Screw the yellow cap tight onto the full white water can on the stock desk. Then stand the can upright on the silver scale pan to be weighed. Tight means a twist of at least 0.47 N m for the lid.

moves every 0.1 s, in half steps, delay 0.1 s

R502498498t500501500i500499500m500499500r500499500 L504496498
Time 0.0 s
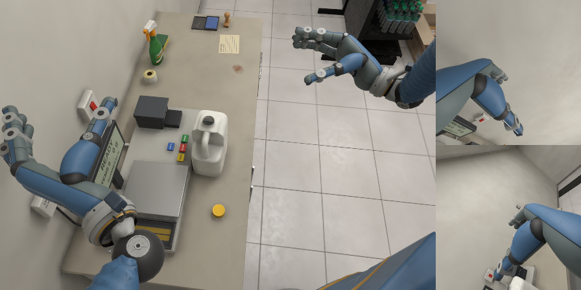C557 R564666436400503497497491600153t526483696i537667699m507668700r478668694e618579361 L422620346489491599599495510154t526517696i537333699m507332700r478331694e434616183

R500502492504498498500t500509502i500491501m500491500r500491500
R494508482508492494500t500511502i500488501m500488500r500488500
R487516466514486488500t500516501i500486501m500488500r500488500
R479524450520480484500i500488500m500488500r500488500
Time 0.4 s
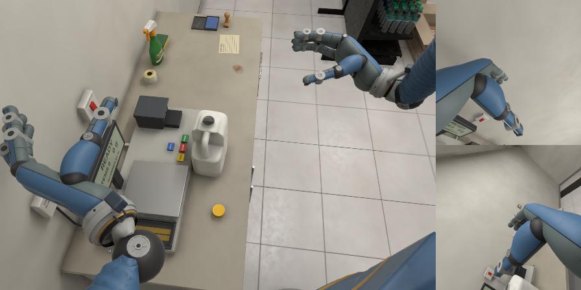C557 R564667434400505495494488599138t527493698i537656700m507658700r478658694e617580361 L422620346489491599599495510154t526517696i537333699m507332700r478331694e434616183

R475530440524476482500t500509499i500489500m500488500r500488500
R473532435524472480500t500510500i500489500m500488500r500488500e448528507
R471532435526472480500t500512500i500488500m500488500r500488500e444528503
R471532433526472480500t500512500i500489500m500488500r500488500
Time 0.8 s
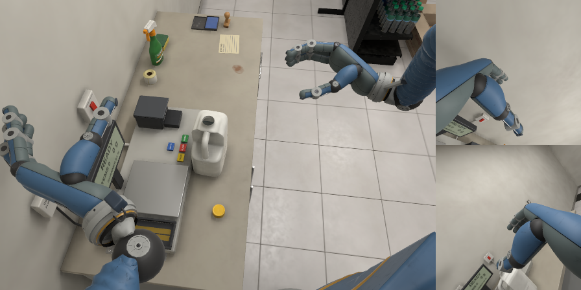C557 R559673423403519482478476595109t527507698i537641700m507643700r478643694e611582362 L422620346489491599599495510154t526517696i537333699m507332700r478331694e434616183

R471534433526472480500t500510500i500489500m500488500r500488500e466516497
R471534435524472480500t500509500i500495500m500495500r500495500e486506496
R469534435524472480500t500503500i500496500m500495500r500495500e480504492
R469536437526472480500t500502500
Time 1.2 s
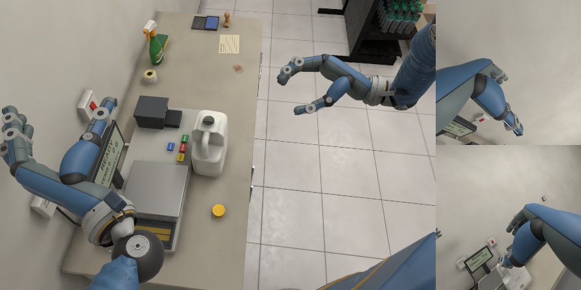C557 R553681410411535471459465584084t527520698i537629700m507631700r478631694e604584360 L422620346489491599599495510154t526517696i537333699m507332700r478331694e434616183

R467538437526472478500i500498500m500499500r500498500
R465540437526472478500t500509499i500494499m500498499
R465542437524472478500t500502500i500498500m500499500e452510473
R465542437524472480500t500508500i500496500m500496500e470502475
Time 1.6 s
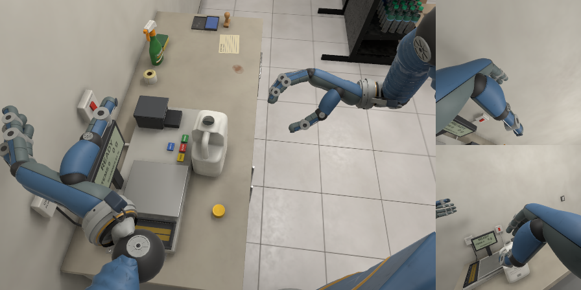C557 R547689399422552464441459569076t527524698i537625699m507628699r478629694e596585355 L422620346489491599599495510154t526517696i537333699m507332700r478331694e434616183

R465544439524472480500t500497500i500503500m500500501e472500473
R465546441526474480500i500503500m500501500e479496472
R463548441526474480500e477496470
R461548441526474480500e487490472
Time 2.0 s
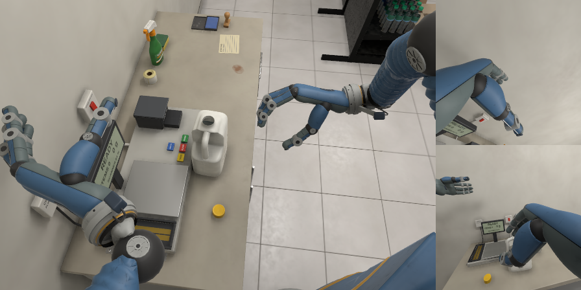C557 R541699388436567461425458551078t527523698i537627700m507628700r478629694e591585350 L422620346489491599599495510154t526517696i537333699m507332700r478331694e434616183

R461550443526474478500e496486476
R459550443528474479500e506482480
R459552443528474481500e506484482
R459550443526474480500e492492474
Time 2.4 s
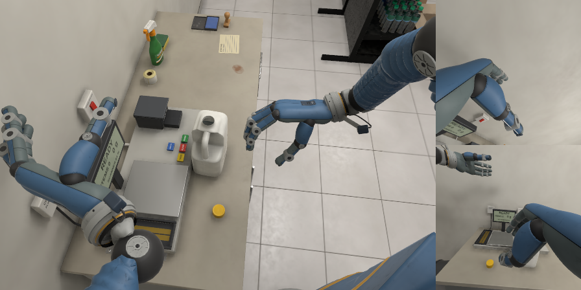C557 R533710377453580464412462530080t527522698i537628700m507628699r478629694e590582344 L422620346489491599599495510154t526517696i537333699m507332700r478331694e434615183

R461552443526476480500e488494474
R459552441526476480500e492494478
R463546447524478484500e502492490
R471536457520482488500e506496500
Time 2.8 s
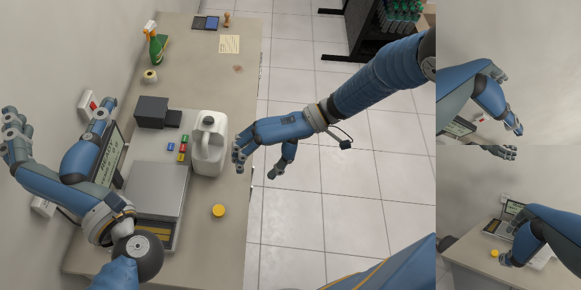C557 R526721367470591471405471509080t527522698i537628700m507628699r478629694e589580339 L422620346489491599599495510154t526517696i537333699m507332700r478331694e434615183

R484520474514490494500e508498506
R496506488508496498500e506500510
hold
hold
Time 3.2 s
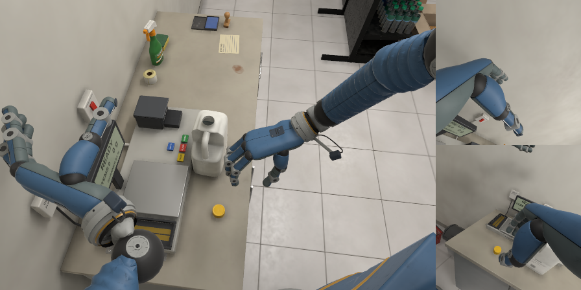C557 R523726363477594477403476500080t527522698i537628700m507628699r478629694e590578338 L422620346489491599599495510154t526517696i537333699m507332700r478331694e434615183

hold
hold
hold
hold
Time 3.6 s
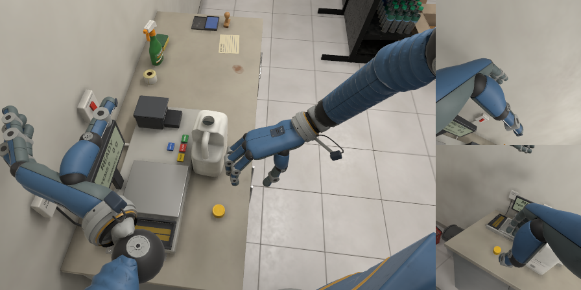C557 R523726363476594477403475500080t527522698i537628700m507628699r478629694e591578339 L422620346489491599599495510154t526517696i537333699m507332700r478331694e434615183

R504494498
hold
hold
hold
hold
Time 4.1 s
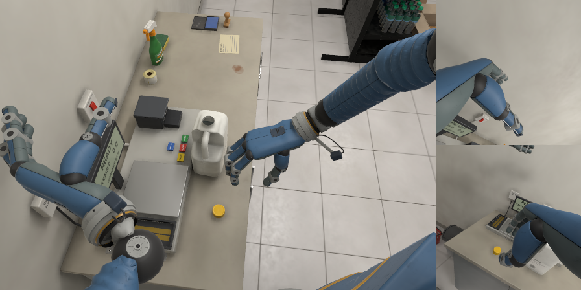C557 R523725363476594477403475500080t527522698i537628700m507628699r478629694e591578338 L422620346489491599599495510154t526517696i537333699m507332700r478331694e434615183

hold
R500506498e494512514
R494518498502498498500e496516524
R484534496506496498500e495524536
R476544494508492496500e497528546
R470556489510492496500e499536556
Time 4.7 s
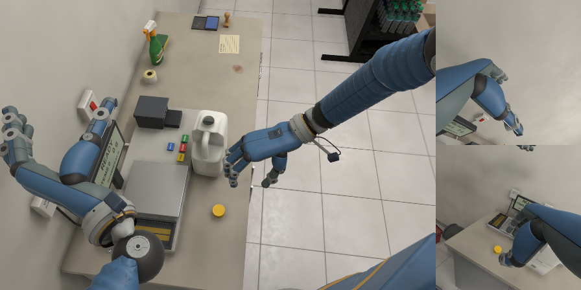C557 R522729363477595478403477499080t527522698i537628700m507628699r478629694e591579341 L422620346489491599599495510154t526517696i537333699m507332700r478331694e434615183

R464564487512490496500e501542566
R458570483514490496500e505550574
R454568481516490496500e509556580
R452566477516490496500e512562584
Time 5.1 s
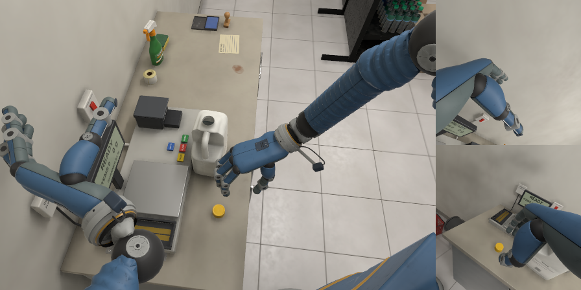C557 R515741361483597482402481491080t527522698i537628700m507628699r478629694e592586351 L422620346489491599599495510154t526517696i537333699m507332700r478331694e434615183

R452560477516490496500e514568586
R454554479514488496500e516574588
R458546483514490496500e520578586
R462538487512490496500e522580582
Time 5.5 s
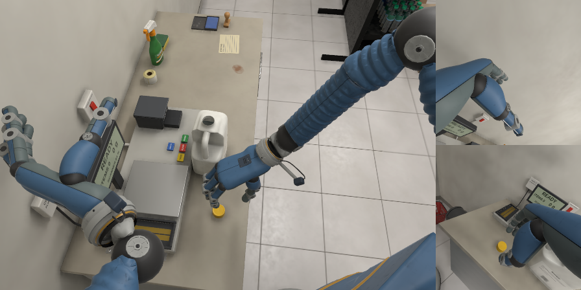C557 R506753357489599491402488483080t527522698i537628700m507628699r478629694e594596365 L422620346489491599599495510154t526517696i537333699m507332700r478331694e434615183

R466530489510490496500e525580576
R472520493508490496500e525578568
R480514498506492496500e527576565
R486508500504494498500e527570557
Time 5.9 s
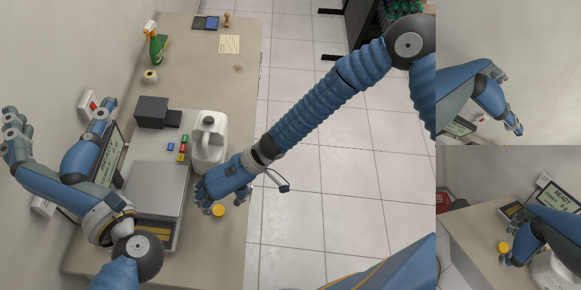C557 R500760356496600497403495475080t527522698i537628700m507628699r478629694e598608378 L422620346489491599599495510154t526517696i537333699m507332700r478331694e434615183

R492504502502494498500e527564551
R496500504502494498500e525558542
R500500502e521552536
R500498502500498500500e515542528
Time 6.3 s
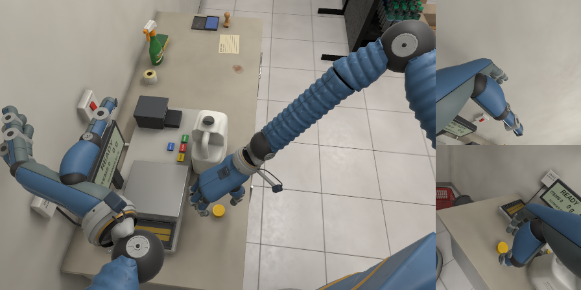C557 R497762356500600500404500471080t527522698i537628700m507628699r478629694e602617385 L422620346489491599599495510154t526517696i537333699m507332700r478331694e434615183

Re510532520
R502496498e508524514
Re506522512
hold
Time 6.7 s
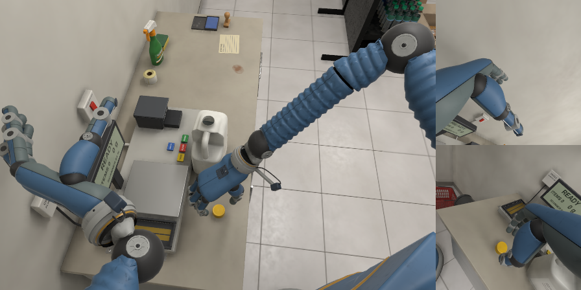C557 R497762357501600500405500470080t527522698i537628700m507628699r478629694e603619387 L422620346489491599599495510154t526517696i537333699m507332700r478331694e434615183

hold
R504498498
R504504498
R502508498
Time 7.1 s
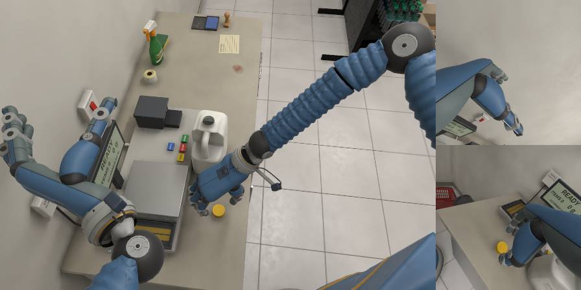C557 R497762357500600499405500470080t527522698i537628700m507628699r478629694e603619387 L422620346489491599599495510154t526517696i537333699m507332700r478331694e434615183

R502512496502500500500
R502510496
R504510496
R504510498 L504496498
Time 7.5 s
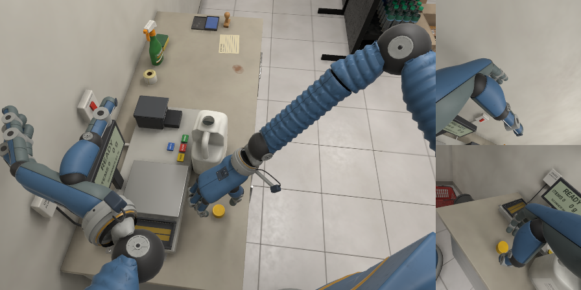C557 R497765357500600500405500470080t527522698i537628700m507628699r478629694e601619386 L422620346489491599599495510154t526517696i537333699m507332700r478331694e434615183

R504510498
R504510498
R504512498
R504512498
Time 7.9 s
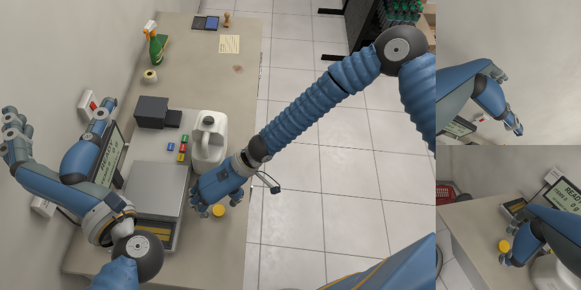C557 R497767357500600500405500470080t527522698i537628700m507628699r478629694e599619385 L422620346489491599599495510154t526517696i537333699m507332700r478331694e434615183

R502512498
R502510496
R502510496
R504510496
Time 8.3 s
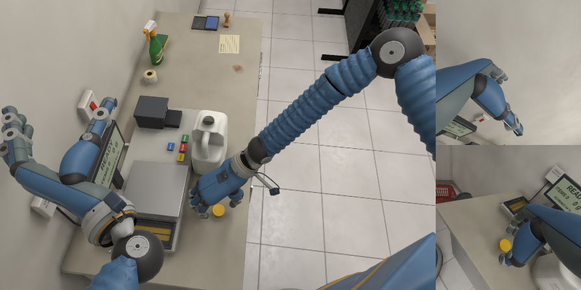C557 R497769357500600500405500470080t527522698i537628700m507628699r478629694e598620384 L422620346489491599599495510154t526517696i537333699m507332700r478331694e434616183

R504512498
R504512498
R504512498
R504510496
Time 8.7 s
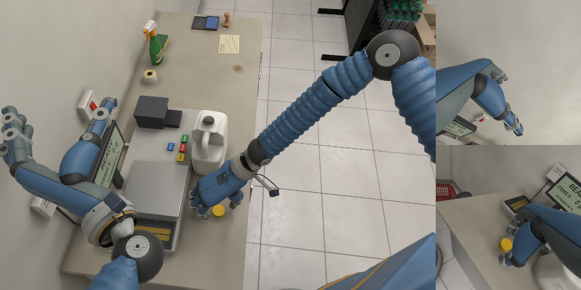C557 R497772357500600500404500470080t527522698i537628700m507628699r478629694e596621384 L422620346489491599599495510154t526517696i537333699m507332700r478331694e434615183

R504510496
R504510496
R504512498
R504512498
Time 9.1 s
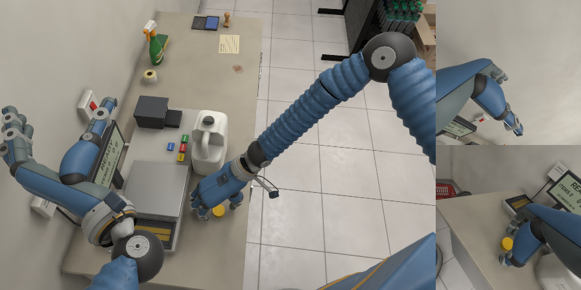C557 R497774357500600500405500470080t527522698i537628700m507628699r478629694e594622383 L422620346489491599599495510154t526517696i537333699m507332700r478331694e434615183

R504512498
R502510496
R502510496
R504496498
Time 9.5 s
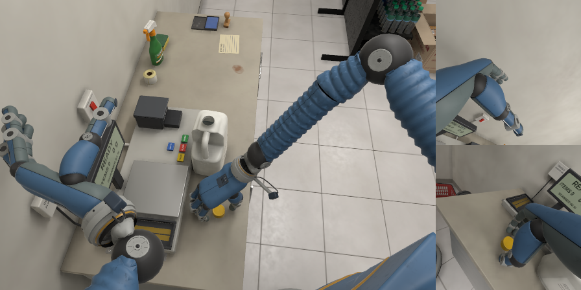C557 R497776357500600500405500470079t527522698i537627699m507628699r478629694e592623383 L422620346489491599599495510154t526517696i537333699m507332700r478331694e434615183

R506496498
Ri500502500
Ri500501500
hold
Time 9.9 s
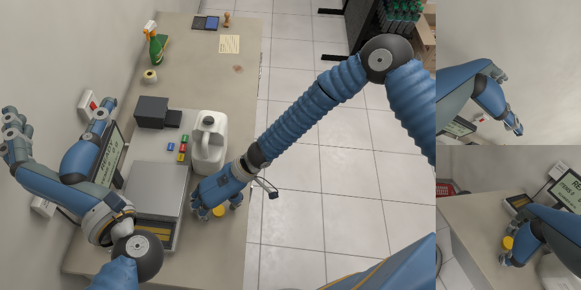C557 R497776357500600500404500470080t527522698i537628700m507628699r478629694e593623383 L422620346489491599599495510154t526517696i537333699m507332700r478331694e434616183

hold
Rt500508500i500492500m500493500r500492500
R502496494t500512500i500488500m500488500r500488500
R502496494500498502500t500512500i500488500m500488500r500488500
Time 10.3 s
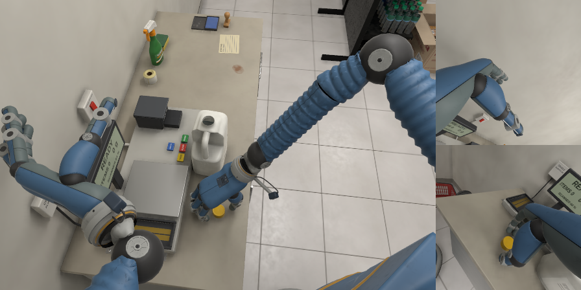C557 R497776357500600500404500470072t527526698i537624700m507624699r478625694e592623383 L422620346489491599599495510154t526517696i537333699m507332700r478331694e434616183

Rt500510500i500488500m500488500r500488500
R504498496t500508500i500488500m500488500r500488500
Rt500508500i500488500m500488500r500488500
Rt500509500i500489500m500489500r500489500
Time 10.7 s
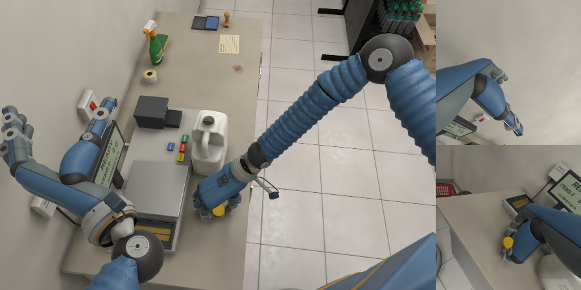C557 R497776357500600500405500470043t527538698i537608700m507608699r478608694e593623383 L422620346489491599599495510154t526517696i537333699m507332700r478331694e434615183

Rt500497500i501500500m500499500r500495500
Rt500509498i500495498m500499499r500497500
Rt501522494i500489496m500496497
Rt502531492i499484495m500493497
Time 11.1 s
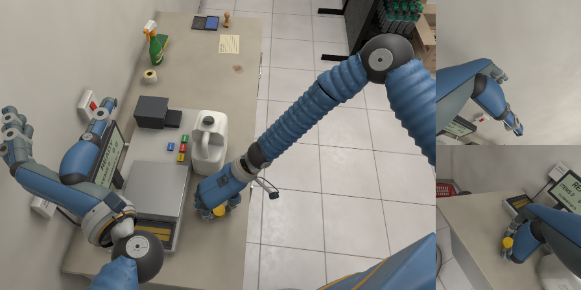C557 R497776357500600500405500470039t527539698i537604700m507605700r478601694e593623383 L422620346489491599599495510154t526517696i537333699m507332700r478331694e434616183

R504498496m500492497 L506494498
R504498494t503529492i499482495m501490497r500498500 L508492498
hold
Rr500499500 L508494500
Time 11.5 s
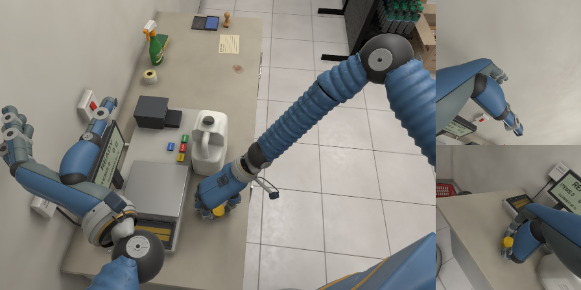C557 R497776357500600500405500470036t527542697i537605700m507605699r478599694e593623383 L422619346489491599599495510154t526517696i537333699m507332700r478331694e434615183

R504498496
hold
hold
R504484496
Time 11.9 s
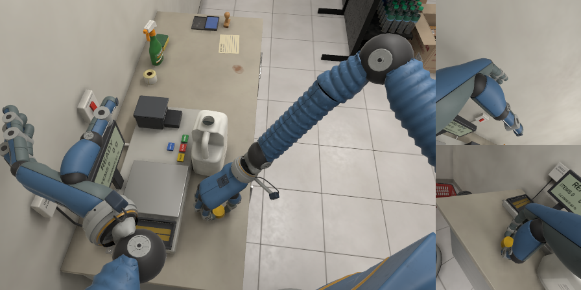C557 R497776357500600500405500470036t527542697i537605700m507605700r478599694e592623383 L423619346489491599599495510154t526517696i537333699m507332700r478331694e434615183

R504466496
R502442498
R504424498 L508498498
R502402506 L516514502498502500500
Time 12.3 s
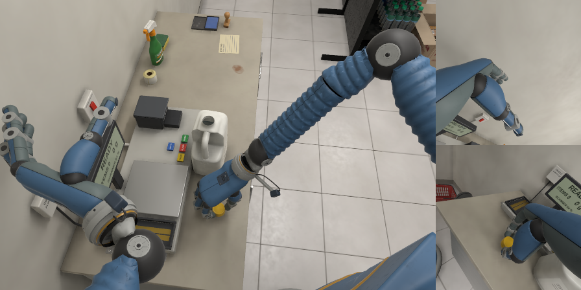C557 R497770357499600500405500470036t527542697i537605700m507605700r478599694e595620383 L423619346489491599599495510154t526517696i537333699m507332700r478331694e434615183

R502386514 L528536507496504502500
R499378528 L544566515492506502500
R499380536 L558586521490506502500
R497382544e577528539 L566600525488508502500
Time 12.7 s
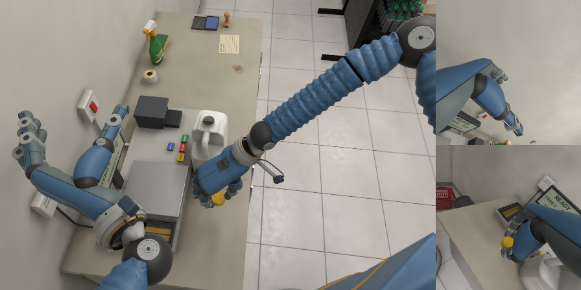C557 R497750360499600501405500470036t527542697i537605700m507605700r478599694e610616388 L428628347492494600600496508154t526517696i537333698m507332700r478331694e434615185

R497380546e565524531 L568602525488510502500
R497380546e552518523 L566604523488510502500
R497380546e540512515 L566604521488510502500
R497384550e530508511 L568604523486510502500
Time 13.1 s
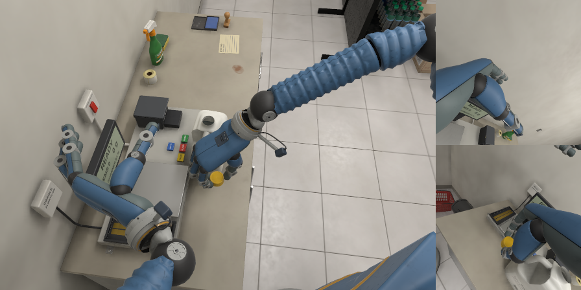C557 R496729368499600501405500469036t527542697i537605700m507605700r478599694e623617393 L439647352497501600600498503154t526517696i537333698m507332700r478331694e432616195

R497386556e518506506 L568602523486510502500
R495394568e510510508 L568600525486510502500
R494404582e500518508 L568604525486510500500
R492426598e490530512 L568604525488510500500
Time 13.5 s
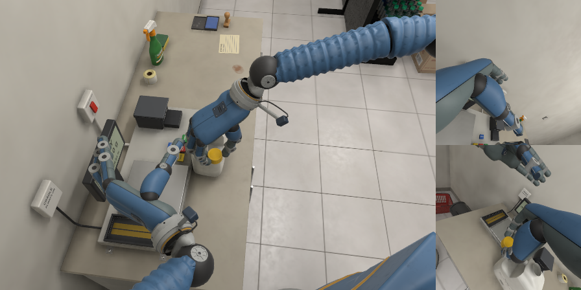C557 R495709379499600501405500469036t527542697i537605700m507605700r478599694e630616394 L451667356502509600600499498154t526517696i537333698m507332700r478331694e430618210

R490448610e478538512 L568604523488512502500
R490476618500502500500e466544513 L568602523488512502500
R490494620e460552513 L566602523486512502500
R492506608e456554513 L566602525486510502500
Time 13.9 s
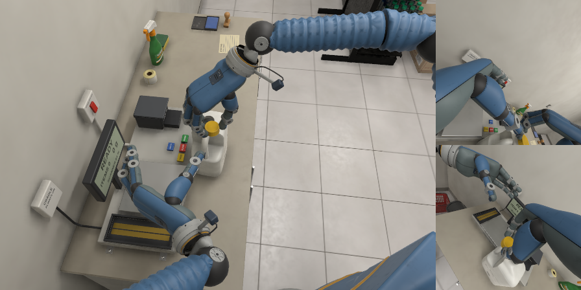C557 R493701399500600500405500469036t527542697i537605700m507605700r478599694e629621396 L463687360508516598600500492154t526517696i537333698m507332700r478331694e430623227

R492512590 L566602527486510502500
R497520560 L565602531486510502500
R499524534 L561600539486510502500
R502518512 L555594553486510502500
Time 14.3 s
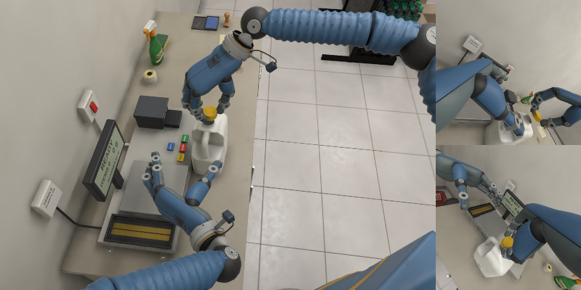C557 R491703414500600499405499469036t527542697i537605700m507605700r478599694e624628398 L475706366513524596599501486154t526517696i537333698m507332700r478331694e433631245

L547586565486510502500
L535570571488510500500
Rt503527493i499481495m500489496 L525552566490508500500
L515534554492506500500
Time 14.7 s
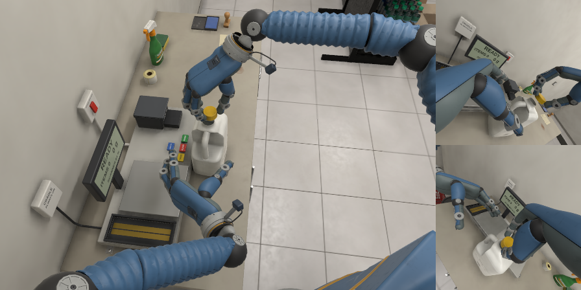C557 R491705416500600500405500470036t527542697i537605700m507605700r478599694e624629398 L483722378518530594598500481154t526517696i537333698m507332700r478331694e438639261

R500498496 L509520540492504502500
L504510522
hold
hold
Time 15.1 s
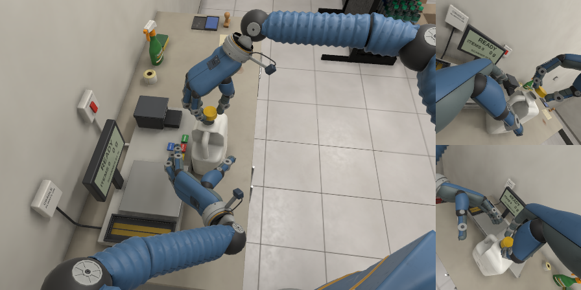C557 R491706416499600500405499470036t527542697i537604700m506604699r478599694e624629398 L485727385521534592598500478154t526517696i537333698m507332700r478331694e441640267

hold
hold
hold
R500496498 L498496496
L496496496
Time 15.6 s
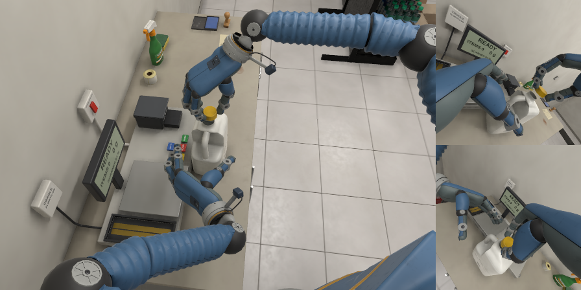C557 R491706416499600500405499470036t527542697i537604700m506604699r478599694e624629398 L485727385521534592598500478154t526517696i537333698m507332700r478331694e441640267

hold
L500498496
hold
hold
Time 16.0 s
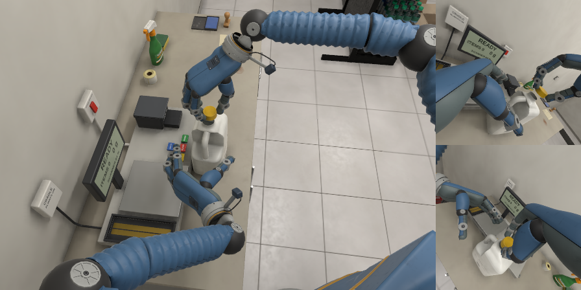C557 R491706416499600500405500470036t527542697i537604700m506604699r478599694e623629398 L484727385521534592598500478154t526517696i537333698m507332700r478331694e441640267

R496506492 L504502514
R490514490 L507510532
R492522490 L513518556
R496522496 L515526572
R502520498 L517528580
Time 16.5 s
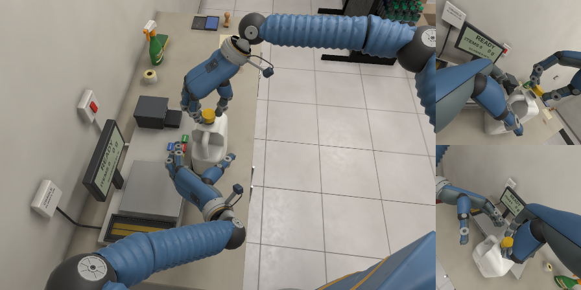C557 R489708414500600500405500470036t527542697i537604700m506604699r478599694e622630398 L485729390521534592598500478154t526517696i537333698m507332700r478331694e443642270

R502516498 L517530580
R504518498 L515524572e533542549
R504520498 L511522562
R502510496 L507516546
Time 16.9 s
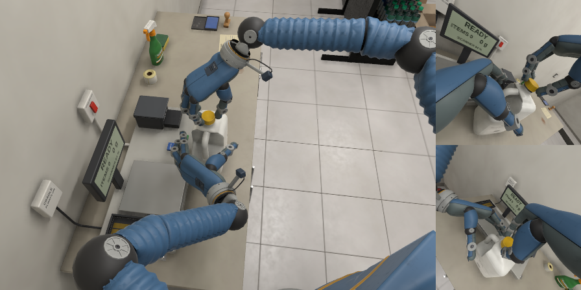C557 R489711415500600501405500470036t528542697i537604700m506604699r478599694e622631398 L488735405521534592598500478154t526517696i537333698m507332700r478331694e449648280

R502502494 L507510530
L506502514
hold
hold
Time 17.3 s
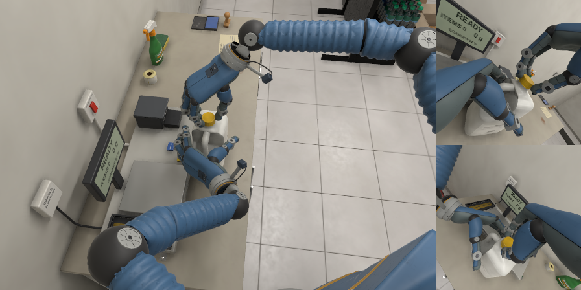C557 R489713415499600500405499470036t528542697i537604700m506604699r478599694e622632399 L489738413521534592598500478154t526517696i537333698m507332700r478331694e453651284

R500500494t501528492
hold
R500500494500502498500 Lt500496501i500504501m500504500r500504500
R500500494500518498500 Lt500489502i500511501m500512500r500512500
R500500494502536498500 Li500512501m500512500r500512500
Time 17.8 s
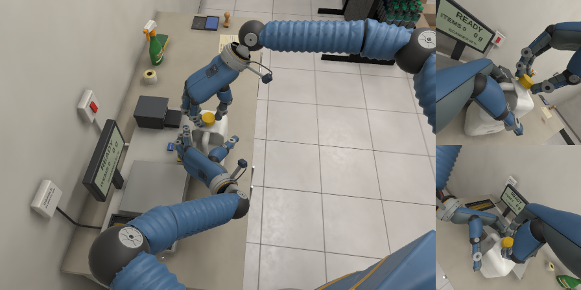C557 R489713415499600500404499471036t527542697i537604700m506604699r478599694e622632399 L489738413521534592598500478154t527515697i537336699m507335700r478334694e453651284

R500500496502554498500e502442480 Lt500486500i500512500m500512500r500512500
R500500496502564498500 Lt500489500i500511500m500512500r500512500
R498500496502568498500 Lt500490500i500511500m500512500r500512500
R498500494502568498500 Lt500499500i500499500m500501500r500506500
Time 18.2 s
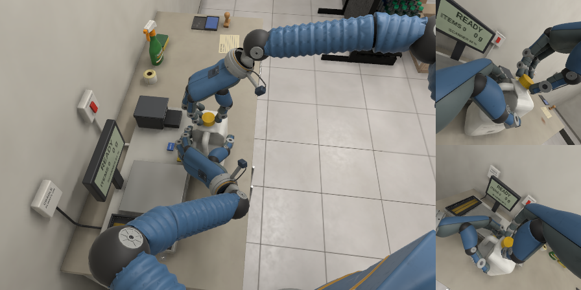C557 R489713415499600500400499505036t526542697i537604700m506604699r478599694e625621395 L489738413521534592598500478120t527498698i537353700m507351700r478351694e453651284

R498500494502566498500 Lt500494500i500502500m500499500r500501500
R498500496502566498500e404392388 Lt500484501i500507501m500502500r500503500
R500500496502566496500 Lt501470500i500517501m500509500r500504500
R500500496504568496500 Lt501471499i500517500m500510499r500505500
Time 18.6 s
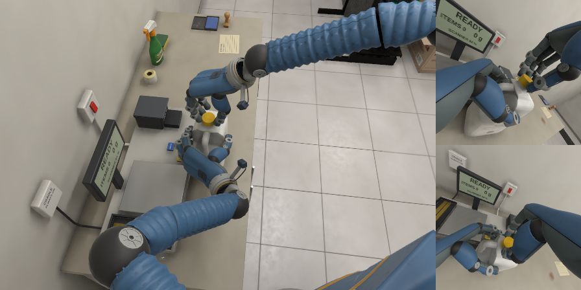C557 R489713415498600499411499545036t526542697i537604700m506604699r478599694e616598379 L489738413521534592598500478112t527492699i537355700m507353700r478353693e453651284

R500500498504568494500e365448357 Lt501471498i500518500m500510499r500506500
R500500498504572494500
R500500498504576494500
R502500500504582494500 Lt501470499m500509500r500506501
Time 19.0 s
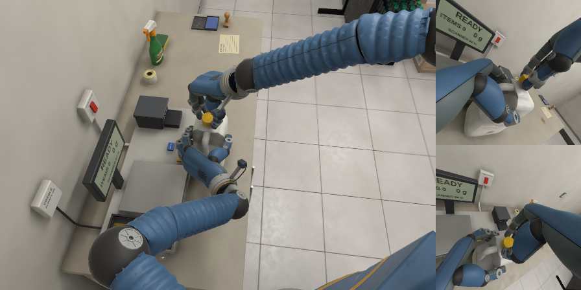C557 R488713415498600499439500579036t526541697i537604700m506604699r478599694e596584352 L489738413521534592598500478110t527492698i537356700m507354699r478354693e453651285

R502500500502590494500e389542422
R502500500502598496500e412562476
R504500502502602496500e428580521 L502496498
R504500500502598496500e431592537
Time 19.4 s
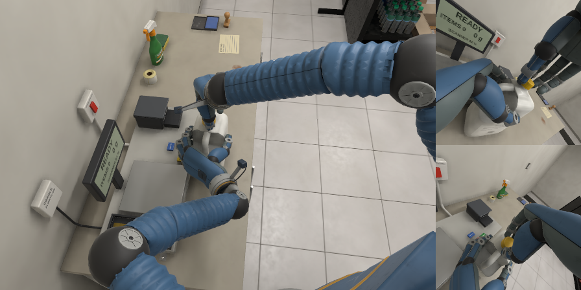C557 R488713416499600500492500600036t526541697i537604700m506604699r478599694e578586334 L489738413521534592598500478110t527492698i537357700m507355700r478355694e453651285

R504500498500582496500e443594549
R504500498498558498500e461582553
R506500498498530500500
L502496498
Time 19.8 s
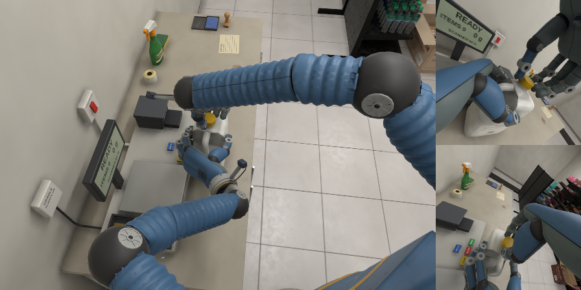C557 R488713416501600501539499592036t526542697i537604700m506604699r478599694e569598339 L489738413521534592598500478110t527492698i537357700m507355700r478355694e453651285

R506500496498502500500
hold
R504500496
hold
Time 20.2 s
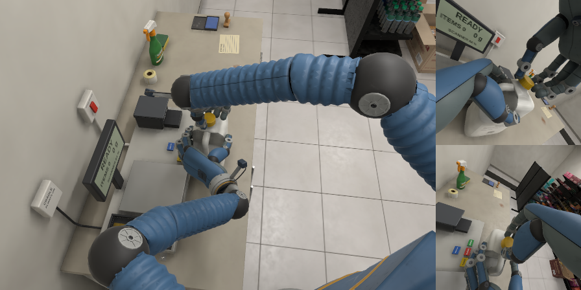C557 R488713416501600501542499591036t526542697i537604700m506604699r478599694e568600340 L489738413521534592598500478110t527492698i537357700m507355700r478355694e453651285

R504496498500500500500
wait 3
R504498498t502521495i499486496m501493498
R504500496498498500500t501507499i500495499m500497499e499524530
Rt500499500i500501500m500501500r500501500e503524536
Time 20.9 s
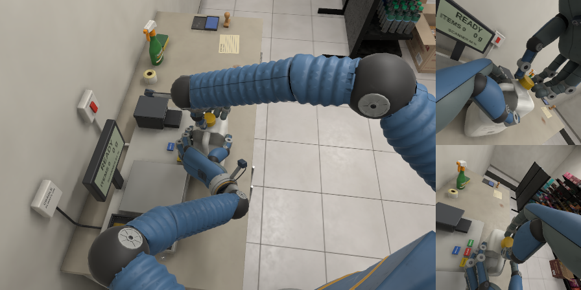C557 R488713416501600501542499591036t526541697i537604700m506604699r478599694e568600340 L489738413521534592598500478110t527492698i537357700m507355700r478355694e453651285

R504500496498494500500t500498500i500502500m500502500r500503500
R502500492498478500500t499497500i500503500m500503500r500504500
R500500488498456500500t500496500i500504500m500504500r500505500e532482523
R500498488498426502500t500489500i500514499m500513500r500514500e563458535
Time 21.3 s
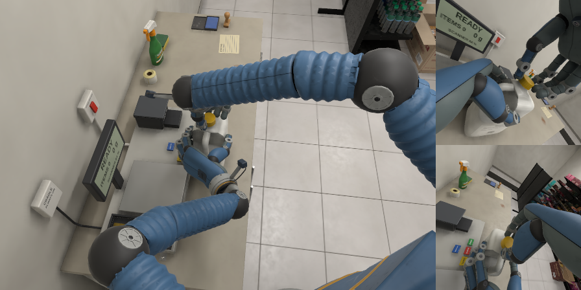C557 R489714416501600501537499593042t526539698i537607700m506606699r478601694e570599343 L489738413521534592598500478110t527492698i537357700m507355700r478355694e453651285

R502498490498400502500t500492500i500515499m501512500r500514500e591450554
R506496492498386502500m501511500r500514500e609458574
R508496494498384502500i500502500m501503500e612476588
R506494496498398504500i500497500e606502598
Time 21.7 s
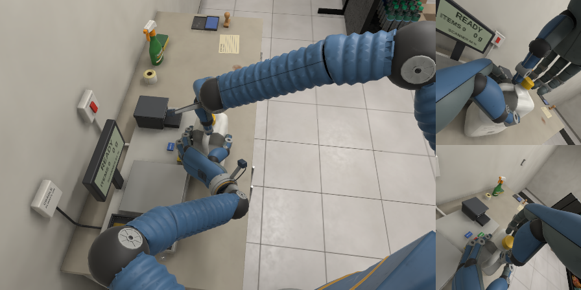C557 R488714414502600501482500598065t526530698i537623699m507620699r478617694e585589349 L489738413521534592598500478110t527492698i537357700m507355700r478355694e453651285

R504496496498412504500m500499500
R504496496498422504500
R504496498498430502500
R504496500498434504500e592600634 L500496496
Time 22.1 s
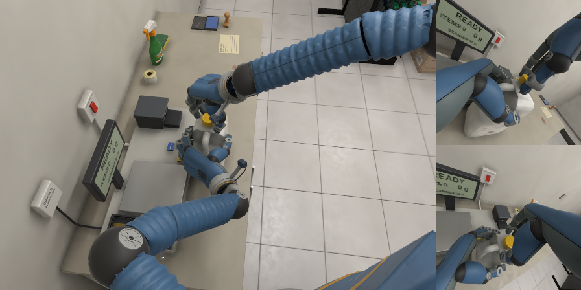C557 R489714414502600501429500570064t526530698i537620699m507620699r478620694e604589365 L489738413521534592598500478110t527492698i537357700m507355700r478355694e453651284

R504496502498438504500
R504498502496440504500
R504496502496440502500
R504496500496440502500
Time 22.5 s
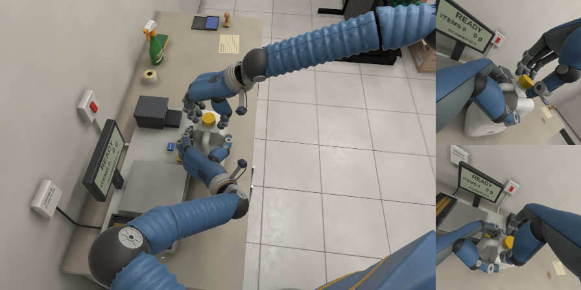C557 R489715414501600502407500536064t526530698i537620699m507620699r478620694e620604385 L489738413521535592598500478110t527492698i537357700m507355700r478355694e453651284

R504496500498438502500
R504498500496438504500e501632554
R502498500496440504500
R502500500496444502500
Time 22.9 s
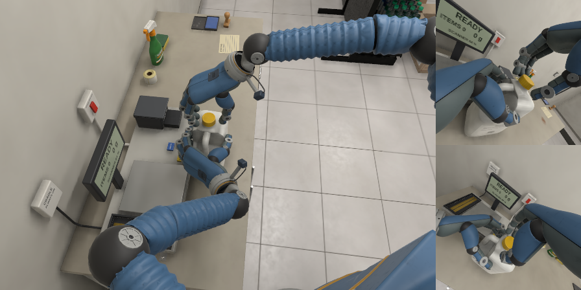C557 R490714414501600502400501497064t526530698i537620699m507620699r478620694e626624397 L489738413521535592598500478110t527492698i537357700m507355700r478354694e453651284

R502498498498460502500
hold
L502496498
L502496498t500470498i499517500r501505500
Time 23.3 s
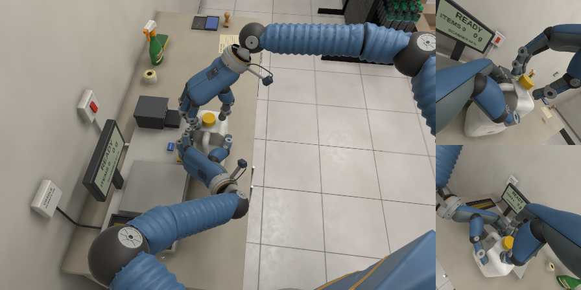C557 R490715415499600501405499469064t526530698i537620699m507620699r478620694e624636400 L489738413521535592598500478110t527492698i537357700m507355700r478355694e453651284

hold
hold
hold
Rt500507500i500494500m500493500r500492500 Lt500472499i499516500
Rt500511500i500489500m500488500r500488500
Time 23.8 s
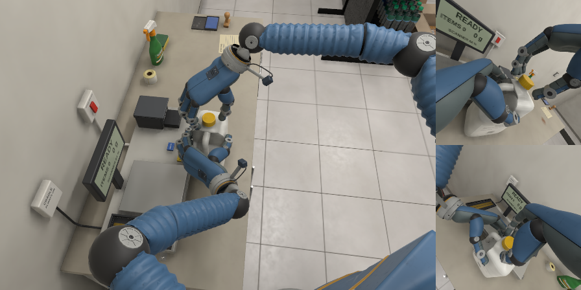C557 R490715414499600500405499470064t526530698i537620699m507620699r478620694e624636400 L489738413520534592598500478110t527492698i537357700m507355700r478354694e453651284

Rt500511500i500489500m500488500r500487500
Rt500510500i500489500m500488500r500487500 Lt500473499i500515500m501508499r500504500
Rt500509500i500489500m500490500r500494500
Rt500501500i499500500m500499500
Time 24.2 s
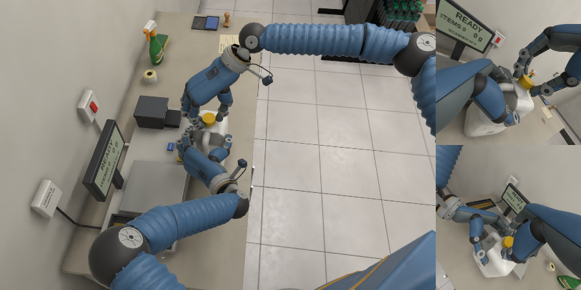C557 R490715414499600500405499470041t526541698i537607699m507607700r478606694e624636400 L489738413520534592598500478110t527492698i537357700m507355700r478354694e453651284

Rt501513496i499496498m500497497 Lt500474500
Rt502525493i499491496m500495496 L500496496i499514501m500507500
R502498498500508500500t502522494
R500496496500522500500t502518496i500491498e494498500 Lt501472499i499515500m500508500r501505500
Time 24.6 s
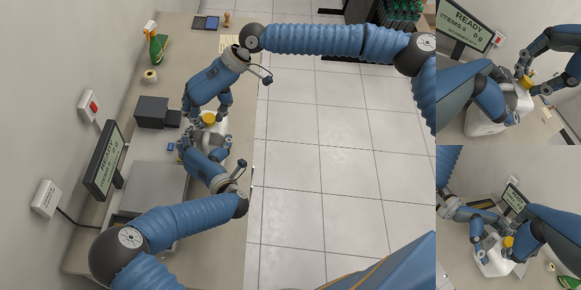C557 R490715415499600500405499470037t526543697i537606699m507607699r478603694e624636400 L489738413521534592598500478111t526492698i537356700m507354699r478354694e453651284

R498496496500538500500t502520495i500489498m501492498 Lt501471499i499517500
R498496496500552500500t502523494i500487497 Lt501470498
R498496494502560500500t502525493i500486496m501491497 Lm501509500
R498496494502564498500t502528492i499484496m500488497r500499500
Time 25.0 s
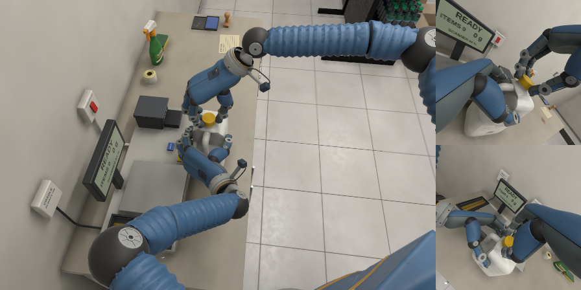C557 R490715415499600500401499490037t527543697i537606699m507607699r478603694e627630399 L489738413521534592598500478110t526492698i537356700m507354699r478354693e453651284

R498496492502562498500i499484496r500498500 Lt501470499
R498496492502562498500
R498498494502562498500 Lt501471499i500516500
R498498494502562498500
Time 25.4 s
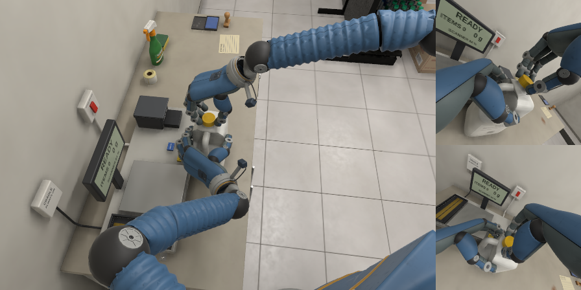C557 R489715414499600499405499530036t526543697i537605699m506606700r478602694e623609389 L489738413521534592598500478110t527492698i537356700m507354700r478354693e453651284

R500498494502564496500
R500498494502568496500
R500498494504574494500
R500498494504582494500 Lt501472499m500508499r500505500
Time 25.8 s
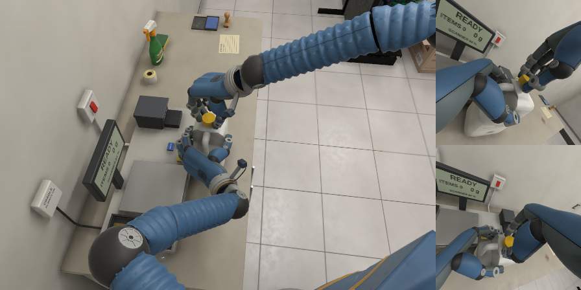C557 R489715414498600499424500565036t526544697i537606699m506607700r478601694e607590368 L489738413521534592598500478110t527492698i537357700m507355700r478354693e453651284

R500498494504584494500e376504398
R500498494502574494500
R502498494502556496500
R502498492502534496500 L502496498
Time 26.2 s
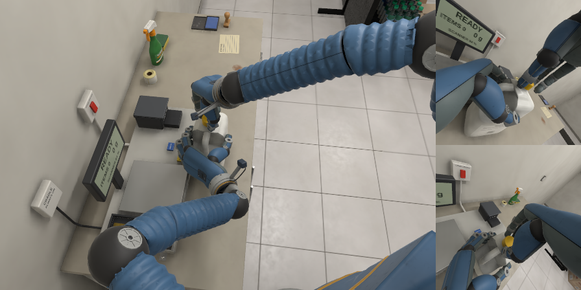C557 R488715415499600500466500594036t526544697i537606699m506607700r478601694e588585347 L489738413521534592598500478110t527492698i537357700m507355699r478355693e453651285

R504498492 Lt501473499i499514500m500507500
hold
hold
R504496498500500500500
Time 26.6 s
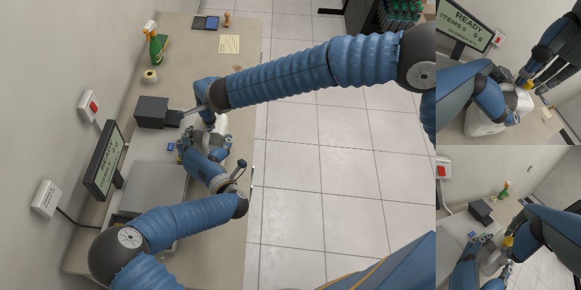C557 R488715415500600501480499598036t527544697i537606700m506607700r478601694e582587342 L489738413521534592598500478111t527492698i537357700m507355699r478355693e453651285

hold
hold
hold
R504498498500500500500 L502496496
hold
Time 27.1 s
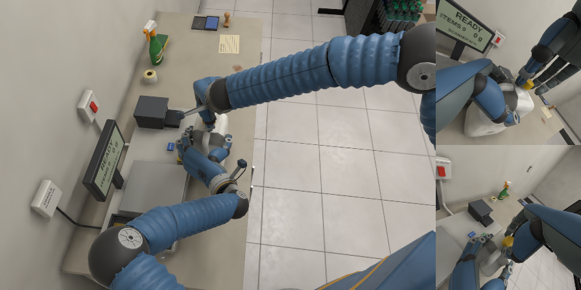C557 R488715415499600502480498598036t527544697i537606700m506606700r478601694e582587342 L489738413521534592598500478111t527492698i537357700m507355699r478355693e453651284

hold
hold
R502498496498498498500t501521495i500487497m501491497
R502498492496498496500t500507499i500496499m500497499
Rt500499500i500501500m500501500r500501500
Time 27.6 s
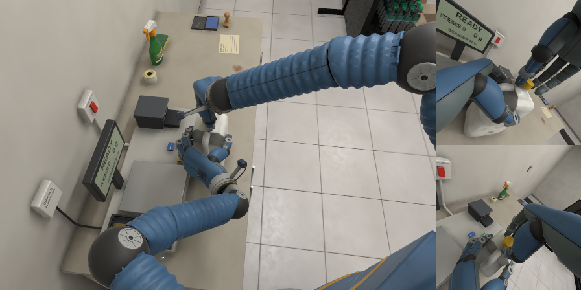C557 R488715415499600502480498598036t527544697i537606700m506606700r478601694e582586342 L489738413521534592598500478111t527492698i537357700m507355699r478355693e453651285

R504498492498494498500t500498500i500502500m500502500r500503500
R504498492500482500500t500497500i500503500m500503500r500504500
R504498494500466500500t500496500i500503500m500504500r500505500
R504498496500442500500t500489500i499511500m500511499r500514500
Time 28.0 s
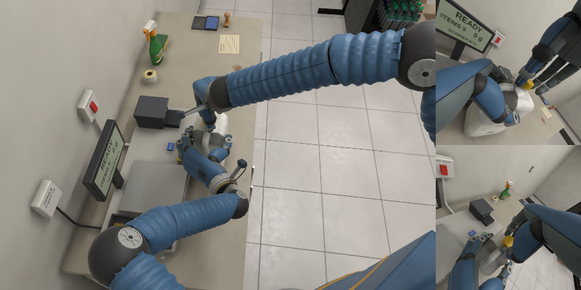C557 R489715415500600501476499597042t527541698i537609700m506609700r478604694e584586343 L489738413521534592598500478111t527492698i537357700m507355699r478355693e453651285

R504498496498424500500i499512499m501511499r500514500e584516608
R506496496498416500500i500509500m501507500r500512500
R506498498498420502500i500502500
R504498498498426502500i500498500
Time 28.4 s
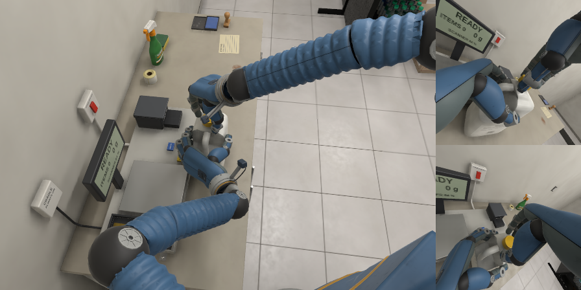C557 R489715414502600501439500579064t527531698i537621699m507620699r478619694e596586356 L489738413521534592598500478111t527492698i537357700m507355699r478355693e453651285

R502498498498432502500i500498500m500499500e605606652
R502496498496436502500
R504496498496440504500e586644634 L500496496
R506496500496446504500 Lt501474500
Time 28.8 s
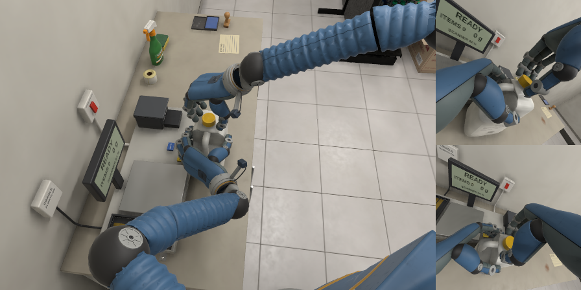C557 R489715414502600502410501544064t527530698i537620700m507620700r478621694e615598379 L489738413521534592598500478111t527492698i537357700m507355699r478355693e453651284

R506496500496458504500
R504496500496476504500
Lt501473499i500515501
R500496496498498502500 Lt501471499i500516501m500508500
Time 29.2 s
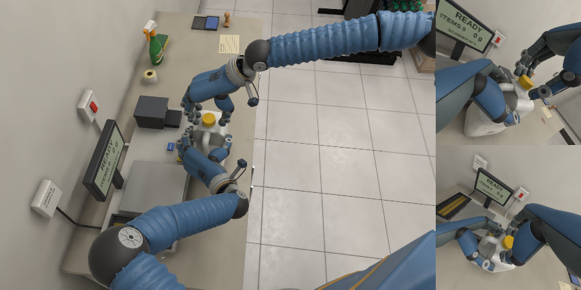C557 R490715415500600501402500517063t527530698i537620700m507620700r478621694e625615392 L489738413521534592597500478111t527492698i537357700m507355699r478355693e453651284

Lt501470499r500505500
Lm500509500
Li499517500
L502496498
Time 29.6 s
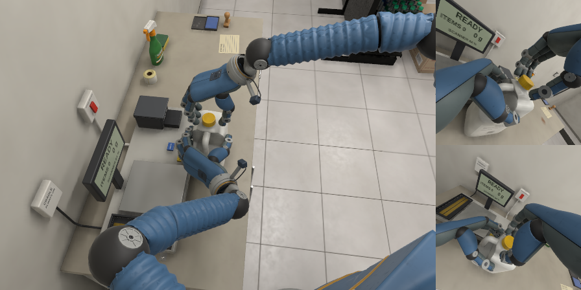C557 R490715415499600500401499516063t527530698i537620700m507620700r478621694e626616393 L489738413521534592598500478110t527492698i537357700m507355700r478355693e453651284

hold
R498498494
R498498492
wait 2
L500498496
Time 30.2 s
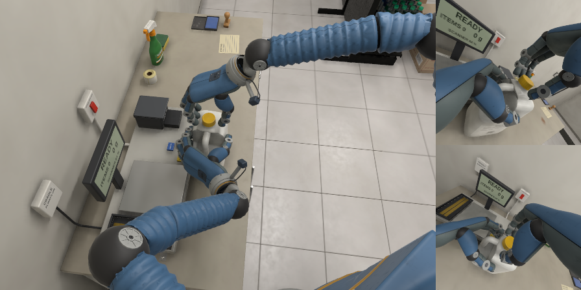C557 R489715414499600500401499516063t527530698i537620700m507620700r478621694e625616393 L489738413521534592598500478110t526492698i536357700m507355700r478355693e453651284

hold
Rt499502501i500497500m500496500r500496500
Rt499511501i500488500m500488500r500487500
Ri500488500m500487500
Rt500512500i500488500m500487500r500487500
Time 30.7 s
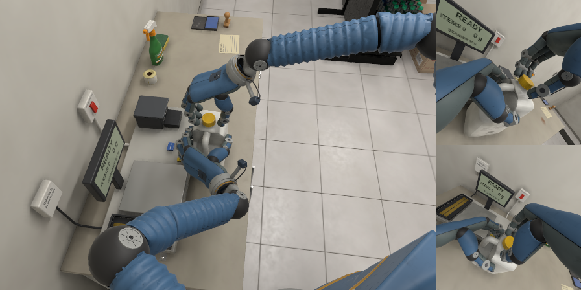C557 R489715414499600500401499517050t526536698i537612700m507612700r478613694e626616393 L489738413521534592598500478110t527492698i536357700m507355700r478355693e453651284

Rt500512500i500489500m500494500r500494500
R500496496t501504499i500499500m500498499r500496500
Rt501514495i500495497m500496497
Rt502523493i500490496m500493496
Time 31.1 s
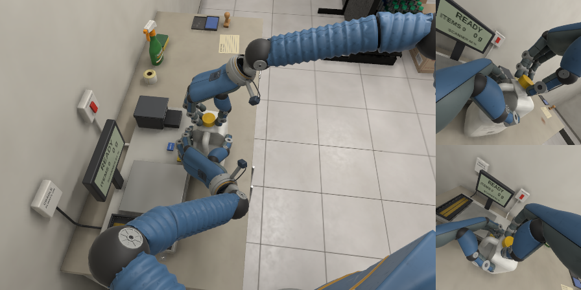C557 R489715414500600500401499516039t526541699i537606700m507608701r478604694e626616393 L489738413521534592598500478110t527492698i536357700m507355700r478355693e453651284

R500496496500502500500t502520494i500491497
R498494496500516500500t502521495i499489498m500491498r500498500
R498494496500532500500e463458469
R496494496502544498500t501522495 L502496496
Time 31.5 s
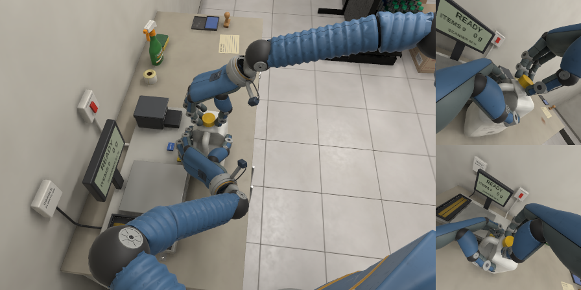C557 R489715414499600500402499522037t527543698i537605699m507607700r478602694e625615392 L489738413521534592598501478110t527492698i536357700m507355700r478355693e453651284

R498496494502548498500t502525493i500487496m501490497e435430437
R498496494502550498500t502528492i500485496
R498496496502550498500t503530491m501489496
R498496496502548498500e415450422
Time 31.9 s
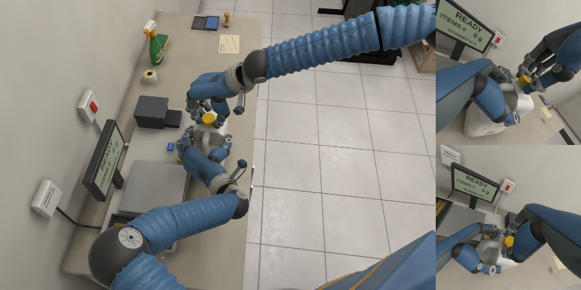C557 R489715414499600499413499550036t525543698i537604699m507607700r478602694e617600381 L489738413521534592598500478110t527492698i536357700m507355700r478355693e453651284

R500496496504548496500
R500496496504548496500e417474428
R500496498502550496500
R502496498502552496500t510529492m500486496
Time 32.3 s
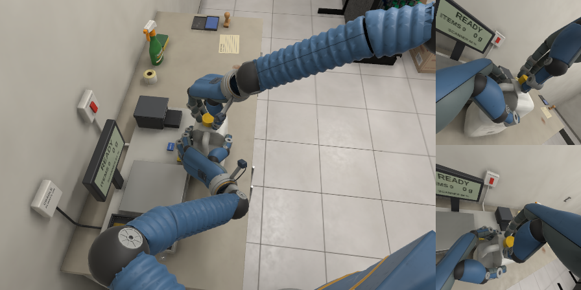C557 R488715414499600500431499573036t521544697i538603699m507609700r478602694e604589365 L489738413521534592598500478110t527492698i536357700m507355700r478355693e453651284

R504496500502552496500
R504496498502552496500
R504496498502550496500t513529492m500485495e435522467
R506496498500536496500
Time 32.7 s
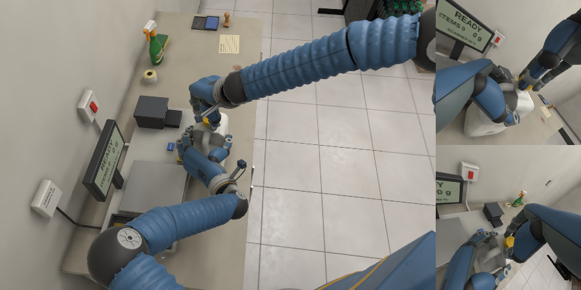C557 R488715414499600500456499590036t519544697i538602699m507610700r478601694e593586353 L489738413522534592597500477110t526492698i537357700m507355700r478355693e453651284

R506496498500520498500t515529492
hold
R508496496500506498500t517529492
R504496498500500500500 L502496498500500500500
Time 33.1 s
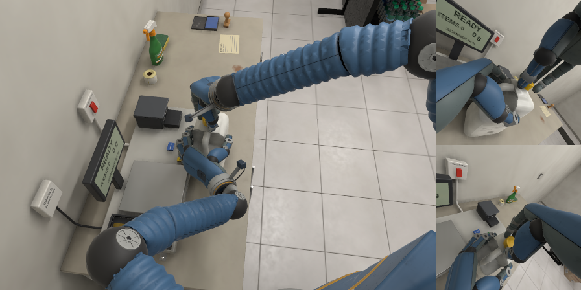C557 R488715414500600501465499594035t519544697i538602699m507610700r478601694e589586350 L489738413522534591597500476110t526492698i537357700m507355700r478354693e452651284

L502496498
hold
Rt516529492
hold
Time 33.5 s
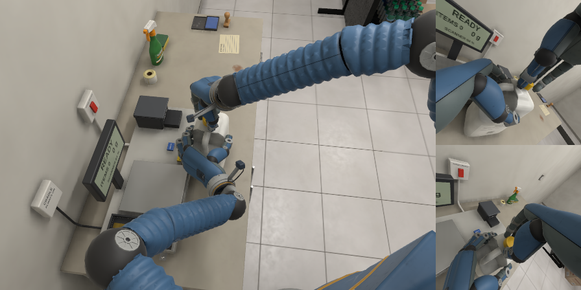C557 R488715414500600501463499593035t521544697i538602699m507610700r478601694e589586350 L490738413524534591597500475110t527492698i537357700m507355700r478354693e452651283

Rt513522495i498491497m500488496 Lt501477500i500513501m500506500r500504500
Rt504507499i499497499m500496499 L502496496t500492500i500504500m500502500r500501500
R502494496t500499500i500501500m500501500r500501500 Lt500501500i500499500m500499500r500499500
R504492496t500498500i501502500m500502500r500503500 Lt500502500i500498500m500498500r500498500
Rt500497500i500503500m500503500r500504500 Lt500503500i500497500m500497500r500497500
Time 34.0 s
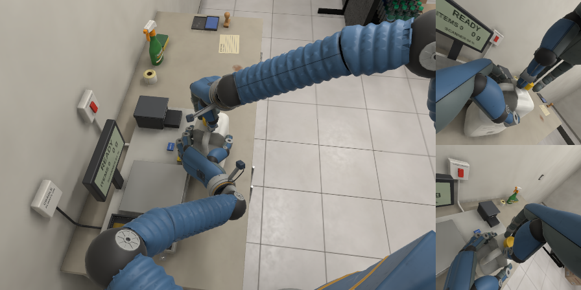C557 R487715414500600501464499593037t521543697i538603699m507611701r478602694e589587350 L490738413524534591597500475113t527493698i537355700m507354700r478353693e452651283

R504492498t500496500i500504500m500503500r500505500 Lt500504500i500496500m500496500r500496500
Rt502488500i499515500m500510499r500514500 Lt500513500i500488500m500489500r500489500
Rt504489501i499517500m500510499r500514500 Lt500517500i500487501m500483500r500483500
Ri499512500m500504499r500512500 Lt500514499m500487499
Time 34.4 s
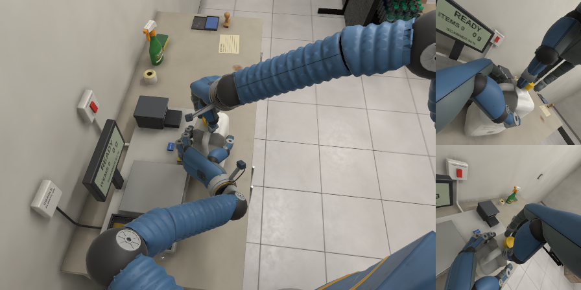C557 R488714414500600501465499594049t521538697i538610699m507616700r478609694e589586350 L490738412523534591597500476126t526500698i537349700m507348700r478348693e452651284

Rt503497500i500502500 L502496498t500508499i500496500
Li500496499m500499500
Li500496499
R504496500t501500500m500499500
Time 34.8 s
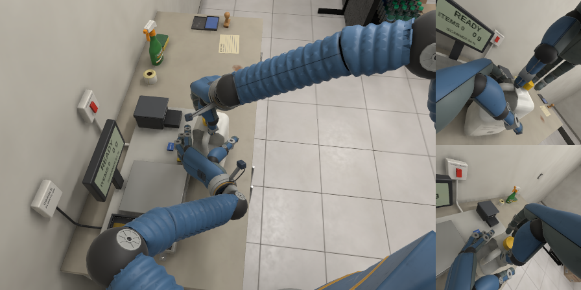C557 R488714414500600501465499594065t526530698i537620699m507621700r478621694e589586350 L490738413522534591597500476153t526514697i537337700m507335699r478334693e452651284

R506496500 L502496498
hold
hold
L504496498
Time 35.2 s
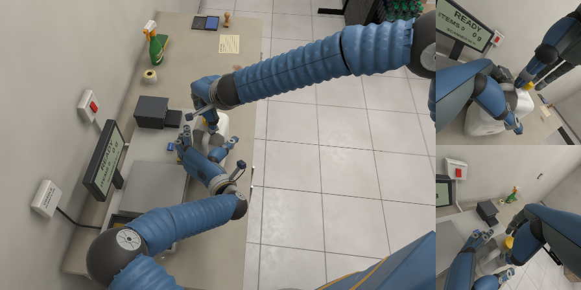C557 R488714414500600501465499594064t526530698i537620699m507620700r478621694e589586350 L490738412522534591597500476154t526515697i537335699m507335700r478334693e452651284

hold
hold
Re499522528
R502498498e513530550
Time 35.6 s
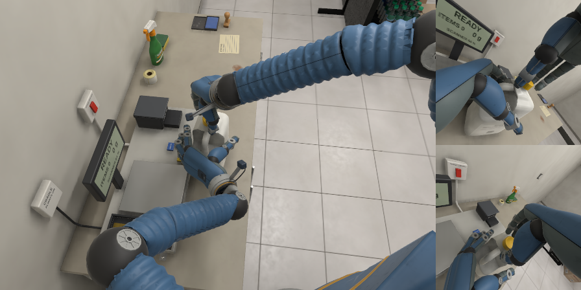C557 R488714414500600501465499594064t526530698i537620699m507620700r478621694e589586350 L490737412522534591597500476154t526515697i537335699m507335700r478334693e452651284

Re523540570
Re529546581
Re530552585
Re530558585
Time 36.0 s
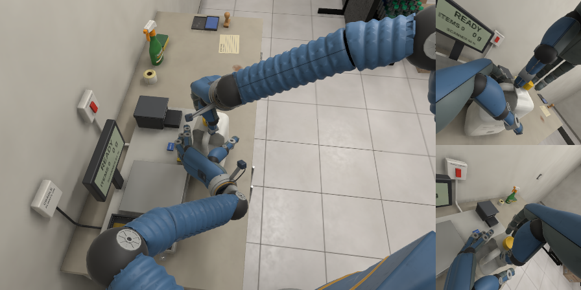C557 R488714414500600501466499594064t526530698i537620699m507620700r478621694e594589358 L490737412522534591597500476154t526515697i537335699m507335700r478334693e452651284

Re530564583
Re529568579
Re525572576 L500496498
Re523576572
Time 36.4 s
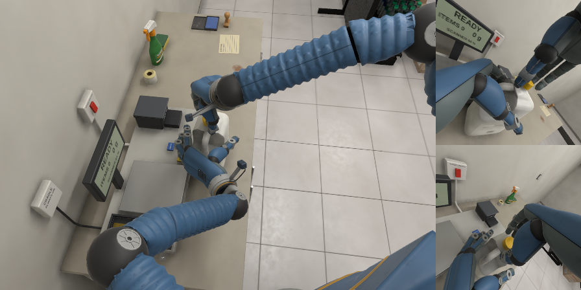C557 R488714415500600502466498594064t526530698i537620699m507620700r478621694e600597370 L490738412522534591597500476154t526515697i537335699m507335700r478334693e452651284

Re521580568
Re517582562
R502498496e515582558 Lt500498501i500502501m500502500r500502500
R502480496e509558540 L500488490494500502500
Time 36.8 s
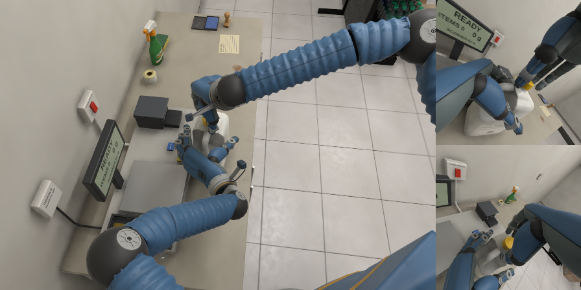C557 R488714415500600501466499594064t526530698i537620699m507620700r478621694e606608381 L490738413522534591597500476154t526515697i537335699m507335700r478334693e452651284

R504458496e508526518 L498480480488500504500
R524432500500498502500e528492507 L495466466476500506500
R554416505504498504500e560474507 L493458456466500507500
R588424514506500506500e592470514 L493452460460502509500
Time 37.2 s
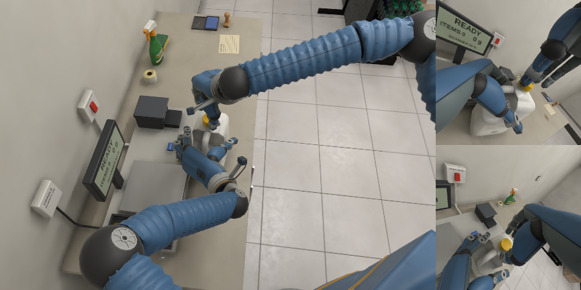C557 R490707415499600502465498594064t526530698i537620699m507620700r478621694e610612386 L489735409521543588597500476149t526513698i537339701m507337700r478336693e452644282

R612442520508500508500e612480520 L497454468456502511500
R626466524508500508500e627504530 L498458478456502511500
R630476526508498508500e633518530 L498462486456502511500
R630488526508498508500e636524525 L498464490456500511500
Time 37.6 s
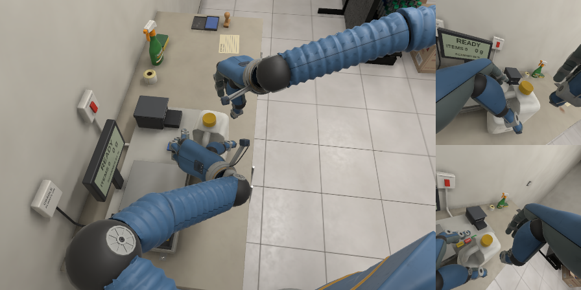C557 R509696419492599508465489593064t526530698i537620699m507620700r478621694e632606388 L487729402519565574597500476149t526513698i537339701m507337700r478336693e456623277

R630494524508500508500e636526515 L496464490456500511500
R630504522508500508500e636536511 L498462490458500511500
R630510520510500508500e636546505 L496462492458502511500
R630514520510498506500e638556499 L496464494458502511500
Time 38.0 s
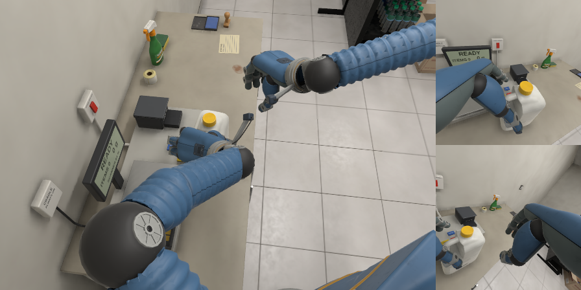C557 R532695424484598515465480592064t526530698i537620699m507620700r478621694e660610391 L487724400515583554597499476149t526513698i537339701m507337700r478336693e467606277

R630516520510500506500e640566493 L496468496458502511500
R628514522510500508500 L498472494462500509500
R626514522510500508500 L500476496468500509500
R620516520510500508500 L500482494476500508500
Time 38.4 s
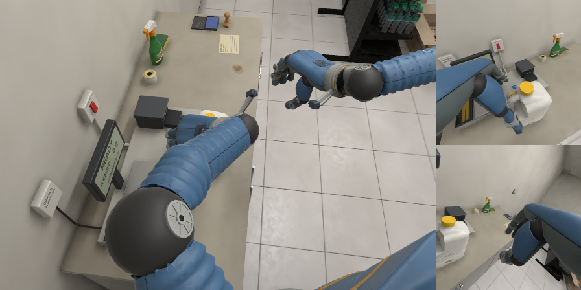C557 R555697429477595523466470589064t526530698i537620699m507620700r478621694e688622389 L486719398510595531597498476149t526513698i537339701m507337700r478336693e477599279

R616514518510500506500 L498486494484502506500
R608512516508500506500 L496490494490502504500
R598510516508500506500
R584510514506500506500
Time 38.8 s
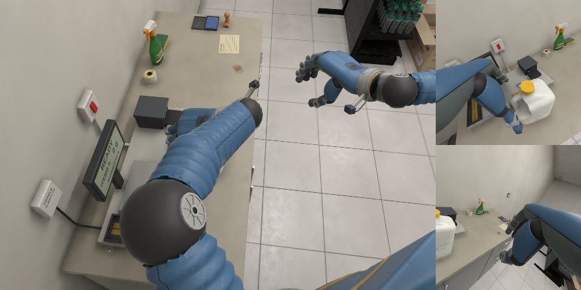C557 R576700433471591529467462587064t526530698i537620699m507620700r478621694e714641381 L486718397507598520597498475149t526513698i537339701m507337700r478336693e480600281

R566508511506500504500
R548506507
hold
hold
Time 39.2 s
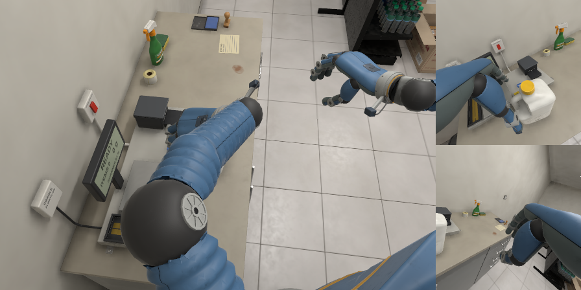C557 R587701436468589532468458585064t526530698i537620699m507620700r478621694e728659371 L486718397507598520597498475149t526513698i537339701m507337700r478336693e480600282

hold
hold
hold
R502496496 L502496496
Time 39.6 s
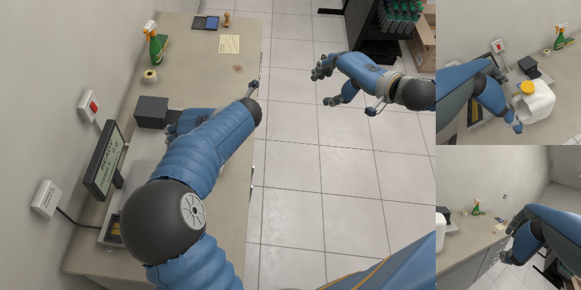C557 R587701436469589532468458585064t526530698i537620699m507620700r478621694e729660371 L485718397507598520597498475149t526513698i537339701m507337700r478336693e480600282

Lt500499500i500500499m500502499r500503500
L502504498t500491500i500508499m500510499r500512500
L502514500t500490500i500508499m500512500r500513500
L504530502m500513500r500513500
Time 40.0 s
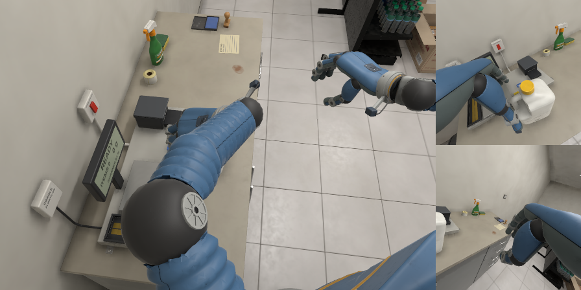C557 R588701436469589532468458585064t526530698i537620699m507620700r478621694e729660371 L486718397507598520597498475138t526509697i537346702m507343699r478344693e480600282

L504540502i500507499m500513501r500513500
L506548504i500511499m500512500r500513500
L504548506t500496498i500511500m500512500r500513500
L504550506t500489500i500512500m500512500r500513500
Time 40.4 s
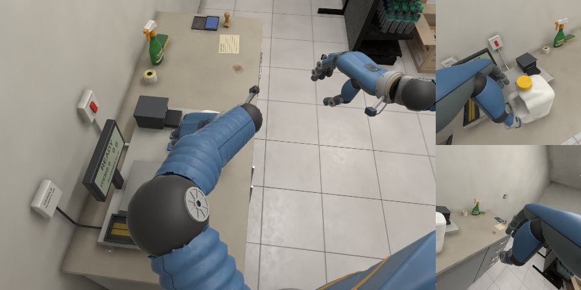C557 R587701436469590532468459585064t526530698i537620699m507620700r478621694e729660371 L487726399507598520597498475118t527502698i537357699m507359699r478360693e481603285

L502546508t500487500i500513500m500512500r500512500
L504544508t500488500i500512500m500512500r500512500
L504536510t500489500i500512500m500512500r500511500
L504528506t500489500i500511500m500505500r500505500
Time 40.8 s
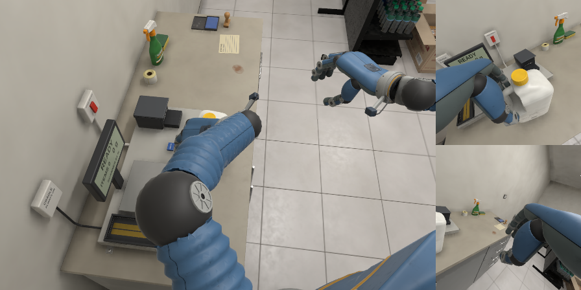C557 R587701436469589532468458585064t526530698i537620699m507620700r478621694e729660371 L487735401507598520597498475088t527487698i537372700m507375700r478376693e482609290

L502518504t500489500i500505500m500505500r500503500
L500508502t500489500i500504500m500503500
Lt499500500i500501500m500501500
Lt500492499i500508499m500503499r500501500
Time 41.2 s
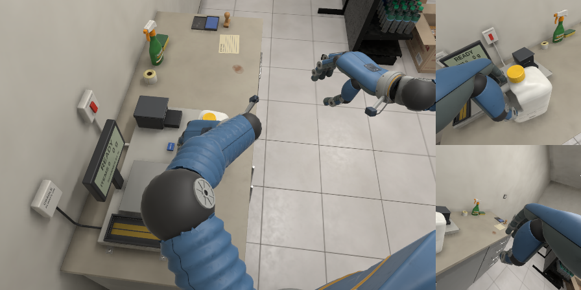C557 R588701436469589532468458585064t526530698i537620699m507620700r478621694e729660371 L488739402507598520597498475067t527474698i537381700m507381699r478381693e483612292

Lt500495500i500501500m500501500
hold
Lt500495500i500501500m500501500
Lt500499500i500499500m500499500
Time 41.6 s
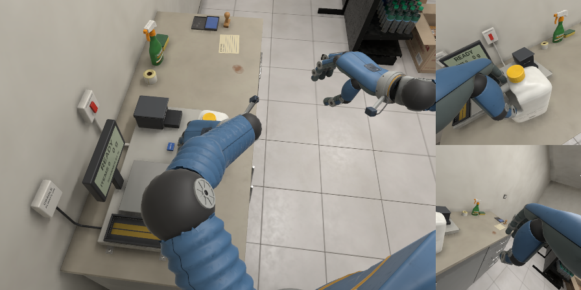C557 R588701436469589532468458585064t526530698i537620699m507620700r478621694e729660371 L488739402507598520597498475060t527469698i537383700m507382699r478381693e483612292

hold
L498498496m500499500
hold
hold
L498496496
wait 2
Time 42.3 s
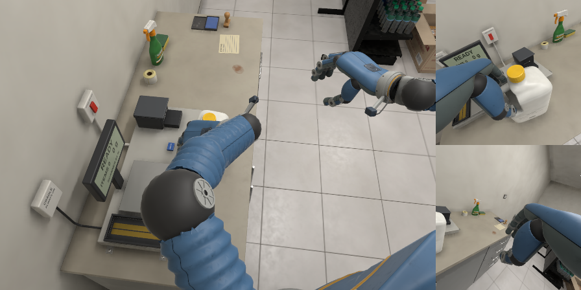C557 R587701436469589532468459585064t526530698i537620699m507620700r478621694e729660371 L487739402507598520597498475060t527468698i537382699m507382699r478381693e482612292

Lt497520500i501506501m500490501r501488501
Lt496524500i502513498m500489502r501487501
Lt496521500i503513498m500489501r501487501
Lt498513500i502513497m500490500r500488500
Lt499508499i501513496m500491499r499489500
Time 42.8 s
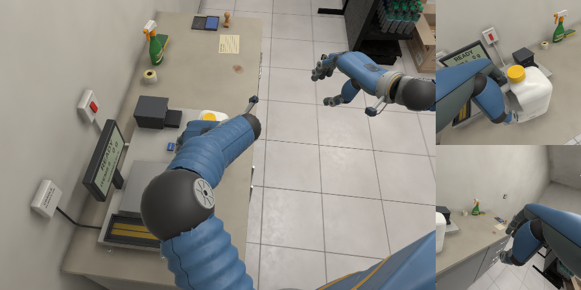C557 R588701436469589532468458585064t526530698i537620699m507620700r478621694e729660371 L487739402507598520597498475081t523489698i539394698m507371701r479369694e482612292

Li500513496m500490499r499490499
Li499512495m500491499
Lt500501500i499512495
Li499512495
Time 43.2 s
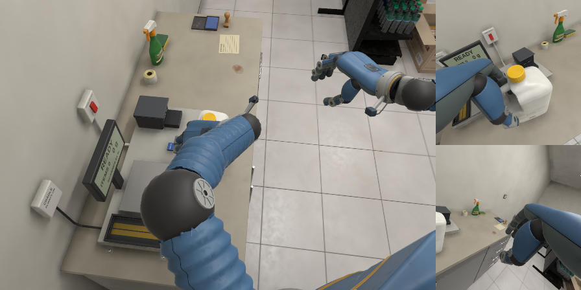C557 R588701436469589532468459585064t526530698i537620699m507620700r478621694e729660371 L487739402507598520597498475087t522497697i539410693m507359700r478356694e482612292

Li499512494
Li498511494
Li498511493
Li499511493
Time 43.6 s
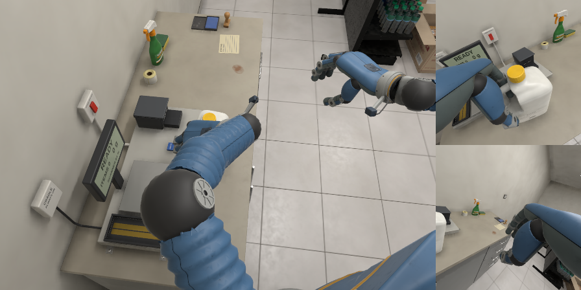C557 R588701436469589532468458585064t526530698i537620699m507620700r478621694e729660371 L487739402507598520597498475081t522498697i538425686m507356699r478355694e482612292

Li499510493
L500500496i498510492
L502502500500500500500i496509492
L502506498
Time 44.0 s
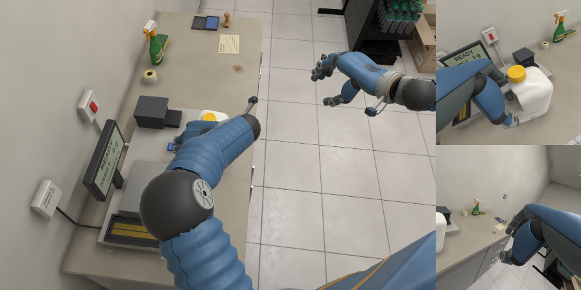C557 R587701436469589532468458585064t526530698i537620699m507620700r478621694e729660371 L487739402507598520597498475076t522498697i536436678m507356699r478355694e482613292

L504506496i498506495
Li499505496
Li499505495
Li499506495
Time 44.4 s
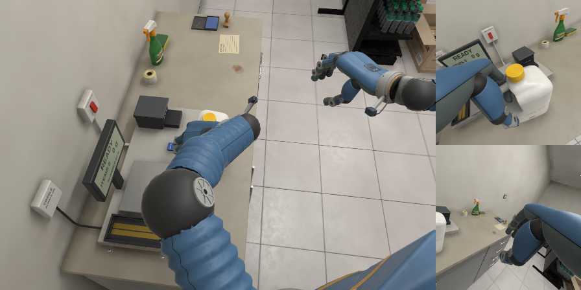C557 R588701436469589532468459585064t526530698i537620699m507620700r478621694e729660371 L487741403507598520597498476072t522498697i534443672m507356699r478355694e482614293

Li499506494
Li499506494
R500496496 Li499506494
L502492494i499506494
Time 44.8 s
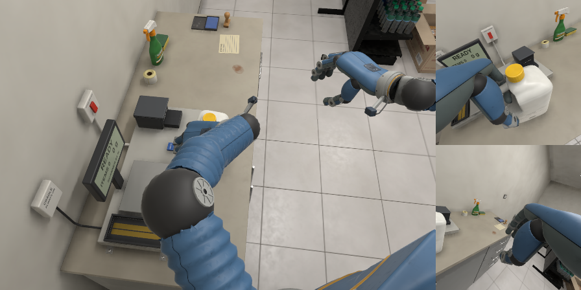C557 R587701436469590532468459585064t526530698i537620699m507620700r478621694e729660371 L487741403507598519597498476071t522498697i534446669m507356699r478355694e482614293

L504484494i499506494
L504474494
L506460496
L506446500
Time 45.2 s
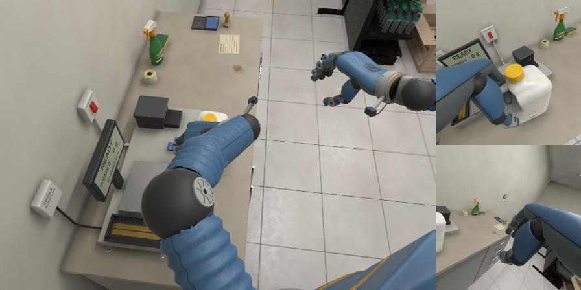C557 R587702436469590532468459585064t526530698i537620699m507620700r478621694e729660371 L488741403507598519597498476070t522498697i534448667m507356699r478355694e482613293

L510430506
L510416514
L510408518
L508404522
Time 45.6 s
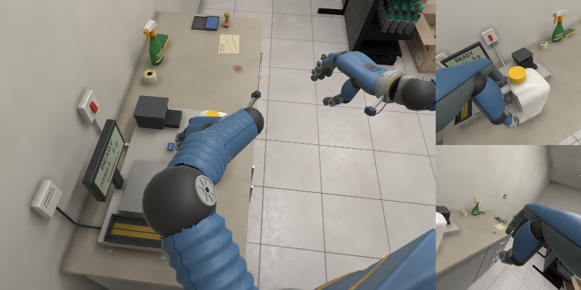C557 R587702437469590532468459585064t526530698i537620699m507620700r478621694e729661370 L490735404507598518597497476071t522498697i534445669m507356699r478355694e484611292

L508402522
L506402518
L504404514
L500406508
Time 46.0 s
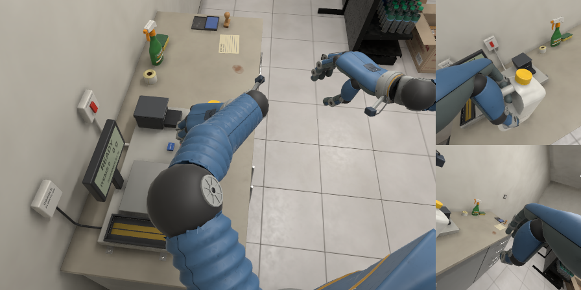C557 R587701436469589532468458585064t526530698i537620699m507620700r478621694e729661370 L491724407507598517597497476071t522498697i535445670m507356699r478355694e486608291

L498418500
L498434494
L498454494
L498464496
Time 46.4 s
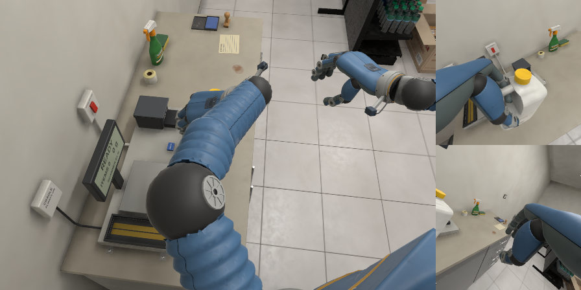C557 R588702436469590532469459585064t526530698i537620699m507620700r478621694e730661370 L492714409507598518597498476072t522498697i535444671m507356699r478355694e487604289

hold
L500474496
hold
hold
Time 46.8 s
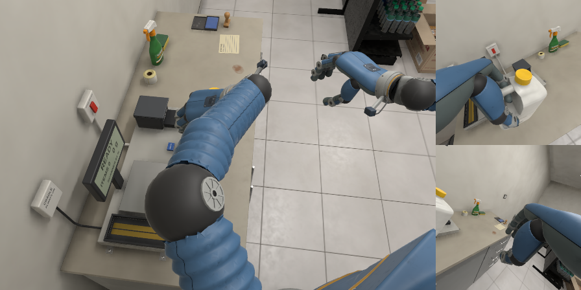C557 R587702436469590532468459585064t526530698i537620699m507620700r478621694e729661370 L492712409507598519597498476072t522498697i535444671m507356699r478355694e487604289

hold
hold
hold
hold
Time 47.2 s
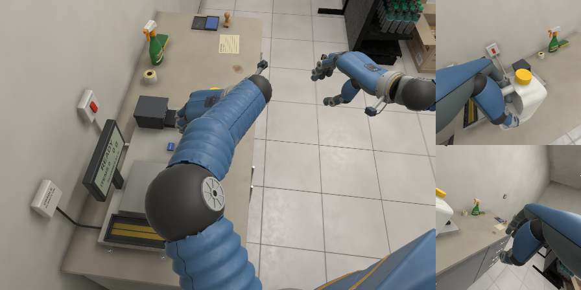C557 R587701436469589532468458585064t526530698i537620699m507620700r478621694e729661370 L492712409507598519597498476072t522498697i535444671m507356699r478355694e486603289

hold
hold
hold
hold
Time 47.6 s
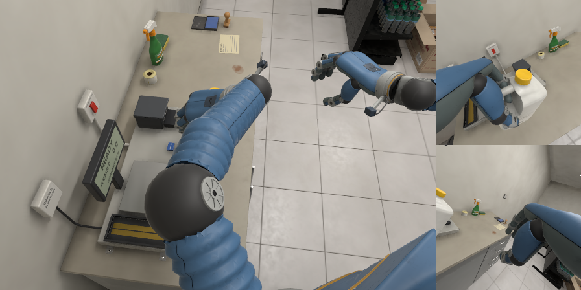C557 R587702436469590532468459585064t526530698i537620699m507620700r478621694e729661370 L492713409507598519597498476072t522498697i535444671m507356699r478355694e486603289

hold
L498472494
L490466488
L482460478
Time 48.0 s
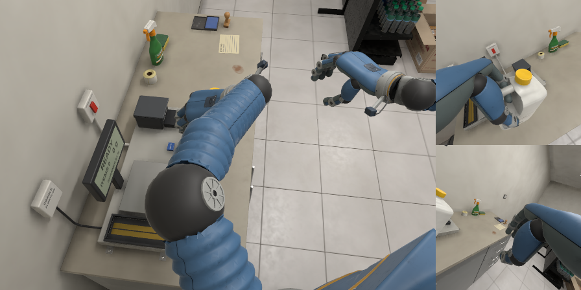C557 R587701436469590532468459585064t526530698i537620699m507620700r478621694e729661370 L492713409507598519597498476072t522498697i535444671m507356699r478355694e487603289

L469450465
L457444455
L437444445e463476455
L423450439e455478449
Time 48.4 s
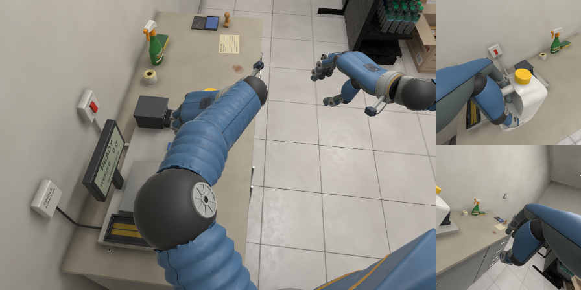C557 R587702436469590532468459585064t526530698i537620699m507620700r478621694e729661370 L487709405507598519597498475072t522498697i535444671m507356699r478355694e483600284

L411462438e449486447
L407470442
L405474448502498500500
L405476452
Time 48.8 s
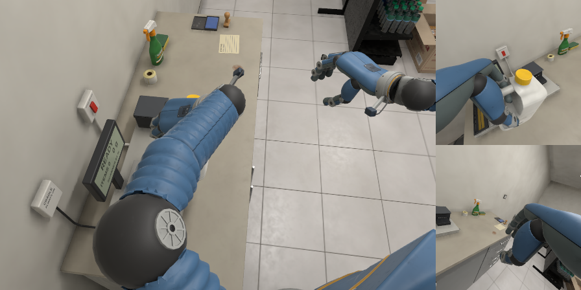C557 R587701436469589532468458585064t526530698i537620699m507620700r478621694e729661370 L472707395507598519597498475071t522498697i535444671m507356699r478355694e473596273

L403476456
L403476458
L413476462
L425476467
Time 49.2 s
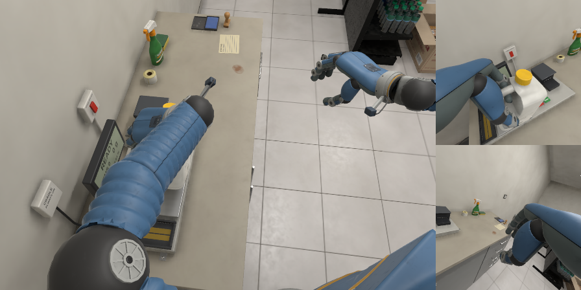C557 R587702436469589532468459585064t526530698i537620699m507620700r478621694e730661370 L455707388507598519597498476072t522498697i535444671m507356699r478355694e464597264

L444474475
L460476481
L480488488
L494502492
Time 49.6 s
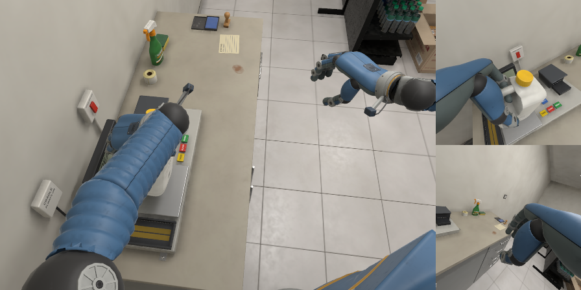C557 R587701436469589532468458585064t526530698i537620699m507620700r478621694e730662370 L443708384507598519597497476072t522498697i535443671m507356699r478355694e458599258

L502514492
L502516490
L498512482
L494508476
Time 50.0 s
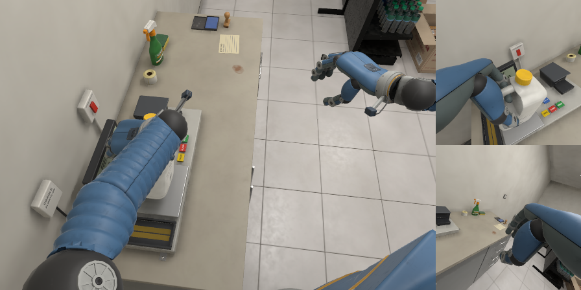C557 R588702436469590532469459585064t526530698i537620699m507620700r478621694e730662370 L442714383507598519597498476072t522498697i535444671m507356699r478355694e457601259

L493504468
L493500462
L495496460
L495502460
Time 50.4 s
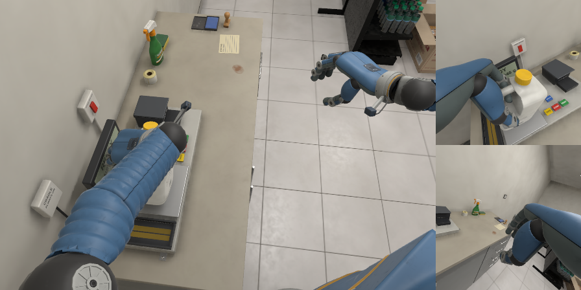C557 R587701436469589532468458585064t526530698i537620699m507620700r478621694e730662370 L440719379506598520597499476072t522498697i535444671m507356699r478355694e455601258

L493506462
L495510462
L495514462
L497518462
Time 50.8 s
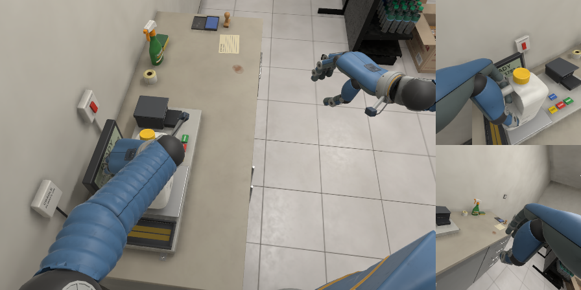C557 R587701436469589532468458585064t526530698i537620699m507620700r478621694e730662370 L439722373506598521597499476071t522498697i534446669m507356699r478355694e453601253

L497520462
L497522464
L497522468
L498520474
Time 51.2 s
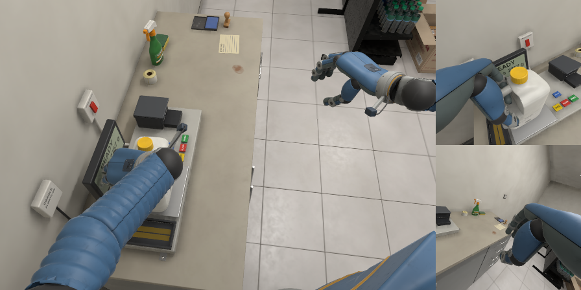C557 R588701436469589532468458585064t526530698i537620699m507620700r478621694e730661370 L438725367506597522597499477069t522498697i533449666m507356699r478355694e450602250

L502514482
hold
hold
hold
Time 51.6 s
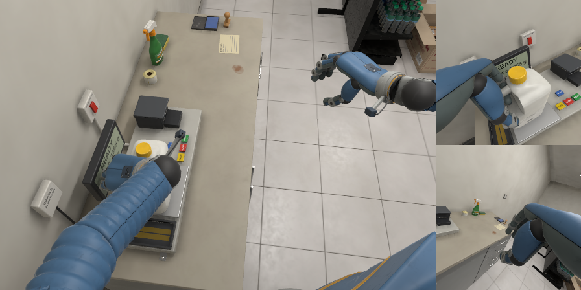C557 R587701436469590532468459585064t526530698i537620699m507620700r478621694e729661370 L437727365506597523597499477068t522498697i533451664m507356699r478355694e449602248

L504508490
L504510484
L502514478
L504514476
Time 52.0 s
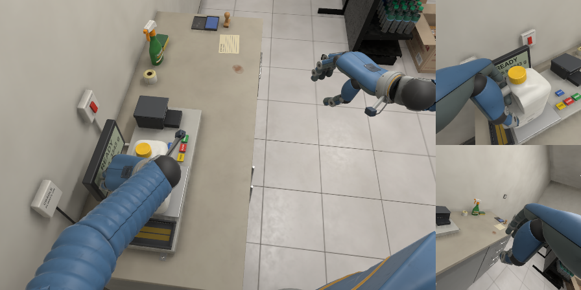C557 R587702436469590532468459585064t526530698i537620699m507620700r478621694e730661370 L437727364506597522597499477068t522498697i533451664m507356699r478355694e449602248

L504512478
L504510482
L506510486
L506508488
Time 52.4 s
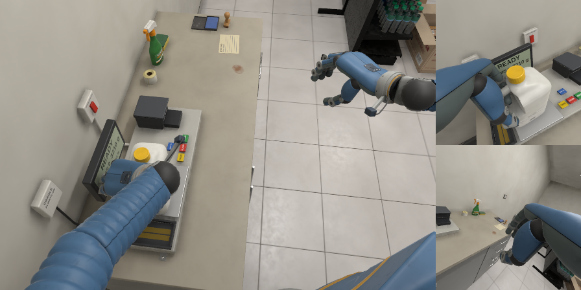C557 R587701436469589532468458585064t526530698i537620699m507620700r478621694e730661370 L436728361506597523597499477068t522498697i533450665m507356699r478355694e448602246

hold
hold
hold
L506506492t504492500i504476519m500504500r500504500
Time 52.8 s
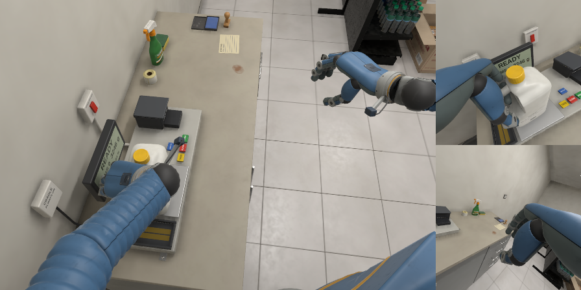C557 R587701436469589532468459585064t526530698i537620699m507620700r478621694e730661370 L436729361506597523597499477069t522498697i533450665m507356699r478355694e448602246

L506504490t504484501i504425535m500512500r500512500
L504506490t504484500m500512500r500512500
L500506492t502491500m500512500r500512500
L500500490t501492500m500505500r500505500
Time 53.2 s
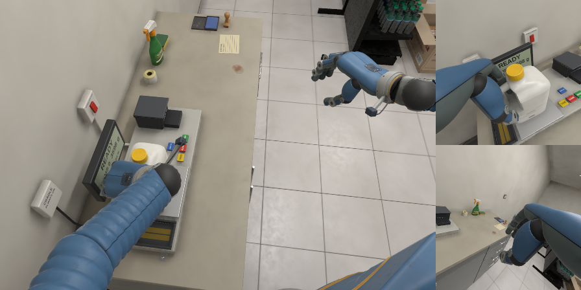C557 R588701436469589532469458585064t526530698i537620699m507620700r478621694e730661370 L437728360506597522597500476080t526484698i537390698m507366699r478365694e448602245

L500484486496500498500m500505500r500505500
R500494494 L498464480i500498500m500499500r500503500
R502494494 L498448476t500495500i500501500m500501500
L497428472t499499500i500499500m500502500
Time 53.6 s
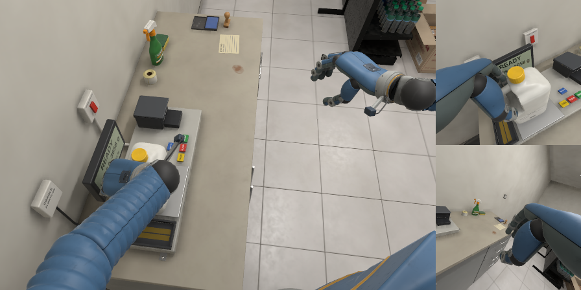C557 R587702436469590532468459585064t526530698i537620699m507620700r478621694e729661370 L437725359506598521597499477077t527476698i537376700m507372699r478373694e448600244

L499414470m500503500
L505410460
L515418446t500501500
L529436431
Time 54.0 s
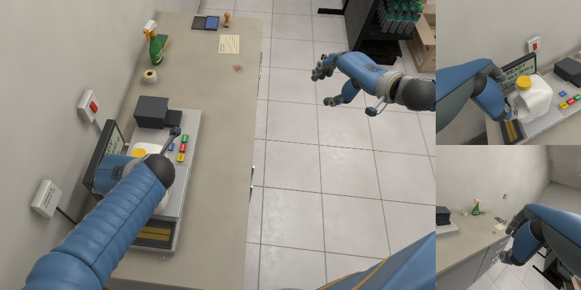C557 R588701436469589532468458585064t526530698i537620699m507620700r478621694e730661370 L436710355506598521597499477075t526475698i537375700m507374699r478373694e450593234

L541452421
L548464413
L550468413e505484438
L550470411e505486438
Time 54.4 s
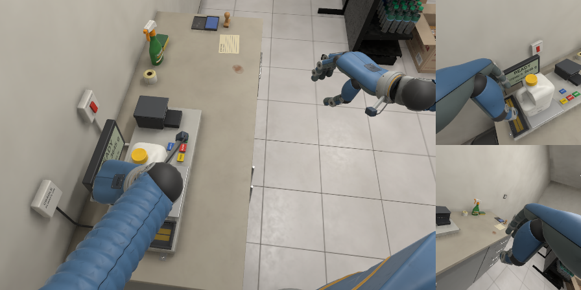C557 R588701436469589532468459585064t526530698i537620699m507620700r478621694e730661370 L443700342506597522597499477075t526475698i537375700m507374699r478373694e452587220

L550470415e505488440
L541476425
L531482443
L517492464
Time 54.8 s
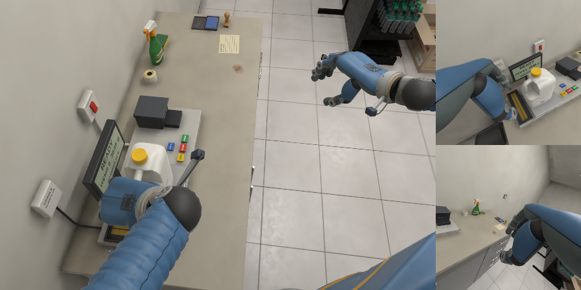C557 R588701436469590532468459585064t526530698i537620699m507620700r478621694e729661370 L451693328506597523597500477075t526476698i537375700m507374699r478373694e454584206

hold
hold
hold
hold
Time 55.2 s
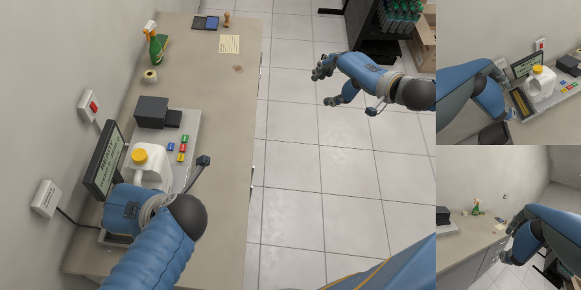C557 R588701436469590532468459585064t526530698i537620699m507620700r478621694e729660370 L454692324506598521597499476075t526476698i537375700m507374699r478373694e454584203

hold
hold
L500500494
L500500494
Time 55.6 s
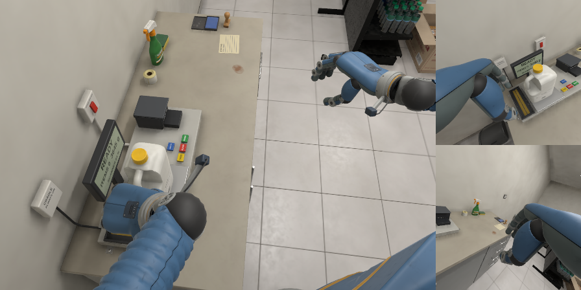C557 R588701436469589532468458585064t526530698i537620699m507620700r478621694e729661370 L454693324507598520597498476075t526476698i537375700m507374699r478373694e454584203

hold
hold
hold
hold
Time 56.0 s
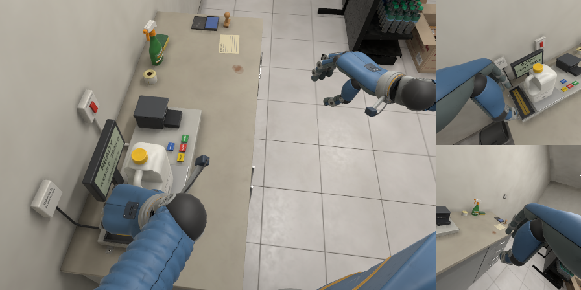C557 R588701436469590532468459585064t526530698i537620699m507620700r478621694e729661370 L454693324507598520597498476075t526476698i537375700m507374699r478373694e454584203

hold
hold
hold
hold
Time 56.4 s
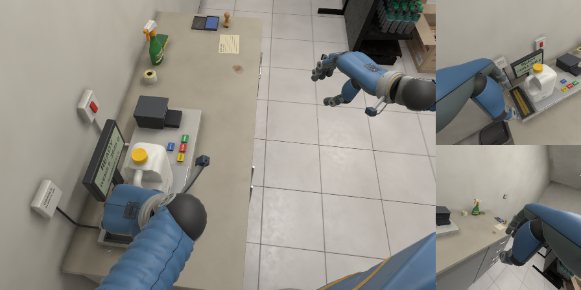C557 R588701436469589532468459585064t526530698i537620699m507620700r478621694e729661370 L454693324507598520597498476075t526476698i537375700m507374699r478373694e454584203

hold
hold
hold
hold
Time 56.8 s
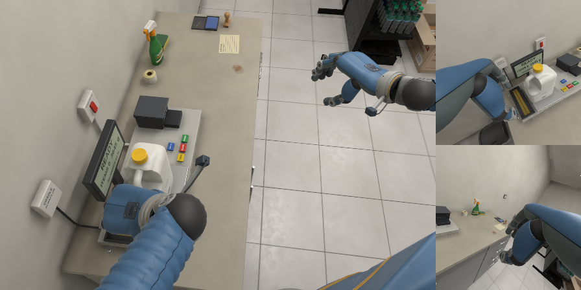C557 R588701436469589532468459585064t526530698i537620699m507620700r478621694e729661370 L454693324507598520597498476075t526476698i537375700m507374699r478373694e454584203

done
